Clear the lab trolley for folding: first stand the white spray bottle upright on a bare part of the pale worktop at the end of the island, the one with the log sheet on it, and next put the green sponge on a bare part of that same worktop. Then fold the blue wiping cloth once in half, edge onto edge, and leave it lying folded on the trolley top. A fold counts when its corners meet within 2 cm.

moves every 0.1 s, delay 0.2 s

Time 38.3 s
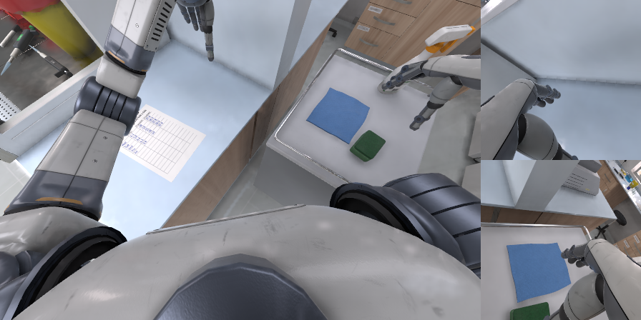C569 R594574313500600500484500599096t515488623i521606624m504606625r487607622l472604602e604573243 L480568359500600500516500401096t515512623i521394624m504394625r487393622l472396602e442558297

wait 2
Ri501500500r500489501l500498501
Ri502500500m501500500r500458494l502476507
Rm502500500r502436467l506446496
Rr503448447l507438468
Ri501500500r502475456l504462454
Rl502488462
Rl500500484
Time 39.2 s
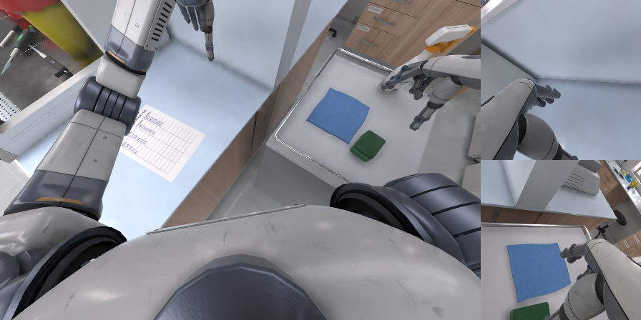C569 R594574313500600500484500599096t515488623i523606624m506606625r489543592l477551598e604573243 L480568359500600500516500401096t515512623i521394624m504394625r487393622l472396602e442558297

Rr500501495l501500495
hold
R501500502
R502500505501500501500l500500499
R503501508e499503506
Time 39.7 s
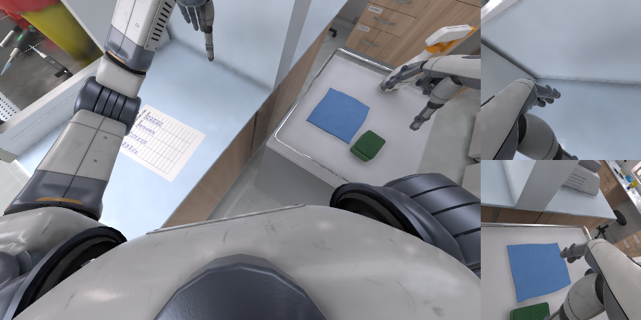C569 R594574313500600500484500599096t515488623i524605624m506606625r490540567l479539560e604573243 L480568359500600500516500401096t515512623i521394624m504394625r487393622l472396602e442558297

R503501510502501502500e498505509
R504501513502501502500e498505510
R506502516502500502500e498503512
R507502519503500502500e497504514
R507502522503501503500e496505516
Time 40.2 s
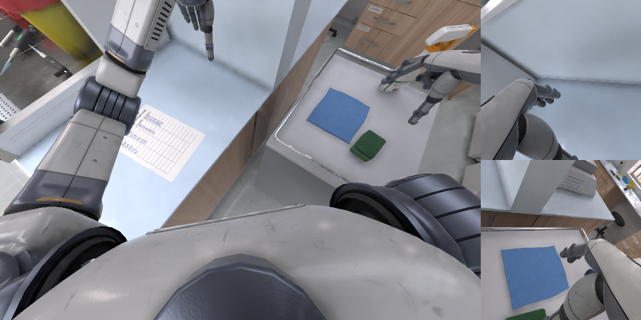C569 R596575317497600502485497599096t515488623i524605624m506606625r490540566l479539560e603574246 L480568359500600500516500401096t515512623i521394624m504394625r487393622l472396602e442558298

R507502524503501502500e496504518
R507502526503501501500e496503520
R507502529504501501500e496502521
R507502530e495501523
R507502531503500500500e495499524
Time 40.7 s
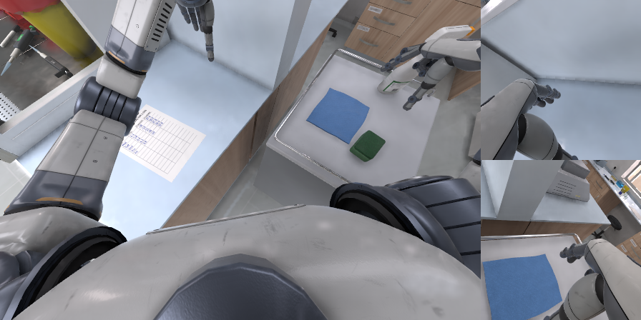C569 R599576330493600507486492599096t515488623i524605624m506606625r490540566l479539560e602576256 L480568359500600500516500401096t515512623i521394624m504394625r487393622l472396602e442559297

R507502532503500499500e494497525
R508501532502500497500e494495525
R508500532502500496500e494493525
R508498532501501495500e495490524
R508497530501501494500e495488523
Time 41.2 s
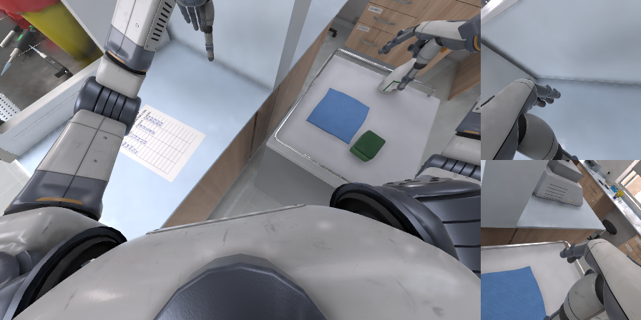C569 R604577347494599511486488598096t515488623i524605624m506606625r490540566l479539560e599575269 L480568359500600500516500401096t515512623i521394624m504394625r487393622l472396602e442558297

R510495528501501493500e495487522
R512493526501501492500e495485521
R513491524501501491500e495484519
R514490521500502491500
R516489519500502490500
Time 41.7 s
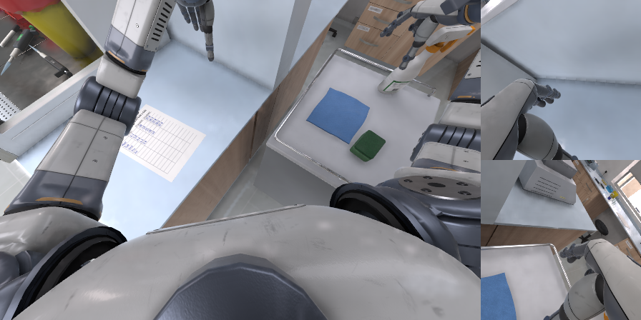C569 R609575362504599511486489598096t515488623i524605624m506606625r490540566l479539560e597567282 L480568359500600500516500401096t515512623i521394624m504394625r487393622l472396602e442558297

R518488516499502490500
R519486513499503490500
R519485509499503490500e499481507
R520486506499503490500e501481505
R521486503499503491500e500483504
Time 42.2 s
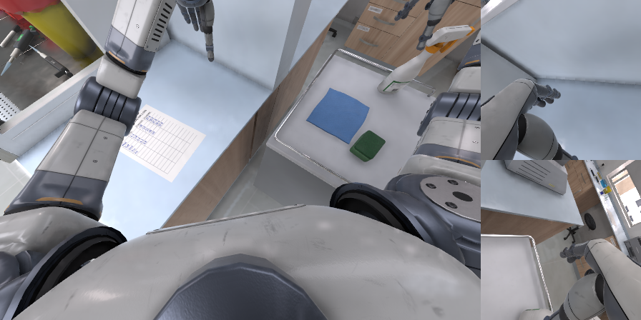C569 R619568372523597509488494599096t515488623i524605624m506606625r490540566l479539560e594557291 L480568359500600500516500401096t515512623i521394624m504394625r487393622l472396602e442559297

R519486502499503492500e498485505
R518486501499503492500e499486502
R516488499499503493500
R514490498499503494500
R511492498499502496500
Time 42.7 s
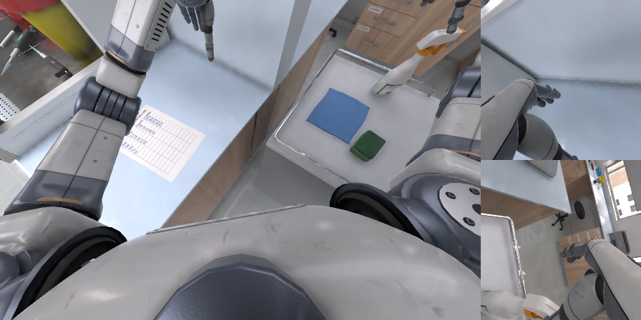C569 R630561374539592505493498600096t515488623i524605624m506606625r490540566l479539560e594547294 L480568359500600500516500401096t515512623i521394624m504394625r487393622l472396602e442558297

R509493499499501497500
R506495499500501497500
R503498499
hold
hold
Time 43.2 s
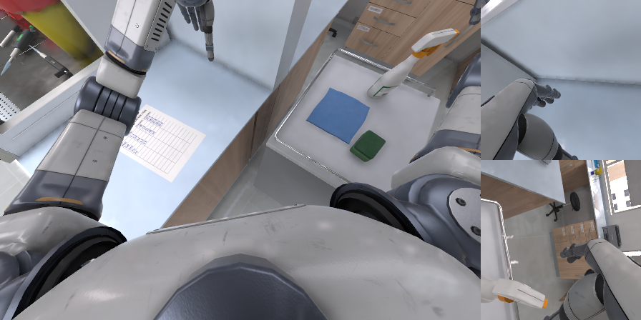C569 R636556373546589502497500600096t515488623i524605624m506606625r490540566l479539560e593543295 L480568359500600500516500401096t515512623i521394624m504394625r487393622l472396602e442558297

R497505498500498496500t500502501i500497501m500498500 L487500494500498500500e485497498
R494510495501495491500t500512501i500485501m500488500e515519481 L473500488500496500500e468497493
R491514492502493488500t500511501 L462500484500495500500e462498489
R490518490502492486500t500513501i500489500m500488500 L456500481500494500500e458499484
R490519491502492486500t500512500i500490500m500488500 L452501479500493500500e453494479
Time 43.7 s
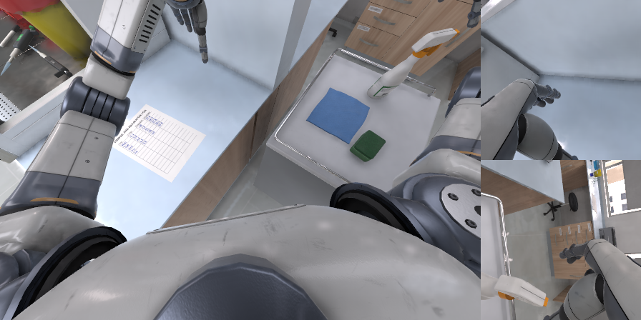C569 R636558372553585504494500600095t515491624i524600626m506603625r490540566l479539560e596548291 L474568356500600500519500402096t515512623i521394624m504394625r487393622l472396602e435558296

R491518493502493487500t500512500i500489500m500488500 L453500479499493500500e452487475
R496519495501494490500t500507500i500496500m501492500 L452499478499493500500e454484471
R503519497500495493500t500511499i500496499m500495499r500501499l500500499 L452499477499493500500e459487468
R510518500t500503500i500498500m500496500r500501500l501500500 L453500478499493500500e466495467
R513516502t500499500i500499500m500499500 L454500478500493500500e471498466
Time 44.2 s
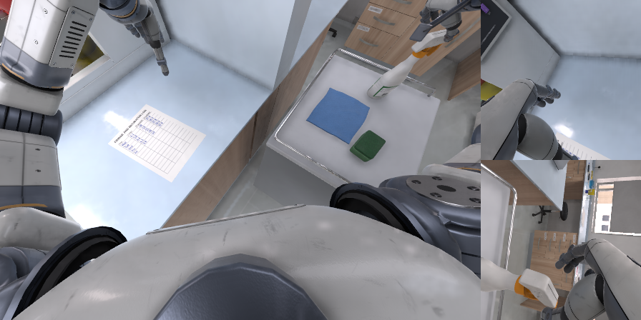C569 R632567368571569515480500598057t515510625i524582626m506583625r490540566l479539560e606553274 L449568345500600500531501405096t515512623i521394624m504394625r487393622l472396602e411553284

R512513503500500500500t501516498i499490499m500490499r500500499l500500499 L454500477500493500500
R508510502t500501500i500499500m500499500r500499500l500500501 L455500475499493500500
R504505501t501513498i500493499m500494499r500500498l500500499 L455500473499493500500
Rt499492501i501504501m500504501r500500501l500500501 L456500473500493500500
L457500472500492500500
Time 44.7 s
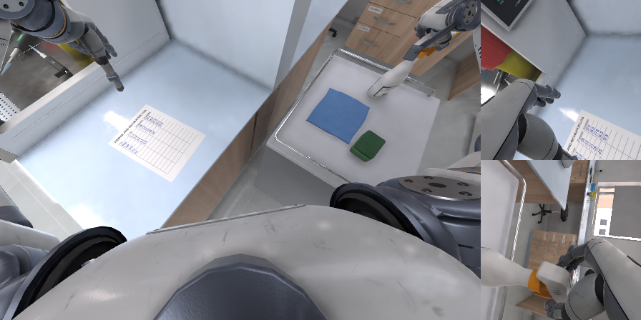C569 R637574369572567516478500597041t516520624i523576625m506577625r490540566l479539559e606554272 L426568334500600501542500409096t515512623i521394624m504394625r487393622l472396602e394552265

Rr500500501 L457500471499492500500
Ri500502500 L457499471499493501500
L457499471500493501500
L459500470500492500500
L459501468500492500500
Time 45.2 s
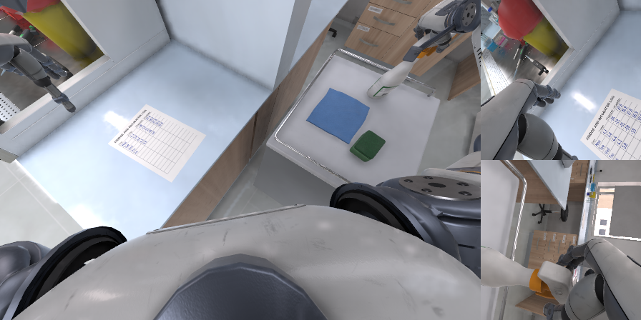C569 R638575369572567516478500597049t515515625i524579626m506579626r490540566l478539560e606554272 L400568317500600500555500417096t515512623i521394624m504394625r487393622l472396602e386546240

L460500467500492500500e508474454
L460500467500492500500e511479461
L459500467500492500500e513480466
L462500469500492500500e513483472
L467499473500493500500e510489481
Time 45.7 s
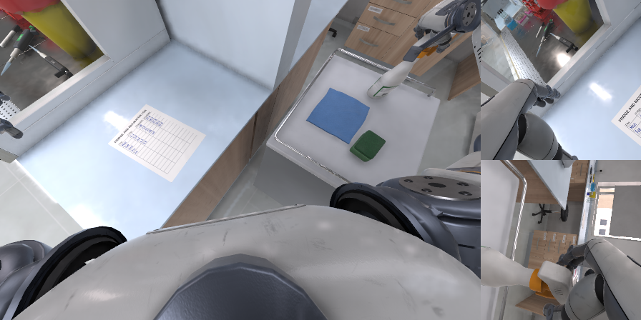C569 R638575369572567516478500597050t515514625i524579626m506579626r490540566l478539560e606554272 L380568302500600500566500425096t515512623i521394624m504394625r487393622l472396602e388532215

L473499478500495500500
L481500485500496501500
L489501491
L495500496
hold
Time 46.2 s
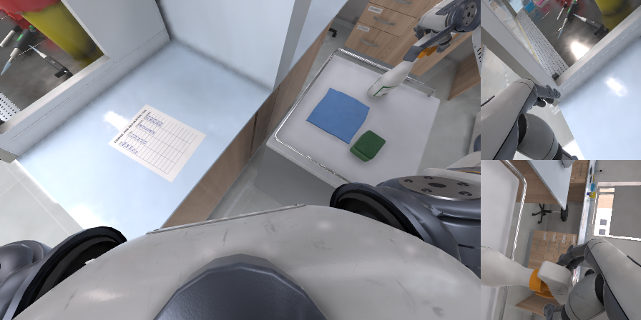C569 R638575369572567516478500597050t515514625i524579626m506579626r490540566l478539560e606554272 L361568287500600500575500434096t515512623i521394624m504394625r487393622l472396602e394527204

hold
hold
Rt500506500i500495500m500495500
hold
Rt500506500i500494500m500495500
Rt500505500i500494500m500495500
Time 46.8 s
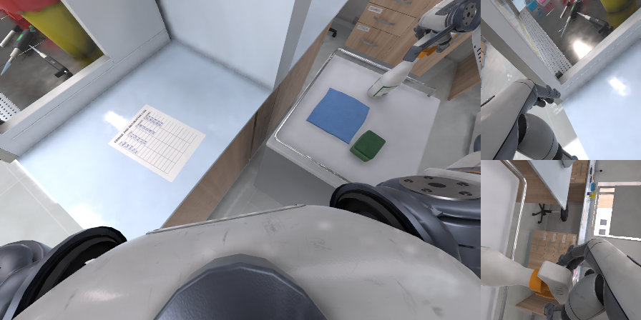C569 R638575369572567516478500597045t515517625i524577626m506577626r490540566l478539560e606554272 L360568286500600500575500434096t515512623i521394624m504394625r487393622l472396602e394526204

Rt500505500i500494500m500495500
Rt500505500i500494500m500495500
Rt500505500i500494500m500495500
Rt500505500i500494500m500495500
Rt500506500i500493500m500495500
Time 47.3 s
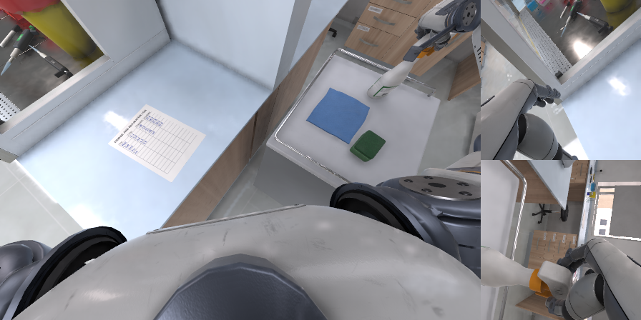C569 R638575369572567516478500597030t515524625i524569626m506570626r490540566l478539560e606554272 L360568286500600500575500434096t515512623i521394624m504394625r487393622l472396602e394526204

Rt500506500i500498500m500494500
Rt500501499m500494499
Rt501510497i499493498m500496498
Rt503526491i498484495m500489495r500500497l501501498
Rt505541481i496478491m499483491
Rt506545477i496476490m499480490r500500497l501500497
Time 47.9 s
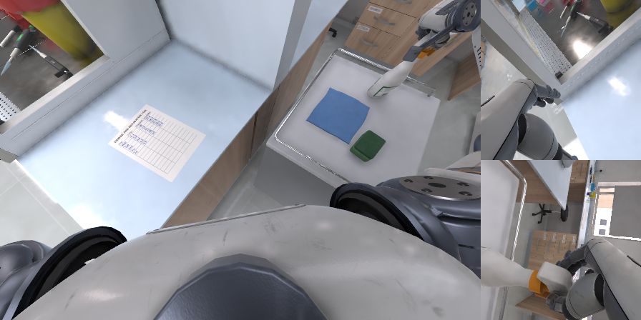C569 R638575369572567516478500597020t515528625i524563626m506563625r490540566l478539560e606554272 L360568286500600500575500434096t515512623i521394624m504394625r487393622l472396602e394526204

Rr500500497l501500497
Rt506543478i496475490r500500497
Rt505543477i493476490m497480490r500500497l500500498
Ri493477490r500500497l500500498
R500497499
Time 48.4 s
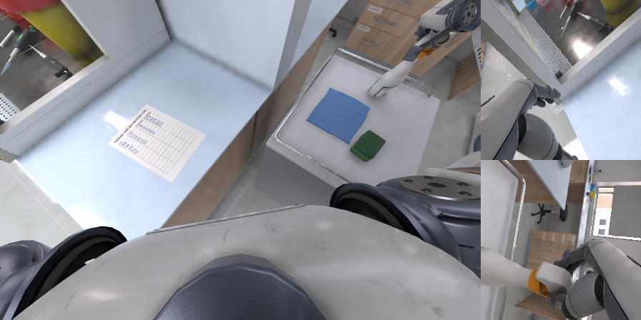C569 R638575369572567517478500597017t516530625i527562626m509563625r490540561l479540555e606554272 L360568286500600500575500434096t515512623i521394624m504394625r487393622l472396602e394526204

R499490499i497476490r500501497l500501498
R497480499
R494467499
R489461498501499500500t507543477m497479489r500501499l500501498
R484462497501498500500
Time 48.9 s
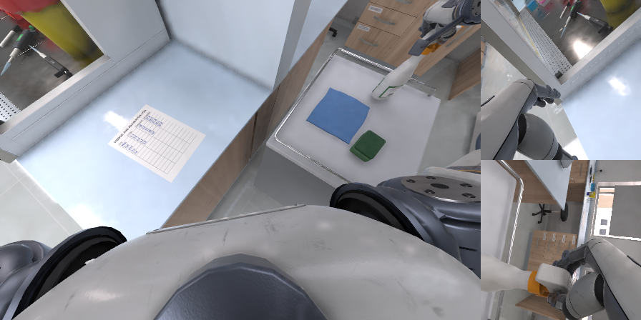C569 R637570368572567516478501598017t515530625i529561626m508563625r490541558l478541553e606553273 L360568286499600500575500434096t515512623i521394624m504394625r487393622l472396602e394526203

R475469494500495500500
R464478491500491500500r499501499
R456487489500488499500
R450493488500487500500
R448498488499486501500
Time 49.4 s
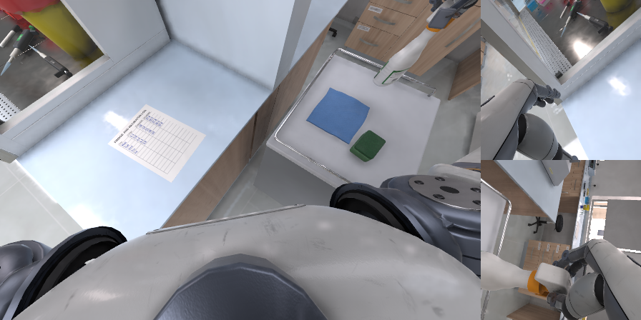C569 R623554366570567524468500595017t516530625i529561626m505563625r490542556l478541551e606550273 L360568286500600500575500434096t515512623i521394624m504394625r487393622l472396602e394526203

R448499488500485501500i491477490m500480490r500501499
R449499488500486500500
R449499488500486500500
R449498489500486501500
R449498489500485501500t503542478i500473489m501482491
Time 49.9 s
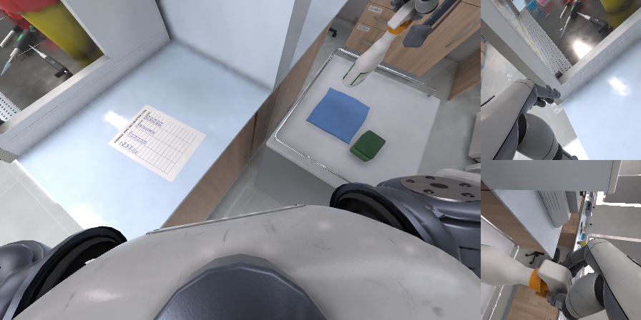C569 R595554361562567541444500583017t517531624i520564626m504562625r490543556l478541551e609545267 L360568286500600500575500434096t515512623i521394624m504394625r487393622l472396602e394526204

R449498489500485501500
R450500490500487501500t499542478i498473488m501483491
R449501491500487500500
R448501492500487500500t501544477i491477489m501479489
R448501493500487500500
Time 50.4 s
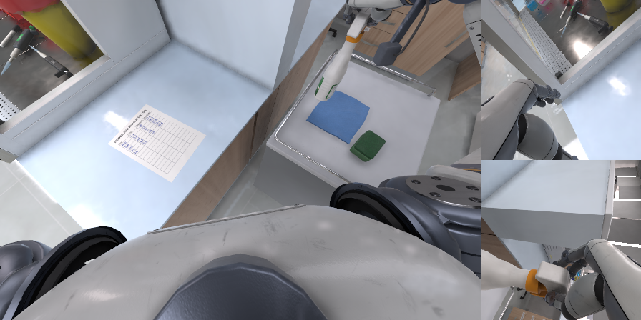C569 R567554356549567556424500566018t517530625i525562626m504563626r490543556l478541551e606551273 L360568286500600500575500434096t515512623i521394624m504394625r487393622l472396602e394526204

R448502493500487501500m500482491
R448502493500487501500
R449501493500488500500
R449501494500488500500t501543477
R448503495500488501500
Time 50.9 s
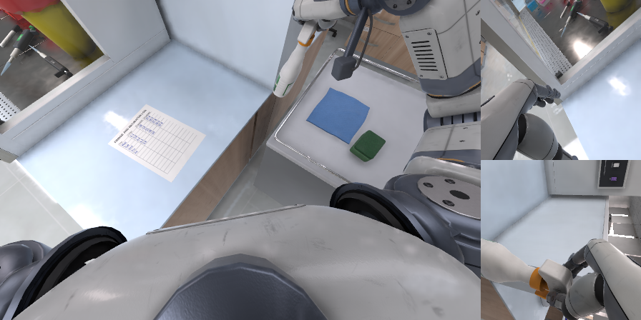C569 R538556353534567566411500545017t517530624i516563625m503561624r490543556l478541551e596559288 L360568286499600500575500434096t515512623i521394624m504394625r487393622l472396602e394526204

R449503495500488501500
R448503494501488501500t500543478i504474489
R449504495501489500500
R449505496500489500500t499543478
R450504497500489501500t498543478i498476490
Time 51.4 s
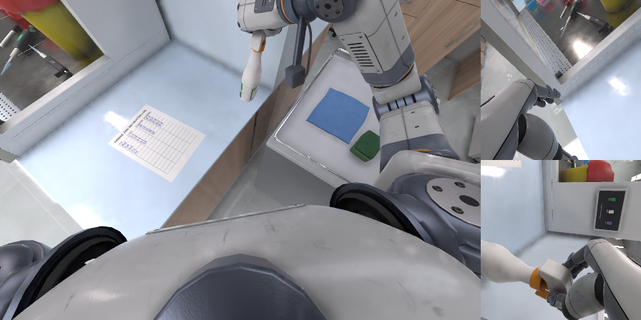C569 R509558350518567572403500525017t516530624i520563626m503561625r490543556l478541551e579562302 L360568286499600500575500434096t515512623i521394624m504394625r487393622l472396602e394526204

R449504497500489501500
R448504497501489500500t503543478i496479491m502479489
R448505497501489500500
R451505497500489501500
R455505498500490501500t505543478i494482492m496480490
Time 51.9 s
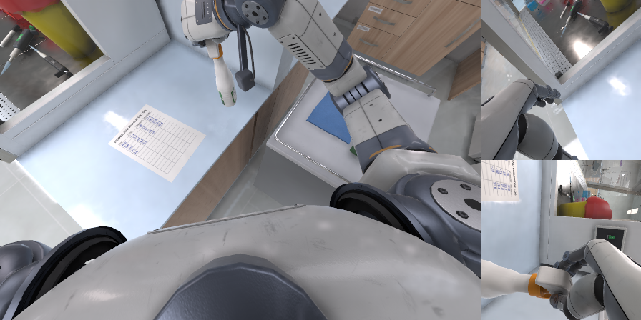C569 R481561350504567574400500505017t511530624i526560625m508564625r490543556l478541551e560564309 L360568286499600500575500434096t515512623i521394624m504394625r487393622l472396602e394526204

R461508499500492500500
R470511500500494500500t509543478m494479490
R480515501501495500500
R487520501t511543478i497480491
R493522502500498500500
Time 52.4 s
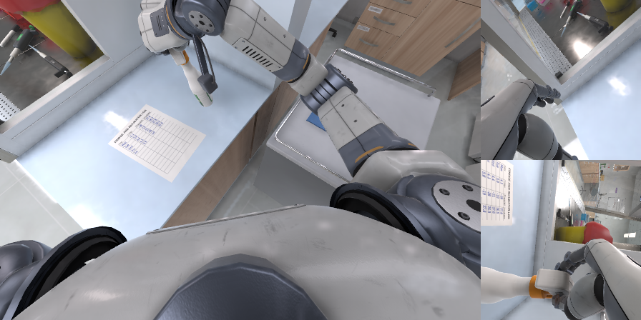C569 R459566349492567573400500490017t508530624i523560625m507564625r490543556l478541551e545564311 L360568286500600500575500434096t515512623i521394624m504394625r487393622l472396602e394526204

R496523502
R498519502
R499513501
R500507500
hold
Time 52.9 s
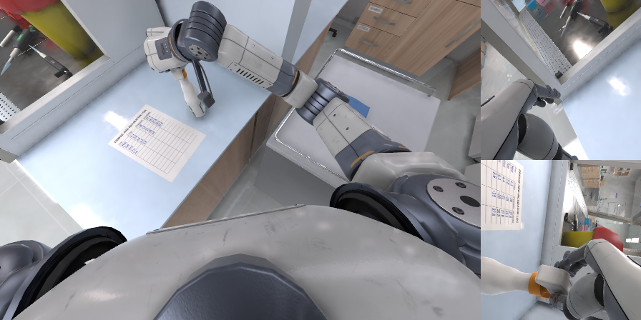C569 R456578351491567573401500488017t512530624i525561625m505563625r490543556l478541551e544570309 L360568286500600500575500434096t515512623i521394624m504394625r487393622l472396602e394526203

Rt509544477
hold
hold
hold
R500499499
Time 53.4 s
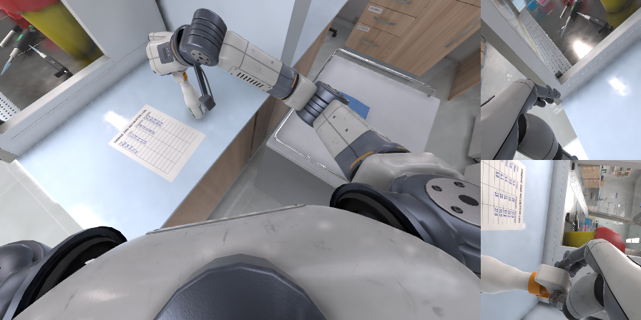C569 R456579351491567573401500488017t513530624i526561625m505563625r490543556l478541551e544571308 L360568286500600500575500434096t515512623i521394624m504394625r487393622l472396602e394526204

R500501499
R500504499i494478490
R500504500
R500504500
R500504499
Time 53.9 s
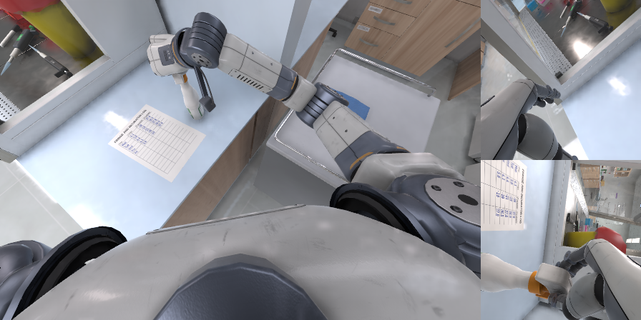C569 R456581351491567573401500487017t514530624i521562626m504563625r490543556l478541551e544572308 L360568286500600500575500434096t515512623i521394624m504394625r487393622l472396602e394526204

R500498499
R501498500
hold
hold
Rt506543477i502475489
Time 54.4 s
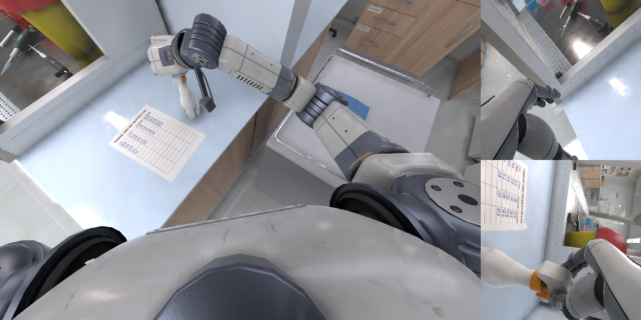C569 R456581351491567573401500487017t514530624i518563625m504562625r490543556l478541551e544572308 L360568286500600500575500434096t515512623i521394624m504394625r487393622l472396602e394526204

hold
R500500500t503534485i501479492m501486493
Rt500512497i499493498m500495498
Rt499499500i497501500m499501500
Rt499497500i498503500m499503500
Rt500496500i497505500m499505500
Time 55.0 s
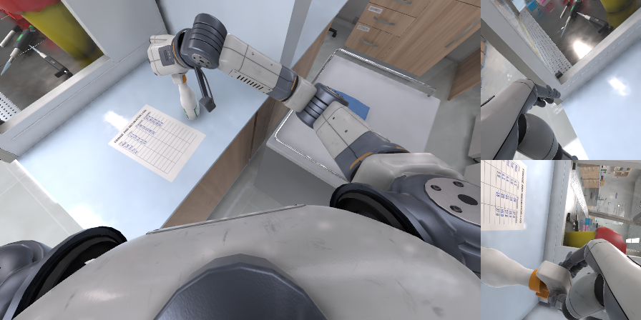C569 R456581351490567574401500487018t515529625i520563626m504562625r490543556l478541551e544572308 L360568286500600500575500434096t515512623i521394624m504394625r487393622l472396602e394526204

Rt500484499i500517499m501518500r500498504l500499504
Rt501474499i502528499m502527500r500499504l500499503
Ri504524499m503524500r500498507l501498506
Rt501487500i504512500m502512500l501500503
Rt500496500i503502500r500500504l500500503
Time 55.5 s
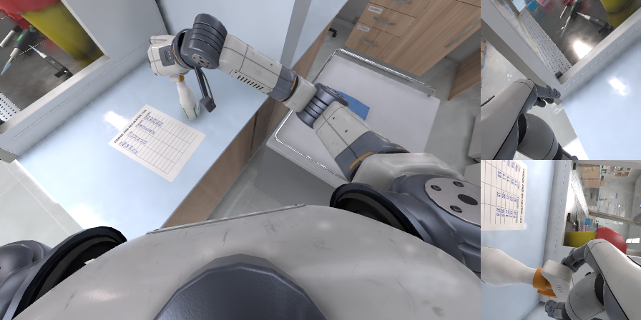C569 R456581351491567573401500487051t514514625i519580626m504580626r490541559l478541553e544572308 L360568286500600500575500434096t515512623i521394624m504394625r487393622l472396602e394526204

Ri502499500r500500502l500500502
Rr500500502
R500498499
R501491493r500500502l501500501
R501482487
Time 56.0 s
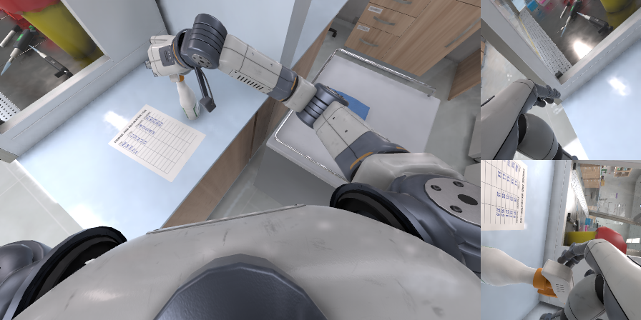C569 R456581351491567573401500488076t515501624i523592625m506592626r490541564l478540558e544572308 L360568286500600500575500434096t515512623i521394624m504394625r487393622l472396602e394526204

R502475483t500501500
R502472480l500499501
R502476481
R502482485
R501490492
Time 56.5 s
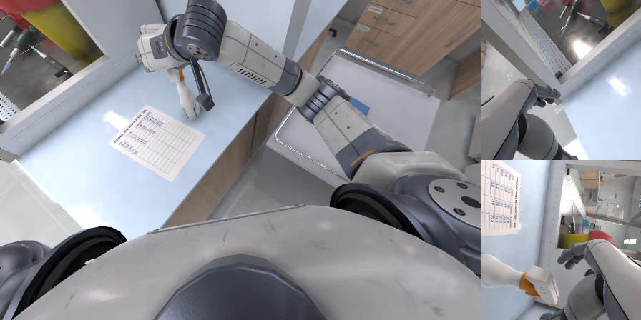C569 R457571344491567574401500487075t515502624i523592625m506592626r490541566l479539559e543568310 L360568286500600500575500434096t515512623i521394624m504394625r487393622l472396602e394526204

hold
hold
hold
R513501502498502501500t500491500i500508500m501508500
R529502503496505501500
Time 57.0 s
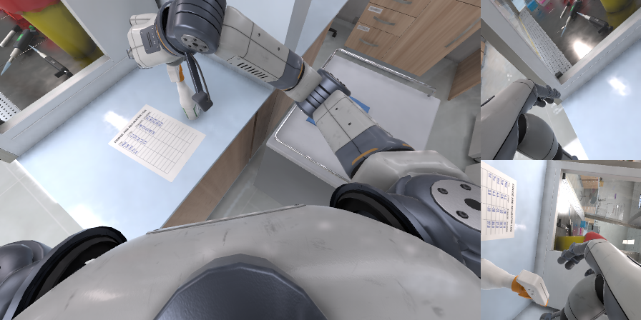C569 R457566340491567573401500488075t515502624i523592625m506592626r490541566l479539560e542566311 L360568286500600500575500434096t515512623i521394624m504394625r487393622l472396602e394526204

R542503504494507502500
R549504505493507502500
R552505505493507502500
R552505505492508502500
R553504505492509502500
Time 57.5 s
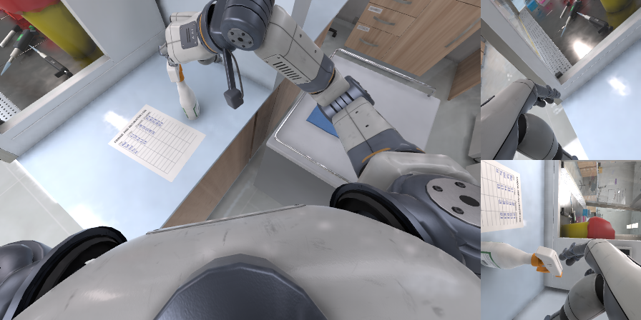C569 R477568341495573568400496498092t515493624i523600625m507600626r490541566l479539560e555569308 L360568286500600500575500434096t515512623i521394624m504394625r487393622l472396602e394526204

R553504506492508502500
R554504506492508502500
R552503505492508502500
R552503504492508502500
R553505503492508502500
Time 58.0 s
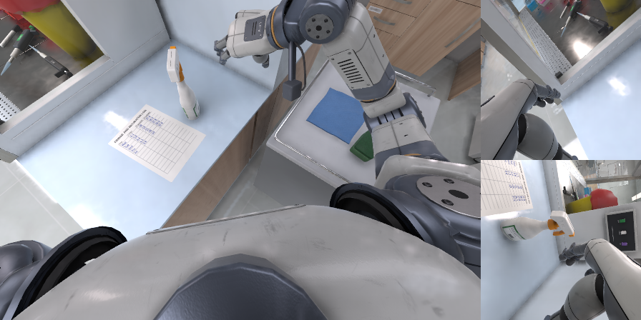C569 R506570343501582557401492513092t515493624i523600625m507600626r490541566l479539560e579570299 L360568286500600500575500434096t515512623i521394624m504394625r487393622l472396602e394526204

R553506501492509502500
R553506498492509502500e532488464
R552507496492508503500
R550508494492508503500
R544507493493508502500e520481466
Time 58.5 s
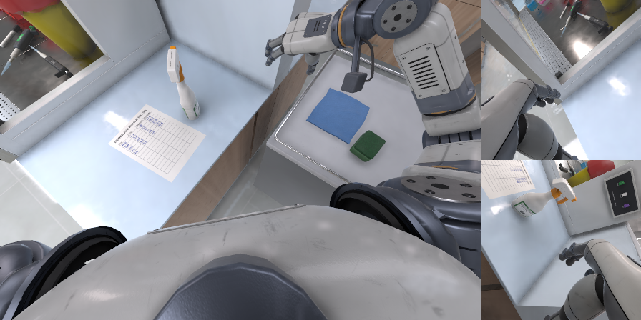C569 R535574343504590543405490530092t515493624i523600625m507600626r490541566l479539560e599565281 L360568286500600500575500434096t515512623i521394624m504394625r487393622l472396602e394527204

R539505492494507501500e508501476
R539506491493507501500e500519481
R545509487492508502500
R547511482491508502500
R547513478491509502500
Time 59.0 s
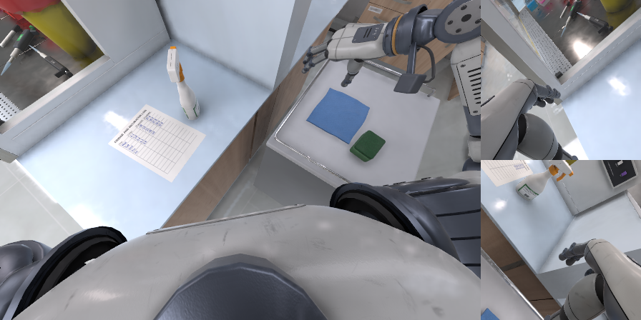C569 R556576339505594533410490543092t515493624i523600625m507600626r490541566l479539560e607562264 L360568286500600500575500434096t515512623i521394624m504394625r487393622l472396602e394526204

R546513476491509502500
R544513474491509502500e496512479
R544512472491509502500
R544512472491509502500
R543514472491508502500e498504484
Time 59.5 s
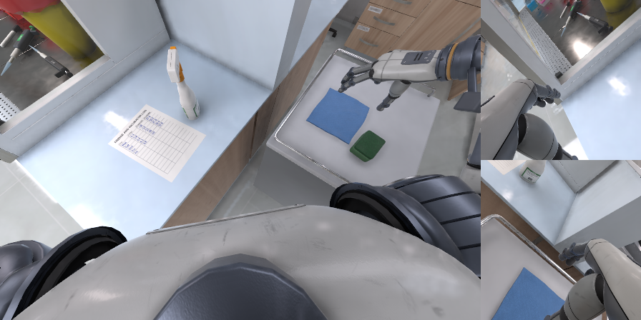C569 R583583325503599516419493559092t515493624i523600625m507600626r490541566l479539560e603574252 L360568286500600500575500434096t515512623i521394624m504394625r487393622l472396602e394526204

R543516473490508502500e502497481
R537519476491507502500e503493480
R524524484494505501500e499499484
R513526492497503500500
R505520497
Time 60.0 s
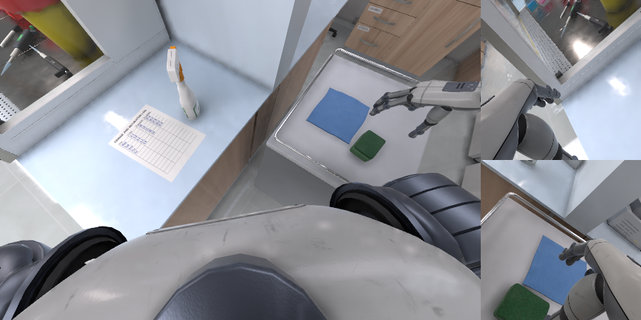C569 R603590311500600502428498569092t515493624i523600625m507600626r490541566l479539560e603574242 L360568286500600500575500434096t515512623i521394624m504394625r487393622l472396602e394526204

R501512499
R500506500
hold
hold
R501512500t500502500i500498500m500499500
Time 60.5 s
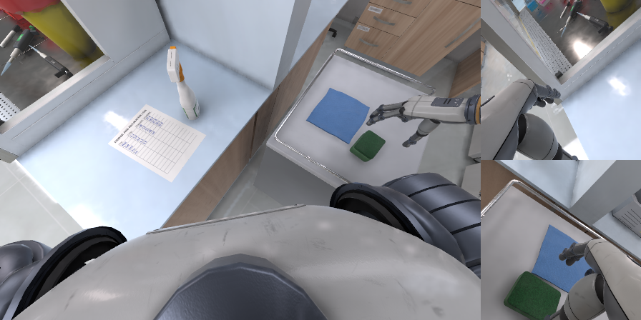C569 R607599309500600500430500571092t515493624i523600625m507600626r490541566l479539560e602576239 L360568286500600500575500434096t515512623i521394624m504394625r487393622l472396602e394526204

R502525499t500507501i500496501m500498500r500500499l500501499
R502531499500501500500t500502501i500499501m499500500r500499500l500501500
R502530500t501500500i501500500m500499500
R501529500t500498500i500501500
R500526500
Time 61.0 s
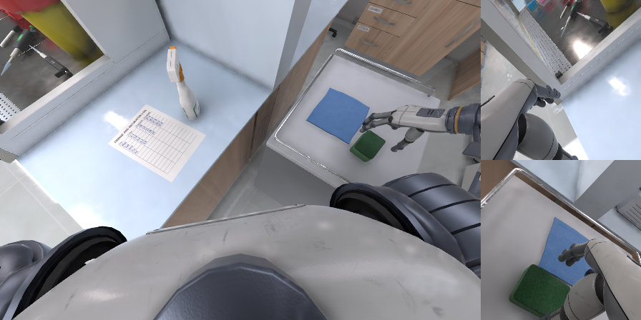C569 R607609309500600500430500572087t515496625i523598626m506599626r490540566l478539559e599579238 L360568286500600500575500434096t515512623i521394624m504394625r487393622l472396602e394526204

R500519500
R500512500
R500506500
hold
hold
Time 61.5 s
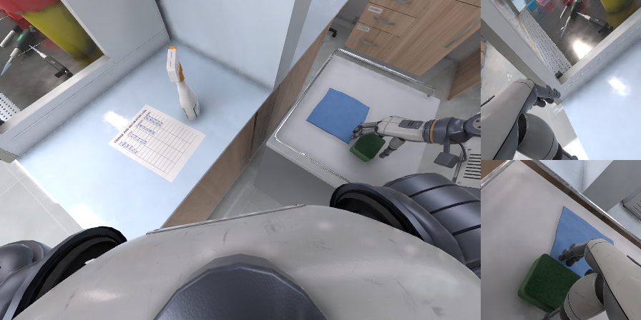C569 R607619309500600500430500572088t515495625i524599626m507598625r490540566l478540560e597583237 L360568286500600500575500434096t515512623i521394624m504394625r487393622l472396602e394526204

hold
R500499500t500510500i500490500m500489500
hold
Rt500508499i500491499m500489500
R500498500t500507499i500491499m500488500
R500488500t500508500i500489500m500488500
R500475500t500511500i500489500m500495500
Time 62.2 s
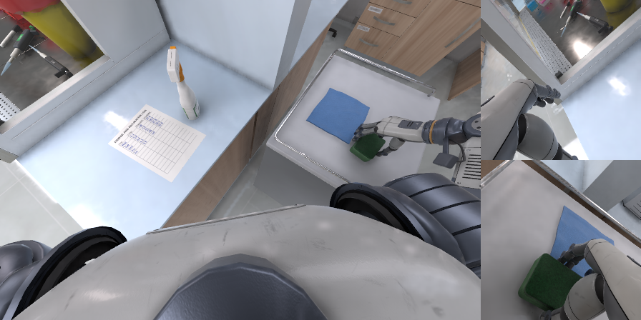C569 R607620309500600500430500572068t515505625i523588626m507588626r490540566l478540560e597583237 L360568286500600500575500434096t515512623i521394624m504394625r487393622l472396602e394526204

R500465500t500511500i500495500m500494500
R500460500t500505500i500499500m500499500
R499465500t501514499i499491499m499489498r500501498l501500499
R500474500t502532493i499481497m499481494r500500497l501500497
R500486500t504545486i498475494m499475491
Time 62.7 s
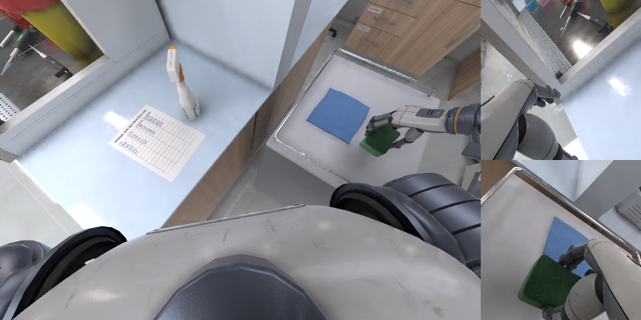C569 R608606309500600500430500572053t515512625i524580626m507579626r490540566l478540560e600579238 L360568286500600500575500434096t515512623i521394624m504394625r487393622l472396602e394526204

Rt504540486i498477494m499477492r500500497
R500500500t502527491i499482496m500483496r500500497l501500498
Rt500515496i499488498m500488498l501500498
R500500500t499508498i500492499m500492499r500500497l500500498
Rt499506499i500493499m499493499l500500498
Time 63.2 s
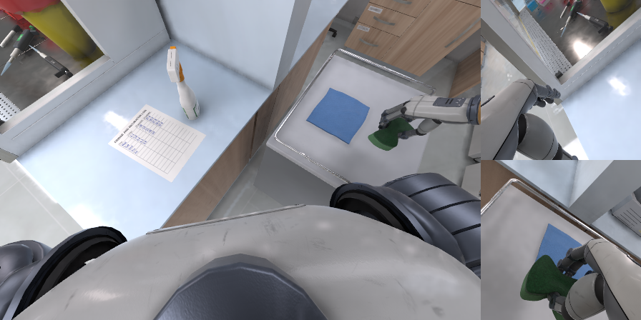C569 R607599309500600500430500572018t517531622i523565624m506563623r490540562l479540556e601577239 L360568286500600500575500434096t515512623i521394624m504394625r487393622l472396602e394526204

Rt499505499i500493499r500501497l500500498
Rt500506499i500494499m500494499l500501498
Rt500506499i500495500
R497499502500499500500t500507499m500495499r499502500
R487496509500498500500t500507499i499496499m500495498r500501501l500500501
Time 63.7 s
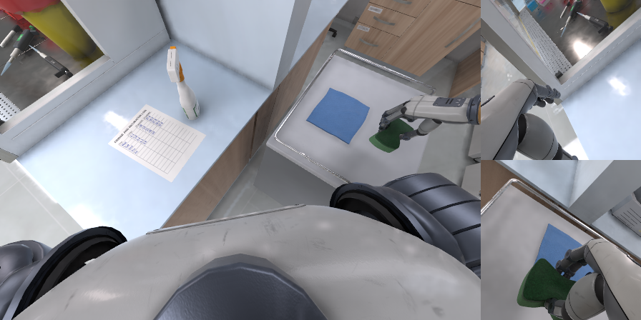C569 R607599309500600500430500572027t515522625i524565625m506563626r490540559l479540553e601577239 L360568286500600500575500434096t515512623i521394624m504394625r487393622l472396602e394526204

R475492516500497500500r500501502l500499502e505494508
R466490522500496500500t500508499m500495498r500500503l501499503
R460490526500495500500r500499503l501499503
R456491529500494500500i500496499r500499503
R456494529500495500500l500500502
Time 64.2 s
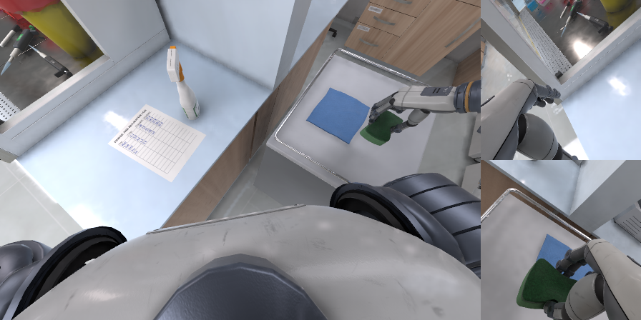C569 R600596314500600500428500569032t515517625i524566626m507564626r490542559l478540554e603574243 L360568286500600500575500434096t515512623i521394624m504394625r487393622l472396602e394526204

R456496529501495501500t501509499r500500502
R459498527501495501500
R472500519501497501500l500500501
R483500511501498501500e504481510
R487500508501498501500r500500501e504479507
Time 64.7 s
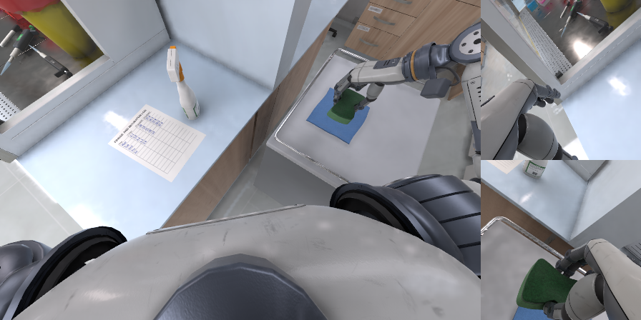C569 R574593331501600499420501561034t515516625i524566626m507564626r490541564l479540557e608563257 L360568286499600500575500434096t515512623i521394624m504394625r487393622l472396602e394526204

R487500508e503477509
R487501509501499500500e502480509
R487501508501498500500e500487510
R483500508500498501500e495507514
R475501510500497501500e487531522
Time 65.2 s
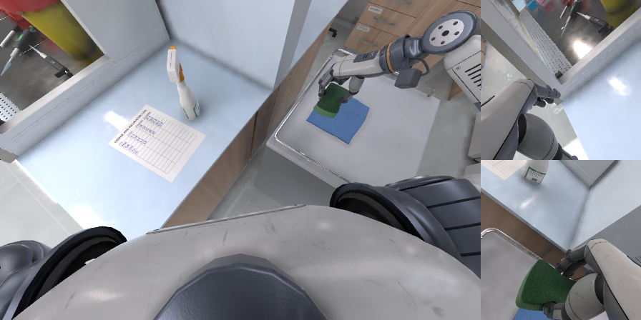C569 R566593336500600500419501558034t515516625i524566626m507564626r490541565l479539558e610551262 L360568286500600500575500434096t515512623i521394624m504394625r487393622l472396602e394526204

R466502512500496500500
R459502511500495500500
R453503508501494500500
R449504504501494500500
R449505500500494500500
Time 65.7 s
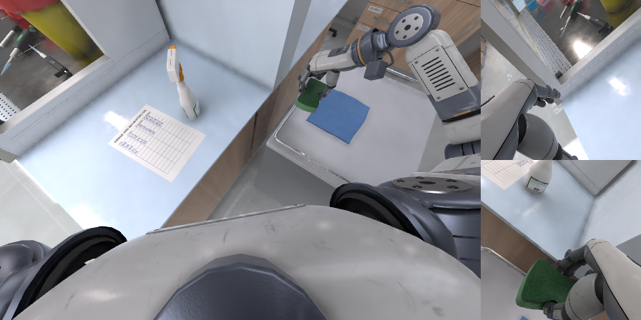C569 R553594341500600499416500554034t515516625i524566626m507564626r490541565l479539558e602563274 L360568286500600500575500434096t515512623i521394624m504394625r487393622l472396602e394526204

R449506496500494501500
R449507492501495501500t500509499
R448508489501495500500
R449509487500494500500
R450510487500494501500
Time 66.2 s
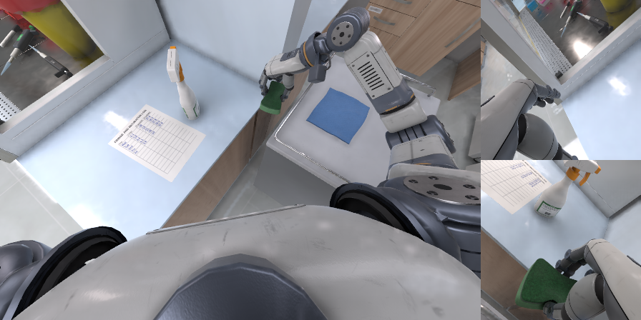C569 R523597341500600500410500543034t515516625i524566626m507564626r490541565l479539558e588573288 L360568286499600500575500434096t515512623i521394624m504394625r487393622l472396602e394526204

R451510488500494501500m499496499
R454512489500495500500
R461515491500496500500
R468519492500497501500
R477522494501498501500
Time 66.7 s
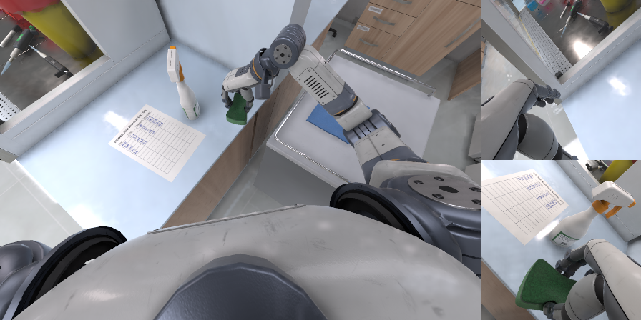C569 R496603334501600499406501533035t515516625i524566626m507565627r490541565l479539558e571579296 L360568286500600500575500434096t515512623i521394624m504394625r487393622l472396602e394526204

R483525495
R488527497500499500500
R491527498
R492527498
R494523498
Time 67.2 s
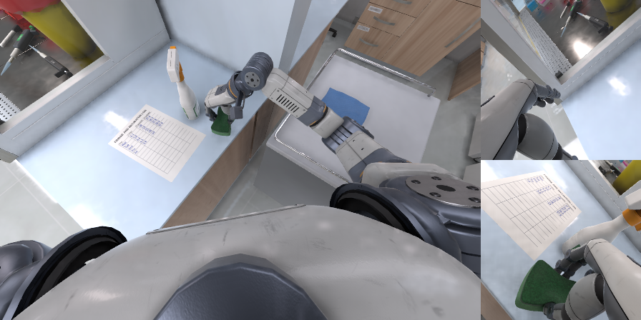C569 R483615332500600500404500529035t515516625i524566626m506565627r490541565l479539558e563585296 L360568286500600500575500434096t515512623i521394624m504394625r487393622l472396602e394526204

R496516499
R498509499t500506499i499500500m500499499
Rt500496500i500513501m500513500r500500501l500500501
Rt501485500i500526500m500526499
Rt501484500i500527499m500526499
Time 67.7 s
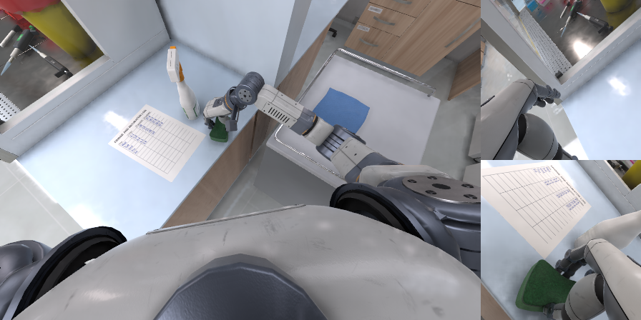C569 R480625331500600500404500529036t514515625i524566626m506565627r490541565l479539558e561589293 L360568286500600500575500434096t515512623i521394624m504394625r487393622l472396602e394526204

Rt501485498i499521497m500522497
Rt500493499i499509499m500510499
Rt500498499i500502499m500503499
Rt500501500i500499500
Ri500498500
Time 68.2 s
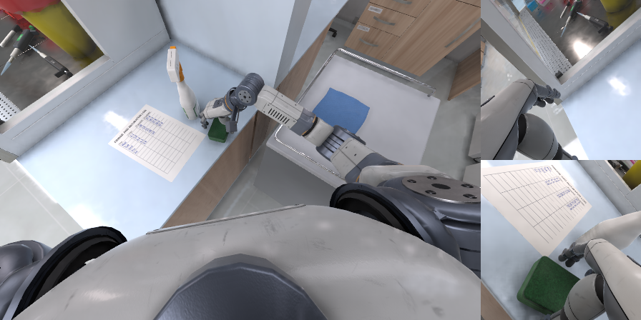C569 R480626331500600500404500529087t515496624i523598625m507598625r490541565l478539559e561589293 L360568286500600500575500434096t515512623i521394624m504394625r487393622l472396602e394526204

hold
R501494499
R502485498
R503474496
R504466494
R504464494
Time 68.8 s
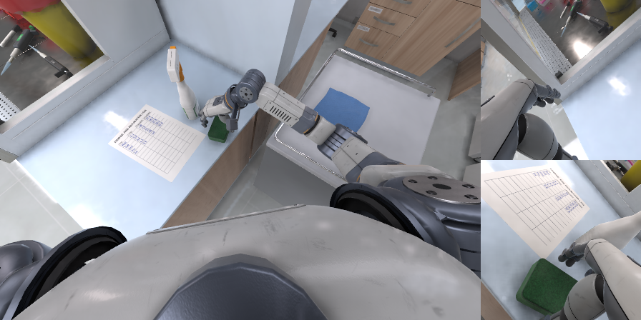C569 R481621330500600500404500529085t515497624i523597625m507597625r490541565l478539559e561588293 L360568286500600500575500434096t515512623i521394624m504394625r487393622l472396602e394526204

R504465494
R504471495
R503477496
R502485498
R501494499
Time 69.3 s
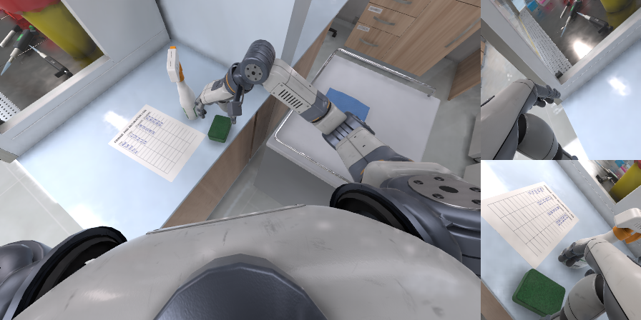C569 R483603327500600500404500529085t515497624i523596625m507597625r490541565l478539559e563583298 L360568286500600500575500434096t515512623i521394624m504394625r487393622l472396602e394526204

hold
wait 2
Rt500499500i499502500m499492499
Rt500496500i496505500m498469490
Rt500493499i493507499m499455473
Rt500493499i493506499m500458459
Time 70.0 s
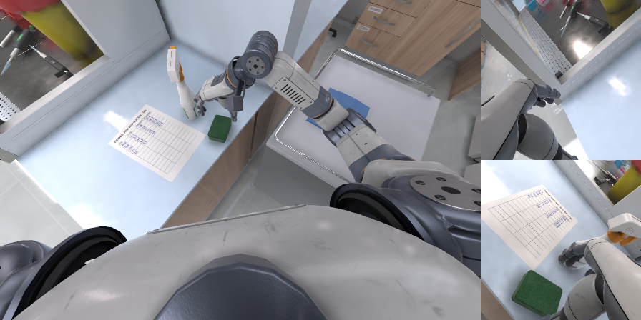C569 R484601326500600500404500529085t515497624i523597625m507597625r490541565l478539559e563581299 L360568286500600500575500434096t515512623i521394624m504394625r487393622l472396602e394526204

Rt500495499i498504499m499476463
Rm500491479
Ri498501500m501498494
Rm501500495
R503500501500501500500t500511501i498494501
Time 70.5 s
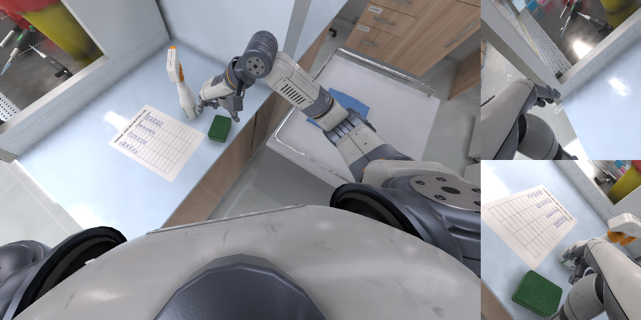C569 R483601326500600500404500529072t515488623i517606624m505544580r490541565l478539559e563581299 L360568286500600500575500434096t515512623i521394624m504394625r487393622l472396602e394526204

R513498506500505500500t500516501i499488501
R524496511500510500500t500515501i499488501
R534495515500514500500t500512500
R541495517500516500500t500514500i500492499
R544494517500517500500t500514500i500490500
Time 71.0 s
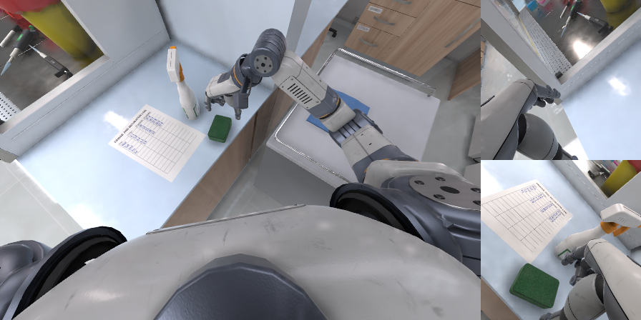C569 R489600329500600500407500536051t515502624i515593626m506544575r490541565l478539559e567581298 L360568286500600500575500434096t515512623i521394624m504394625r487393622l472396602e394526204

R544493517500518500500t500511500i500490500
R544494518500518500500t500503500i500489500
R543495518500518500500t500501500i500496500
R542495518500518499500t500497500i500498500
R541496516500517499500t501511498i502488498m500500498r500500499
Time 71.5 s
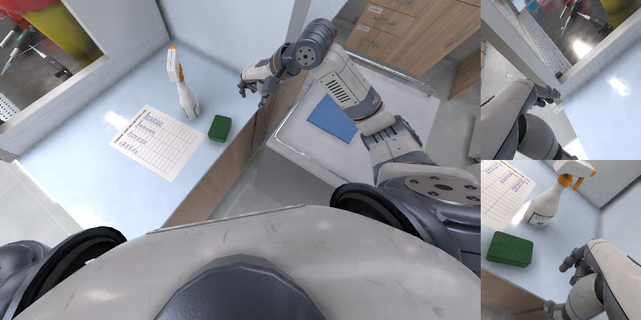C569 R512597338499600500423500564028t515518624i515579626m506544575r490541565l478539559e583577290 L360568286500600500575500434096t515512623i521394624m504394625r487393622l472396602e394526204

R541496516500517500500t500501500i500497500m500499500r500499501
R540497515500517500500t501514498i502485497m500500498r500500499l501500499
R538498513500518499500t499496501i499504501m500500501r500500501l501500501
R538499512500518499500
R538500511500518500500
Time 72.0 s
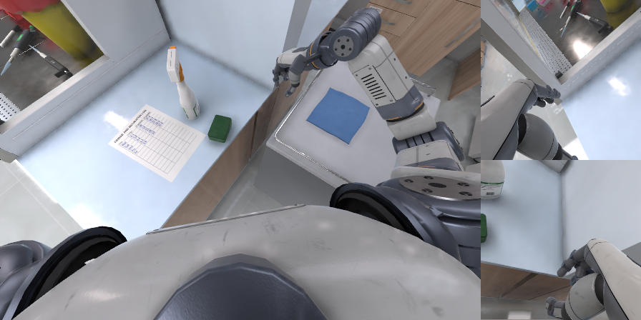C569 R535594347499600500448500586019t515523624i516570625m506543574r490540566l478539559e593572283 L360568286500600500575500434096t515512623i521394624m504394625r487393622l472396602e394526204

R537501509500517500500t500497500
R536501508500517500500
R535501508500518499500
R534502506500518499500
R533503505500518500500
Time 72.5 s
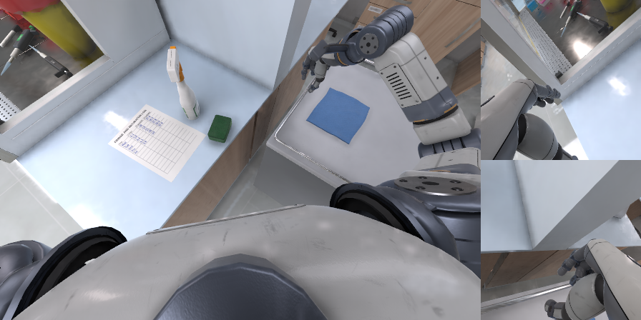C569 R556594352499600500480500598024t515519624i515574626m506544574r490541566l479539560e600567277 L360568286500600500575500434096t515512623i521394624m504394625r487393622l472396602e394526204

R533504505500518500500
R532504505500517500500
R532504504500517499500
R532504504500518499500
R531504504500518500500
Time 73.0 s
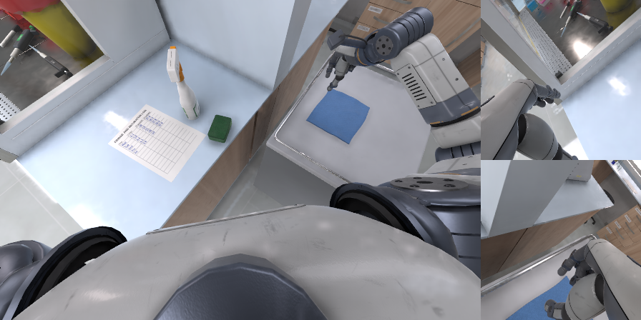C569 R574596355499600500513500599024t515519624i515574626m506544574r490541566l479539560e603564272 L360568286500600500575500434096t515512623i521394624m504394625r487393622l472396602e394526204

R531504504500517500500
R532505504500517499500
R532506503500517499500
R529510503500514500500
R525512503500511500500
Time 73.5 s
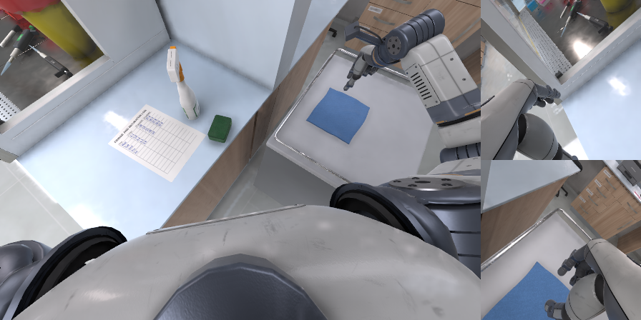C569 R590598357499600500542500591024t515519624i515574626m506544574r490541566l479539560e603564272 L360568286500600500575500434096t515512623i521394624m504394625r487393622l472396602e394526204

R518511502500507500500
R510507501500504499500
R504503501
hold
R500500500500500500500
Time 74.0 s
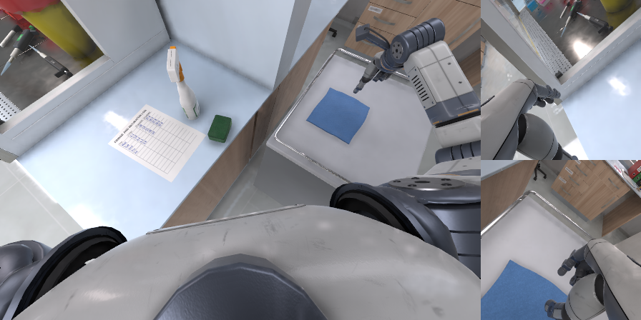C569 R603603358500600500560500580024t515519624i515574626m506544574r490541566l479539560e603565272 L360568286500600500575500434096t515512623i521394624m504394625r487393622l472396602e394526204

hold
R501502501
R504510504
R506519507
R507525508500499500500
R506526508
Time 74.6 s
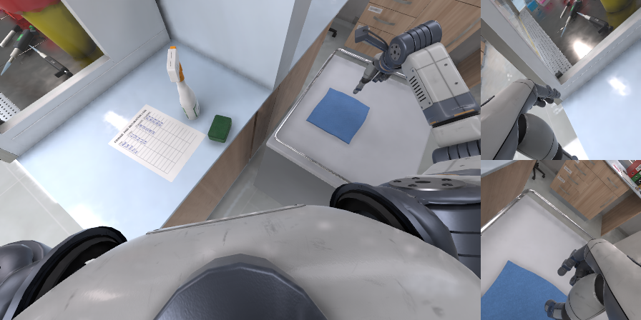C569 R604605359500600500561500579024t515519624i515574626m506544574r490541566l479539560e602566273 L360568286500600500575500434096t515512623i521394624m504394625r487393622l472396602e394526204

R504524505
R502521502
R501516500
R500510500
R500505500
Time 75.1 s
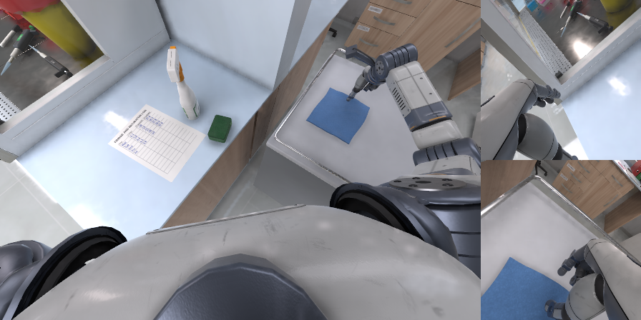C569 R607618362500600500560500580024t515519624i515574626m506544574r490541566l479539560e599572274 L360568286500600500575500434096t515512623i521394624m504394625r487393622l472396602e394526204

hold
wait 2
R500500500
R500502500
R500503500
R500503500t500502500i500497500
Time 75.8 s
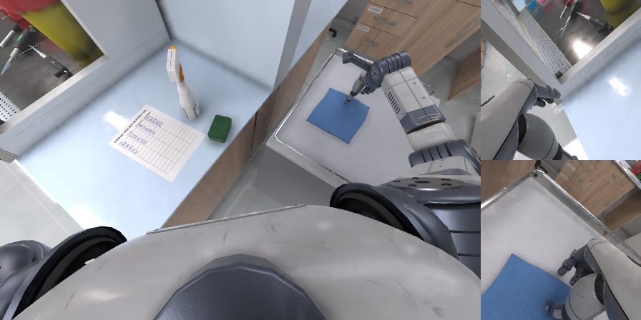C569 R607621362500600500560500580024t515519624i515574626m506544574r490541566l479539560e598573274 L360568286500600500575500434096t515512623i521394624m504394625r487393622l472396602e394526204

R500502500t500506500i500493500
hold
hold
Rt501500500i500497499
R500502500t501506499i501492498m500500499r500500499l500500499
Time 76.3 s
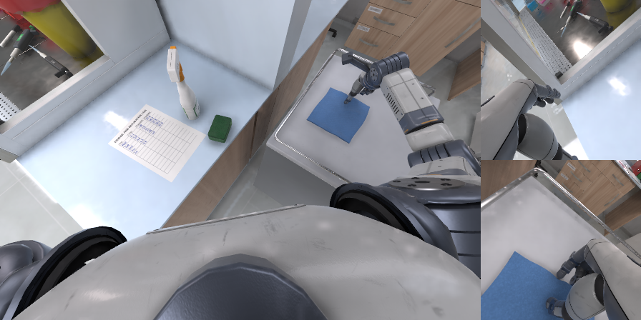C569 R607622362500600500560500580017t515523624i515568626m506544574r490541566l479539560e598573274 L360568286500600500575500434096t515512623i521394624m504394625r487393622l472396602e394526204

R500503500t501511498i501487497m500500497r500500497l500500497
Rt501514497i502486496
Rt501512497i501490497m500500497r500500497
Rt500504499i500497499m500500497r500500497l501500498
R500502500t500499500i500502501m500500497l501500498
R500503500t500498501i500503502m500500497r500500497l500500498
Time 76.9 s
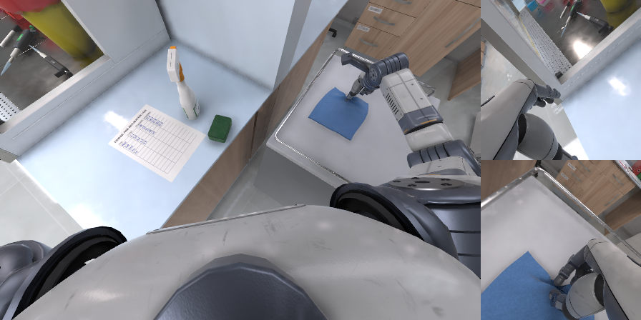C569 R607622362500600500560500580000t516535622i517553622m506544571r490540563l479539557e598573274 L360568286500600500575500434096t515512623i521394624m504394625r487393622l472396602e394526204

Rt500497502m500500497l500500498
Rt500496502i499503502r499501499l500501499
Rm500500501
Rt500502500i500496499r500501501l500500501
Rt500507498i501490497m499500500r500501500l501500500
Rt501510498i502488496m500500497r500501498l500501498
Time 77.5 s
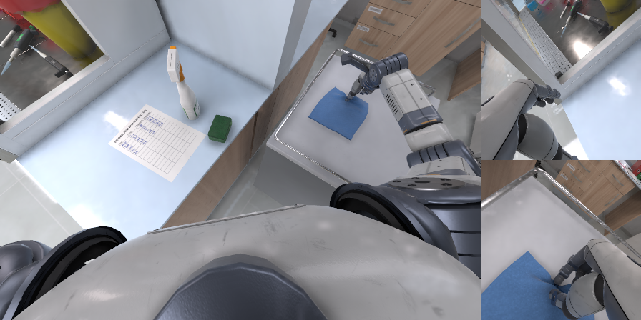C569 R607622362500600500560500580001t516535623i516557625m507544568r490541560l479540554e598573274 L360568286500600500575500434096t515512623i521394624m504394625r487393622l472396602e394526204

Rt501509497l500501498
Rt501510497i502491496m500500497r500501497l500500498
Ri502490496m500501498l500501498
Rm500501498r500501498
hold
Rm500500499
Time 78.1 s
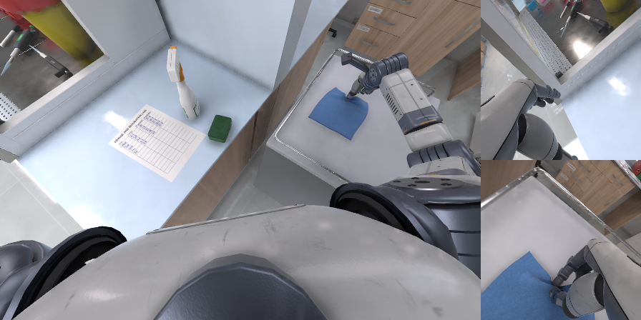C569 R607622362500600500560500580000t516537623i517553624m506545564r490543557l478542551e598573274 L360568286500600500575500434096t515512623i521394624m504394625r487393622l472396602e394526204

R500503500
R500500500
R499496499
R497488496
R495482493
R494479491
R489483486
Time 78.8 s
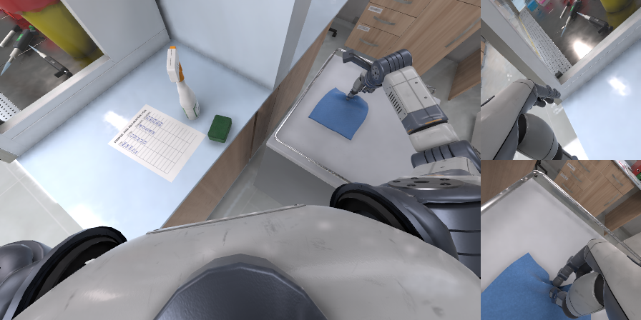C569 R606619361500600500560500580000t516537623i517553624m506545563r490543556l478542551e599572273 L360568286500600500575500434096t515512623i521394624m504394625r487393622l472396602e394526204

R484488479
R481493474
R480497473
R480501474
R482504475
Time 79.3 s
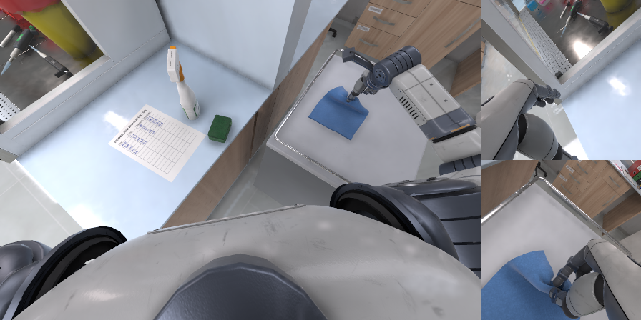C569 R598612351500600500560499580000t516537623i517553624m506545563r490543556l478542551e604566266 L360568286500600500575500434096t515512623i521394624m504394625r487393622l472396602e394526204

R484506478
R486508480
R487510482
R487511483
R489510485
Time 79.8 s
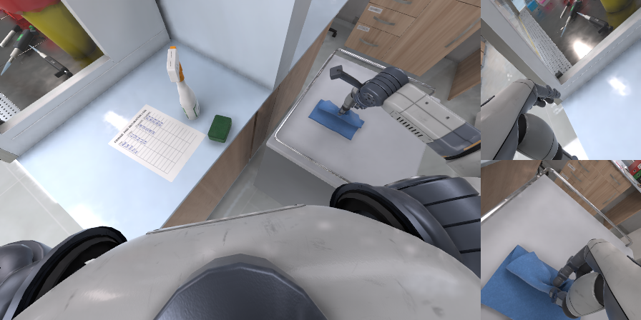C569 R589615338500600500560500580000t516537623i517553624m506545563r490543556l478542551e608563259 L360568286500600500575500434096t515512623i521394624m504394625r487393622l472396602e394526204

R493507490e501499496
R496504494t500507498i500494498m500500501l500499501
Rt500496500i499505500m500500502r500498503l501498503
Rt499486501i498518501m500499506r500499505l501499505
Rt500483501i499521501m500499510r500498508l501498506
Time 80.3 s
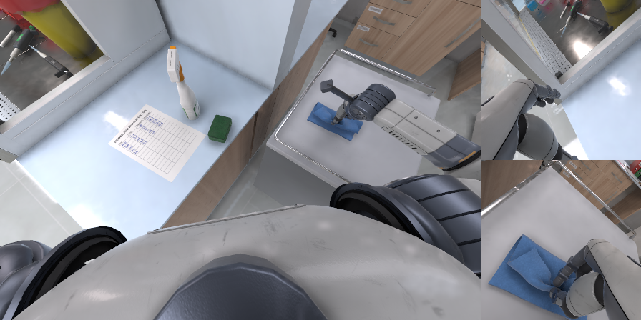C569 R584619332500600500560500580000t516537623i517553624m506545563r490543556l478542552e608563256 L360568286500600500575500434096t515512623i521394624m504394625r487393622l472396602e394526204

Rt500486501i499517501l500499505
Rt500493501r500499505l500498503
Ri500502500r500500502l500500502
hold
hold
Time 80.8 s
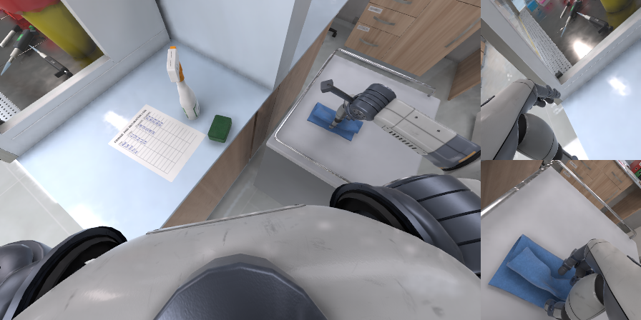C569 R585619332500600500560500580025t515519624i515575625m507544574r490540566l479539559e608563256 L360568286500600500575500434096t515512623i521394624m504394625r487393622l472396602e394526204

hold
R500493500
R500482500
R501473500
R502470500t500499500i500501500
R507468501t500487500i500513500
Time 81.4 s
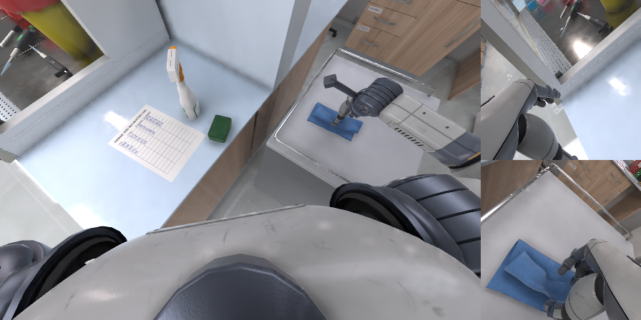C569 R585613333500600500560500580025t515519625i515575625m507544574r490540566l479539560e608562256 L360568286500600500575500434096t515512623i521394624m504394625r487393622l472396602e394526204

R514467502t500480500i500519500
R521467503
R527465504
R527468505
R523473504
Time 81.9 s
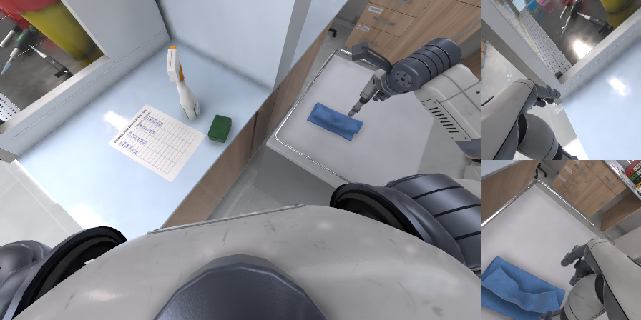C569 R592595334500600500560500580053t515501625i515593625m506544574r490540566l479539560e609560254 L360568286500600500575500434096t515512623i521394624m504394625r487393622l472396602e394526204

R517481503
R511488502
R506494501
hold
hold
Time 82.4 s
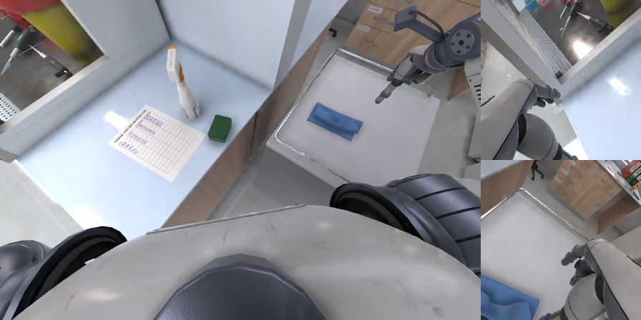C569 R601584335500600500560500580055t515499625i515594625m507544574r490540566l479539560e609559255 L360568286500600500575500434096t515512623i521394624m504394625r487393622l472396602e394526204

R499502500
R493512497
R486525494
R479536492e498509491
R475543491
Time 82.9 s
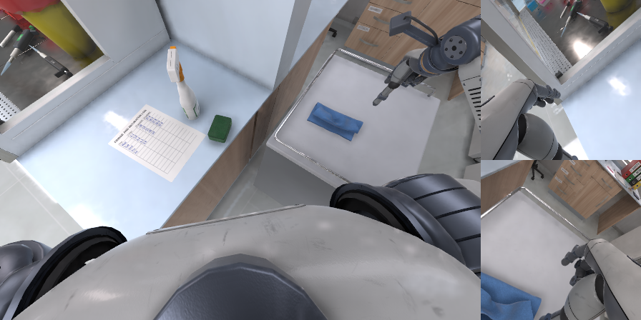C569 R601586335500600500560500580055t515499625i515594625m506544574r490540566l479539560e609560255 L360568286500600500575500434096t515512623i521394624m504394625r487393622l472396602e394526204

R477541491
R481537492
R487532494
R491528496
R494524496e498504498
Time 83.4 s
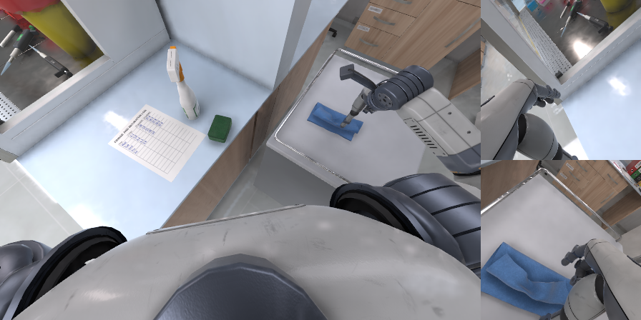C569 R589608330500600500560500580055t515499625i515594625m507544574r490540566l479539560e608565251 L360568286500600500575500434096t515512623i521394624m504394625r487393622l472396602e394526204

R494520495e499503498
R491513493
R487506490
R485501490
R485500490
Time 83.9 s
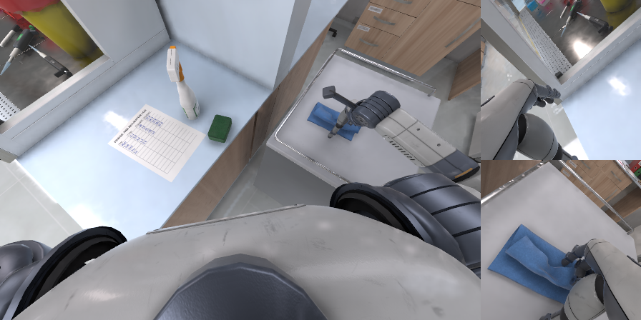C569 R584619327500600500560500580055t515499625i515594625m506544574r490540566l479539560e607568249 L360568286500600500575500434096t515512623i521394624m504394625r487393622l472396602e394526204

R485499490
R485499490
R485498491
R486496492
R489488493
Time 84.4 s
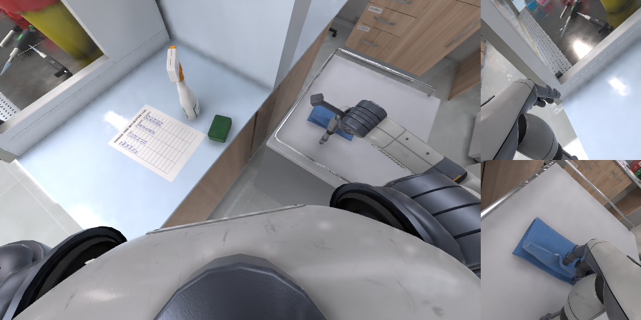C569 R576618321500600500560500580055t515499625i515594625m506544574r490540566l479539560e606570249 L360568286500600500575500434096t515512623i521394624m504394625r487393622l472396602e394526204

R494478495
R499472498e505489506
R504469501
R514468507
R523468513
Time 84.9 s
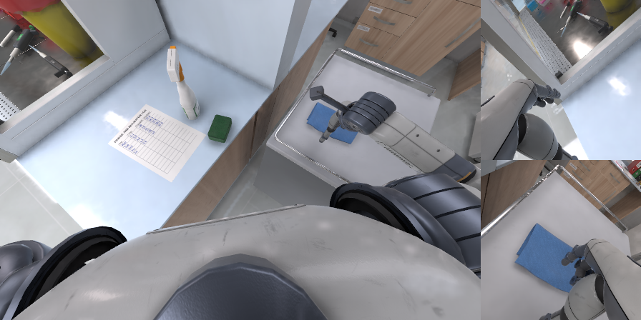C569 R572610319500600500560500580055t515499625i515594625m506544574r490540566l479539560e606569251 L360568286500600500575500434096t515512623i521394624m504394625r487393622l472396602e394526204

R532469518
R536470520
R533474518
R528478516
R519486511
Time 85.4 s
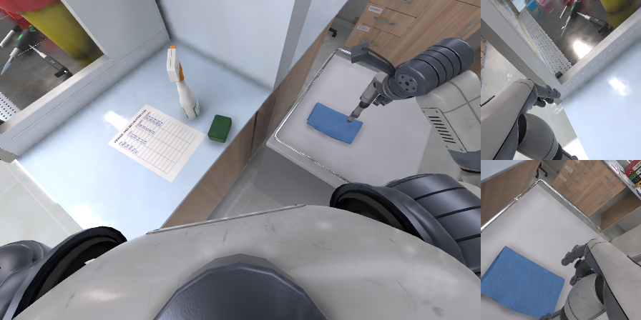C569 R587591327500600500560500580055t515499625i515594625m507544574r490540566l479539560e607566252 L360568286500600500575500434096t515512623i521394624m504394625r487393622l472396602e394526204

R511491506
R505496502
hold
hold
R500500500
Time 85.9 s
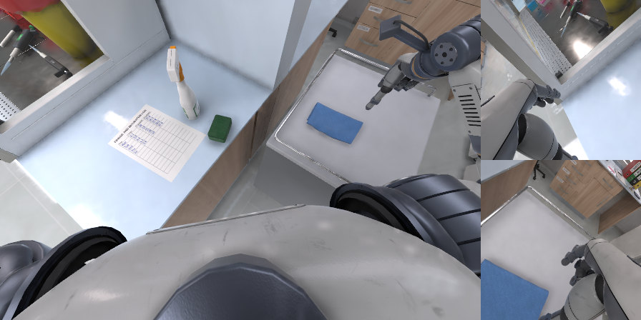C569 R595586331500600500560500580055t515499625i515594625m506544574r490540566l479539560e608563255 L360568286500600500575500434096t515512623i521394624m504394625r487393622l472396602e394526204

R499502499t500505500i500493500
R492509495t500511500i500487500
R483517489t500511500i500487500
R475524482t500510500i500487500e497511488
R470529477t500510500i500495500e496511486
R468531476t500509500i500495500
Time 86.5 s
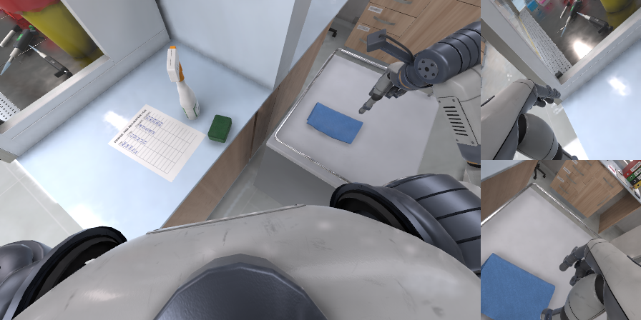C569 R590591328500600500560500580039t515509625i515581625m507544574r490540566l479539560e607565253 L360568286500600500575500434096t515512623i521394624m504394625r487393622l472396602e394526204

R469530478t500501500i500497500
R471529481t500504499i500491499m500500498r500500498l500500498
R476528485t500500499i500499500m500500501r499500500l501500500
R483526489t500508499i500495499m500500499r500500499l500500499
R489524492t500501500i500504500m500500501r500500501l500500501
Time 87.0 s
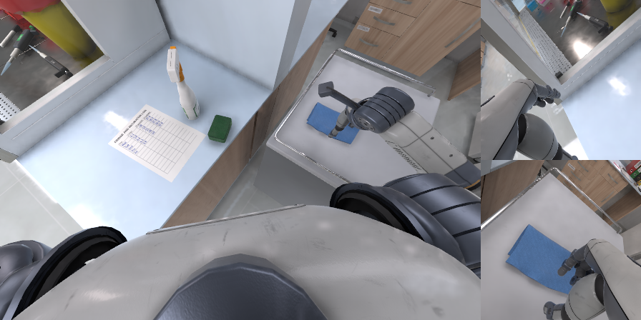C569 R573607316500600500560500580025t515517624i515571625m507544573r490540565l479539559e605571248 L360568286500600500575500434096t515512623i521394624m504394625r487393622l472396602e394526204

R494522495e498504496
R498522498
R501519501i500501501
R502514503
R504508505
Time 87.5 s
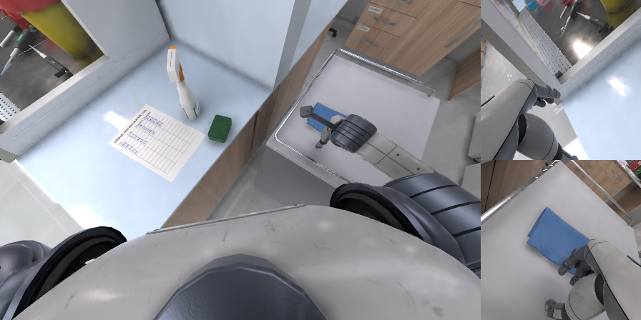C569 R569620313500600500560500580024t515520624i515574625m507544574r490540566l478539559e604574246 L360568286500600500575500434096t515512623i521394624m504394625r487393622l472396602e394526204

R505502507
R505500507
R505501507
R505501506i499502500
R505500506
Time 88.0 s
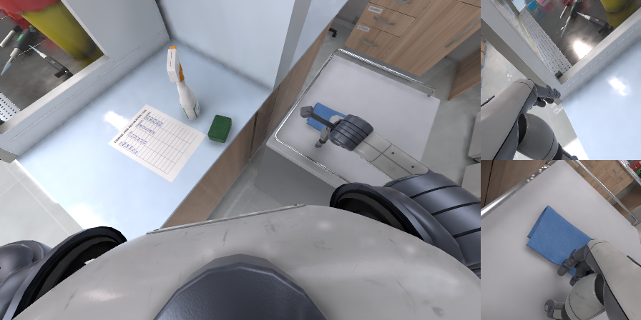C569 R571622316500600500560500580024t515519624i516573626m507544574r490540566l478539559e603575246 L360568286500600500575500434096t515512623i521394624m504394625r487393622l472396602e394526204

Ri499503500
hold
hold
hold
R498492498i500499500
R498485497500499500500t500494500i501506500
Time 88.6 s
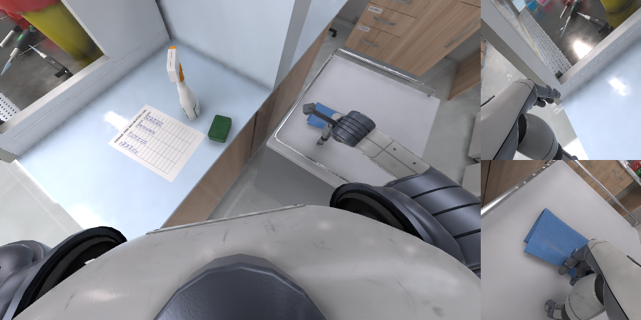C569 R573622318500600500560500580025t515519624i515575625m507544574r490540566l478539559e603574247 L360568286500600500575500434096t515512623i521394624m504394625r487393622l472396602e394526204

R500484500500494500500t500482500i501518500
R503487504500489500500t500481500i500519500
R505490507500485500500
R506492508499483500500
R507492508499482500500e505488490
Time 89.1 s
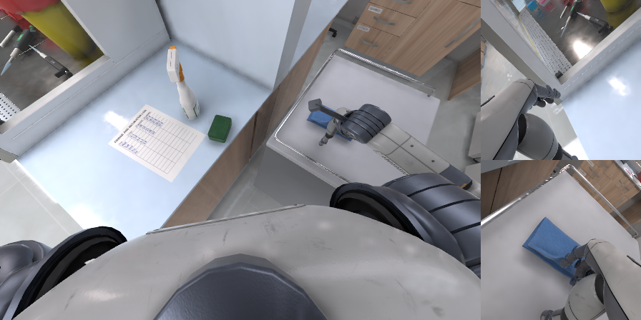C569 R573616319500600500551500586050t515503624i515592626m507544574r490540566l478539559e605571246 L360568286500600500575500434096t515512623i521394624m504394625r487393622l472396602e394526204

R508492508500482500500e503491489
R508492508500482500500e502494491
R507492508500482500500e502494493
R507492508500482500500
R507493508500482500500
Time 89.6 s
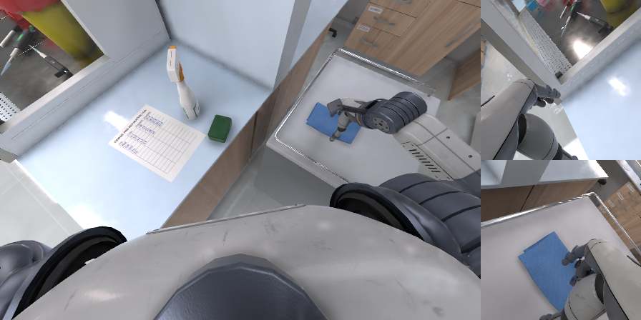C569 R577611323500600499519501598055t515499624i515594625m507544574r490540566l478539559e607565241 L360568286500600500575500434096t515512623i521394624m504394625r487393622l472396602e394526204

R507495508500482500500
R507498509500483500500
R507500509500483500500
R506502509500482500500e501500507
R506503509500482500500e500502510
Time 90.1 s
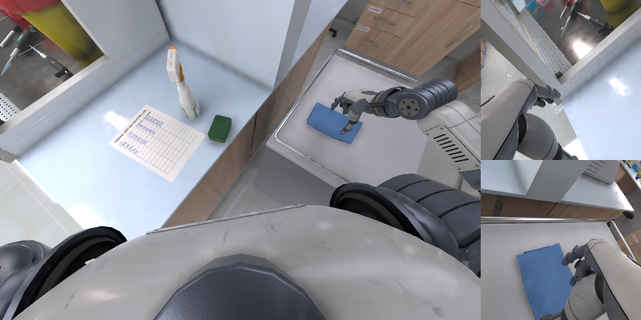C569 R581609328500600498486502599055t515499624i515595625m507544574r490540566l478539559e609562241 L360568286500600500575500434096t515512623i521394624m504394625r487393622l472396602e394526204

R506503510501482500500e502495512
R506504509500482500500
R506505509500482499500
R506503509500482500500
R506503509500482500500
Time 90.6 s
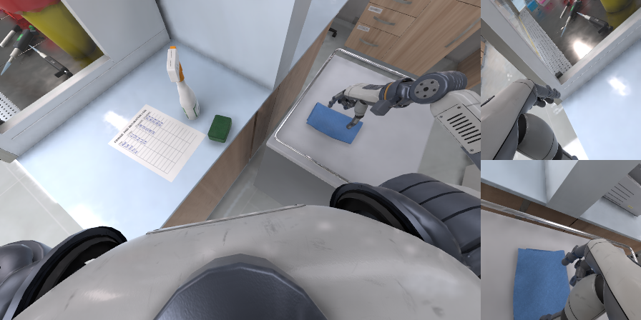C569 R584610333500600498454502589055t515499624i515595625m507544574r490540566l478539559e610559247 L360568286500600500575500434096t515512623i521394624m504394625r487393622l472396602e394526204

R506504509500482500500
R506504508500482500500
R505502507501485500500
R505501506501488500500e497461526
R504501505500492500500e496466522
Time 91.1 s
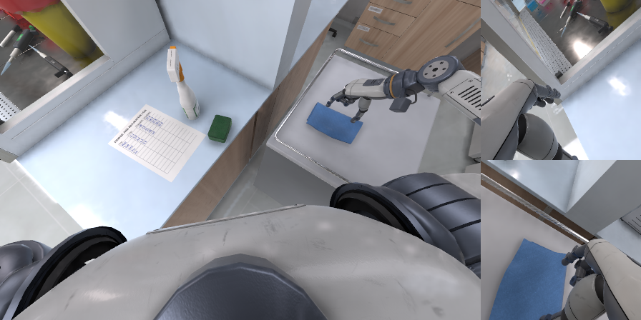C569 R587612338501600498427502568055t515499624i515595625m507544574r490540566l478539559e611550258 L360568286500600500575500434096t515512623i521394624m504394625r487393622l472396602e394526204

R502501504500495500500e495481515
hold
hold
hold
R500506500
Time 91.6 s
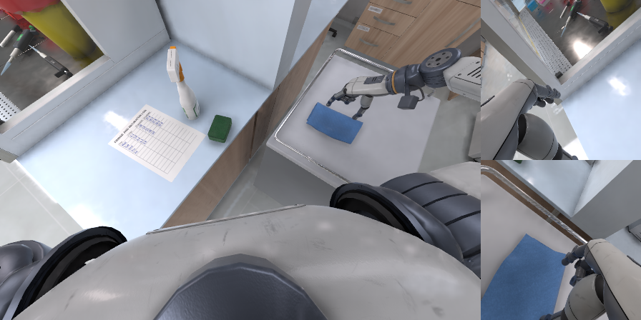C569 R589613339501600499420502560055t515499624i515595625m507544574r490540566l478539559e609537268 L360568286500600500575500434096t515512623i521394624m504394625r487393622l472396602e394526204

R500512499501500501500
R500514499
R500513499501500501500
R499510500501500501500
R500508500
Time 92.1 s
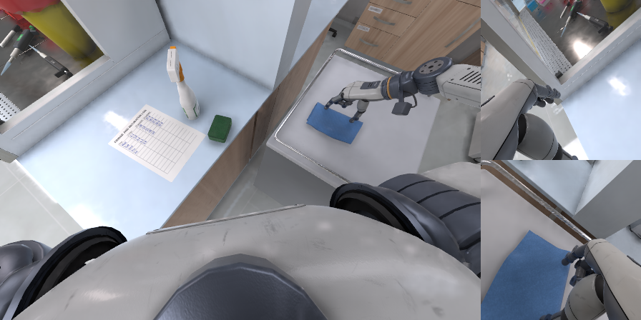C569 R588617339500600500420500560055t515499624i515595625m507544574r490540566l478539559e608537269 L360568286500600500575500434096t515512623i521394624m504394625r487393622l472396602e394526204

R501504502
R503502504
R504500506
R505500506
R505500506
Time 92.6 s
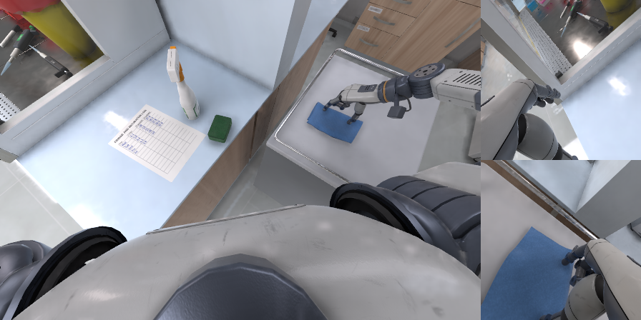C569 R589620340499600501420499560055t515499624i515595625m507544574r490540566l478539559e607537272 L360568286500600500575500434096t515512623i521394624m504394625r487393622l472396602e394526204

R503500505
R502500503
hold
hold
hold
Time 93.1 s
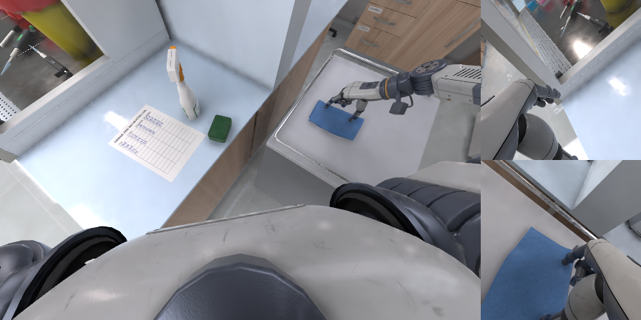C569 R591620343499600501420499560055t515499624i515595625m507544574r490540566l478539559e606537275 L360568286500600500575500434096t515512623i521394624m504394625r487393622l472396602e394526204

R500489500
R499477500
R498469501
R497466502
R495459504
R493453505
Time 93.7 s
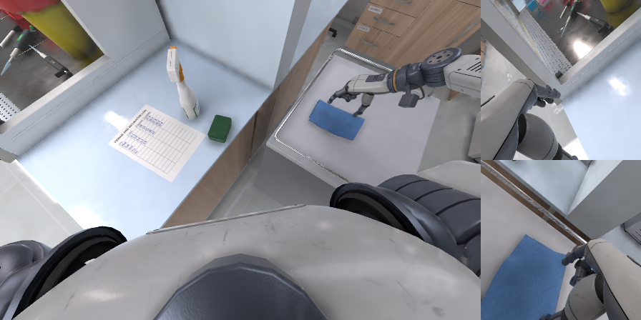C569 R591612343499600501420499560055t515499624i515595625m507544574r490540566l478539559e608535271 L360568286500600500575500434096t515512623i521394624m504394625r487393622l472396602e394526204

R493456504
R494463504e498486499
R496476503e498489500
R497484502e499494501
R499493500e500498500
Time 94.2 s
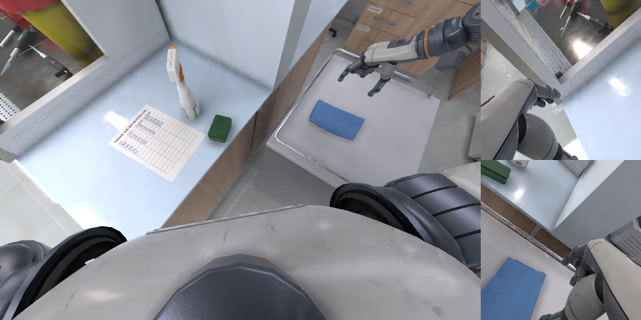C569 R588590345499600501420499560055t515499624i515595625m507544574r490540566l478539559e608531268 L360568286500600500575500434096t515512623i521394624m504394625r487393622l472396602e394526204

Re500499499
hold
hold
hold
hold
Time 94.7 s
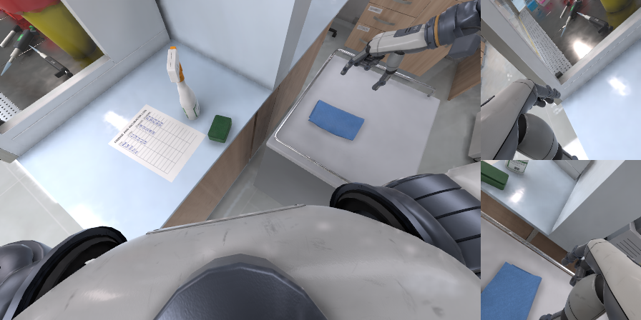C569 R587586346499600501420499560055t515499624i515595625m507544574r490540566l478539559e608530268 L360568286500600500575500434096t515512623i521394624m504394625r487393622l472396602e394526204

hold
hold
hold
hold
hold
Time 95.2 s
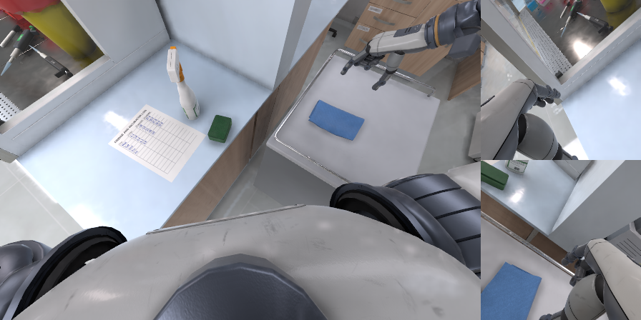C569 R587586346499600501420499560055t515499624i515595625m507544574r490540566l478539559e608530268 L360568286500600500575500434096t515512623i521394624m504394625r487393622l472396602e394526204

hold
hold
hold
hold
hold
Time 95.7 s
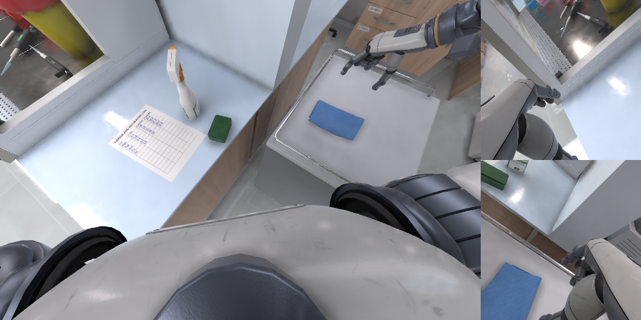C569 R587586346499600501420499560055t515499624i515595625m507544574r490540566l478539559e608530268 L360568286500600500575500434096t515512623i521394624m504394625r487393622l472396602e394526204

done
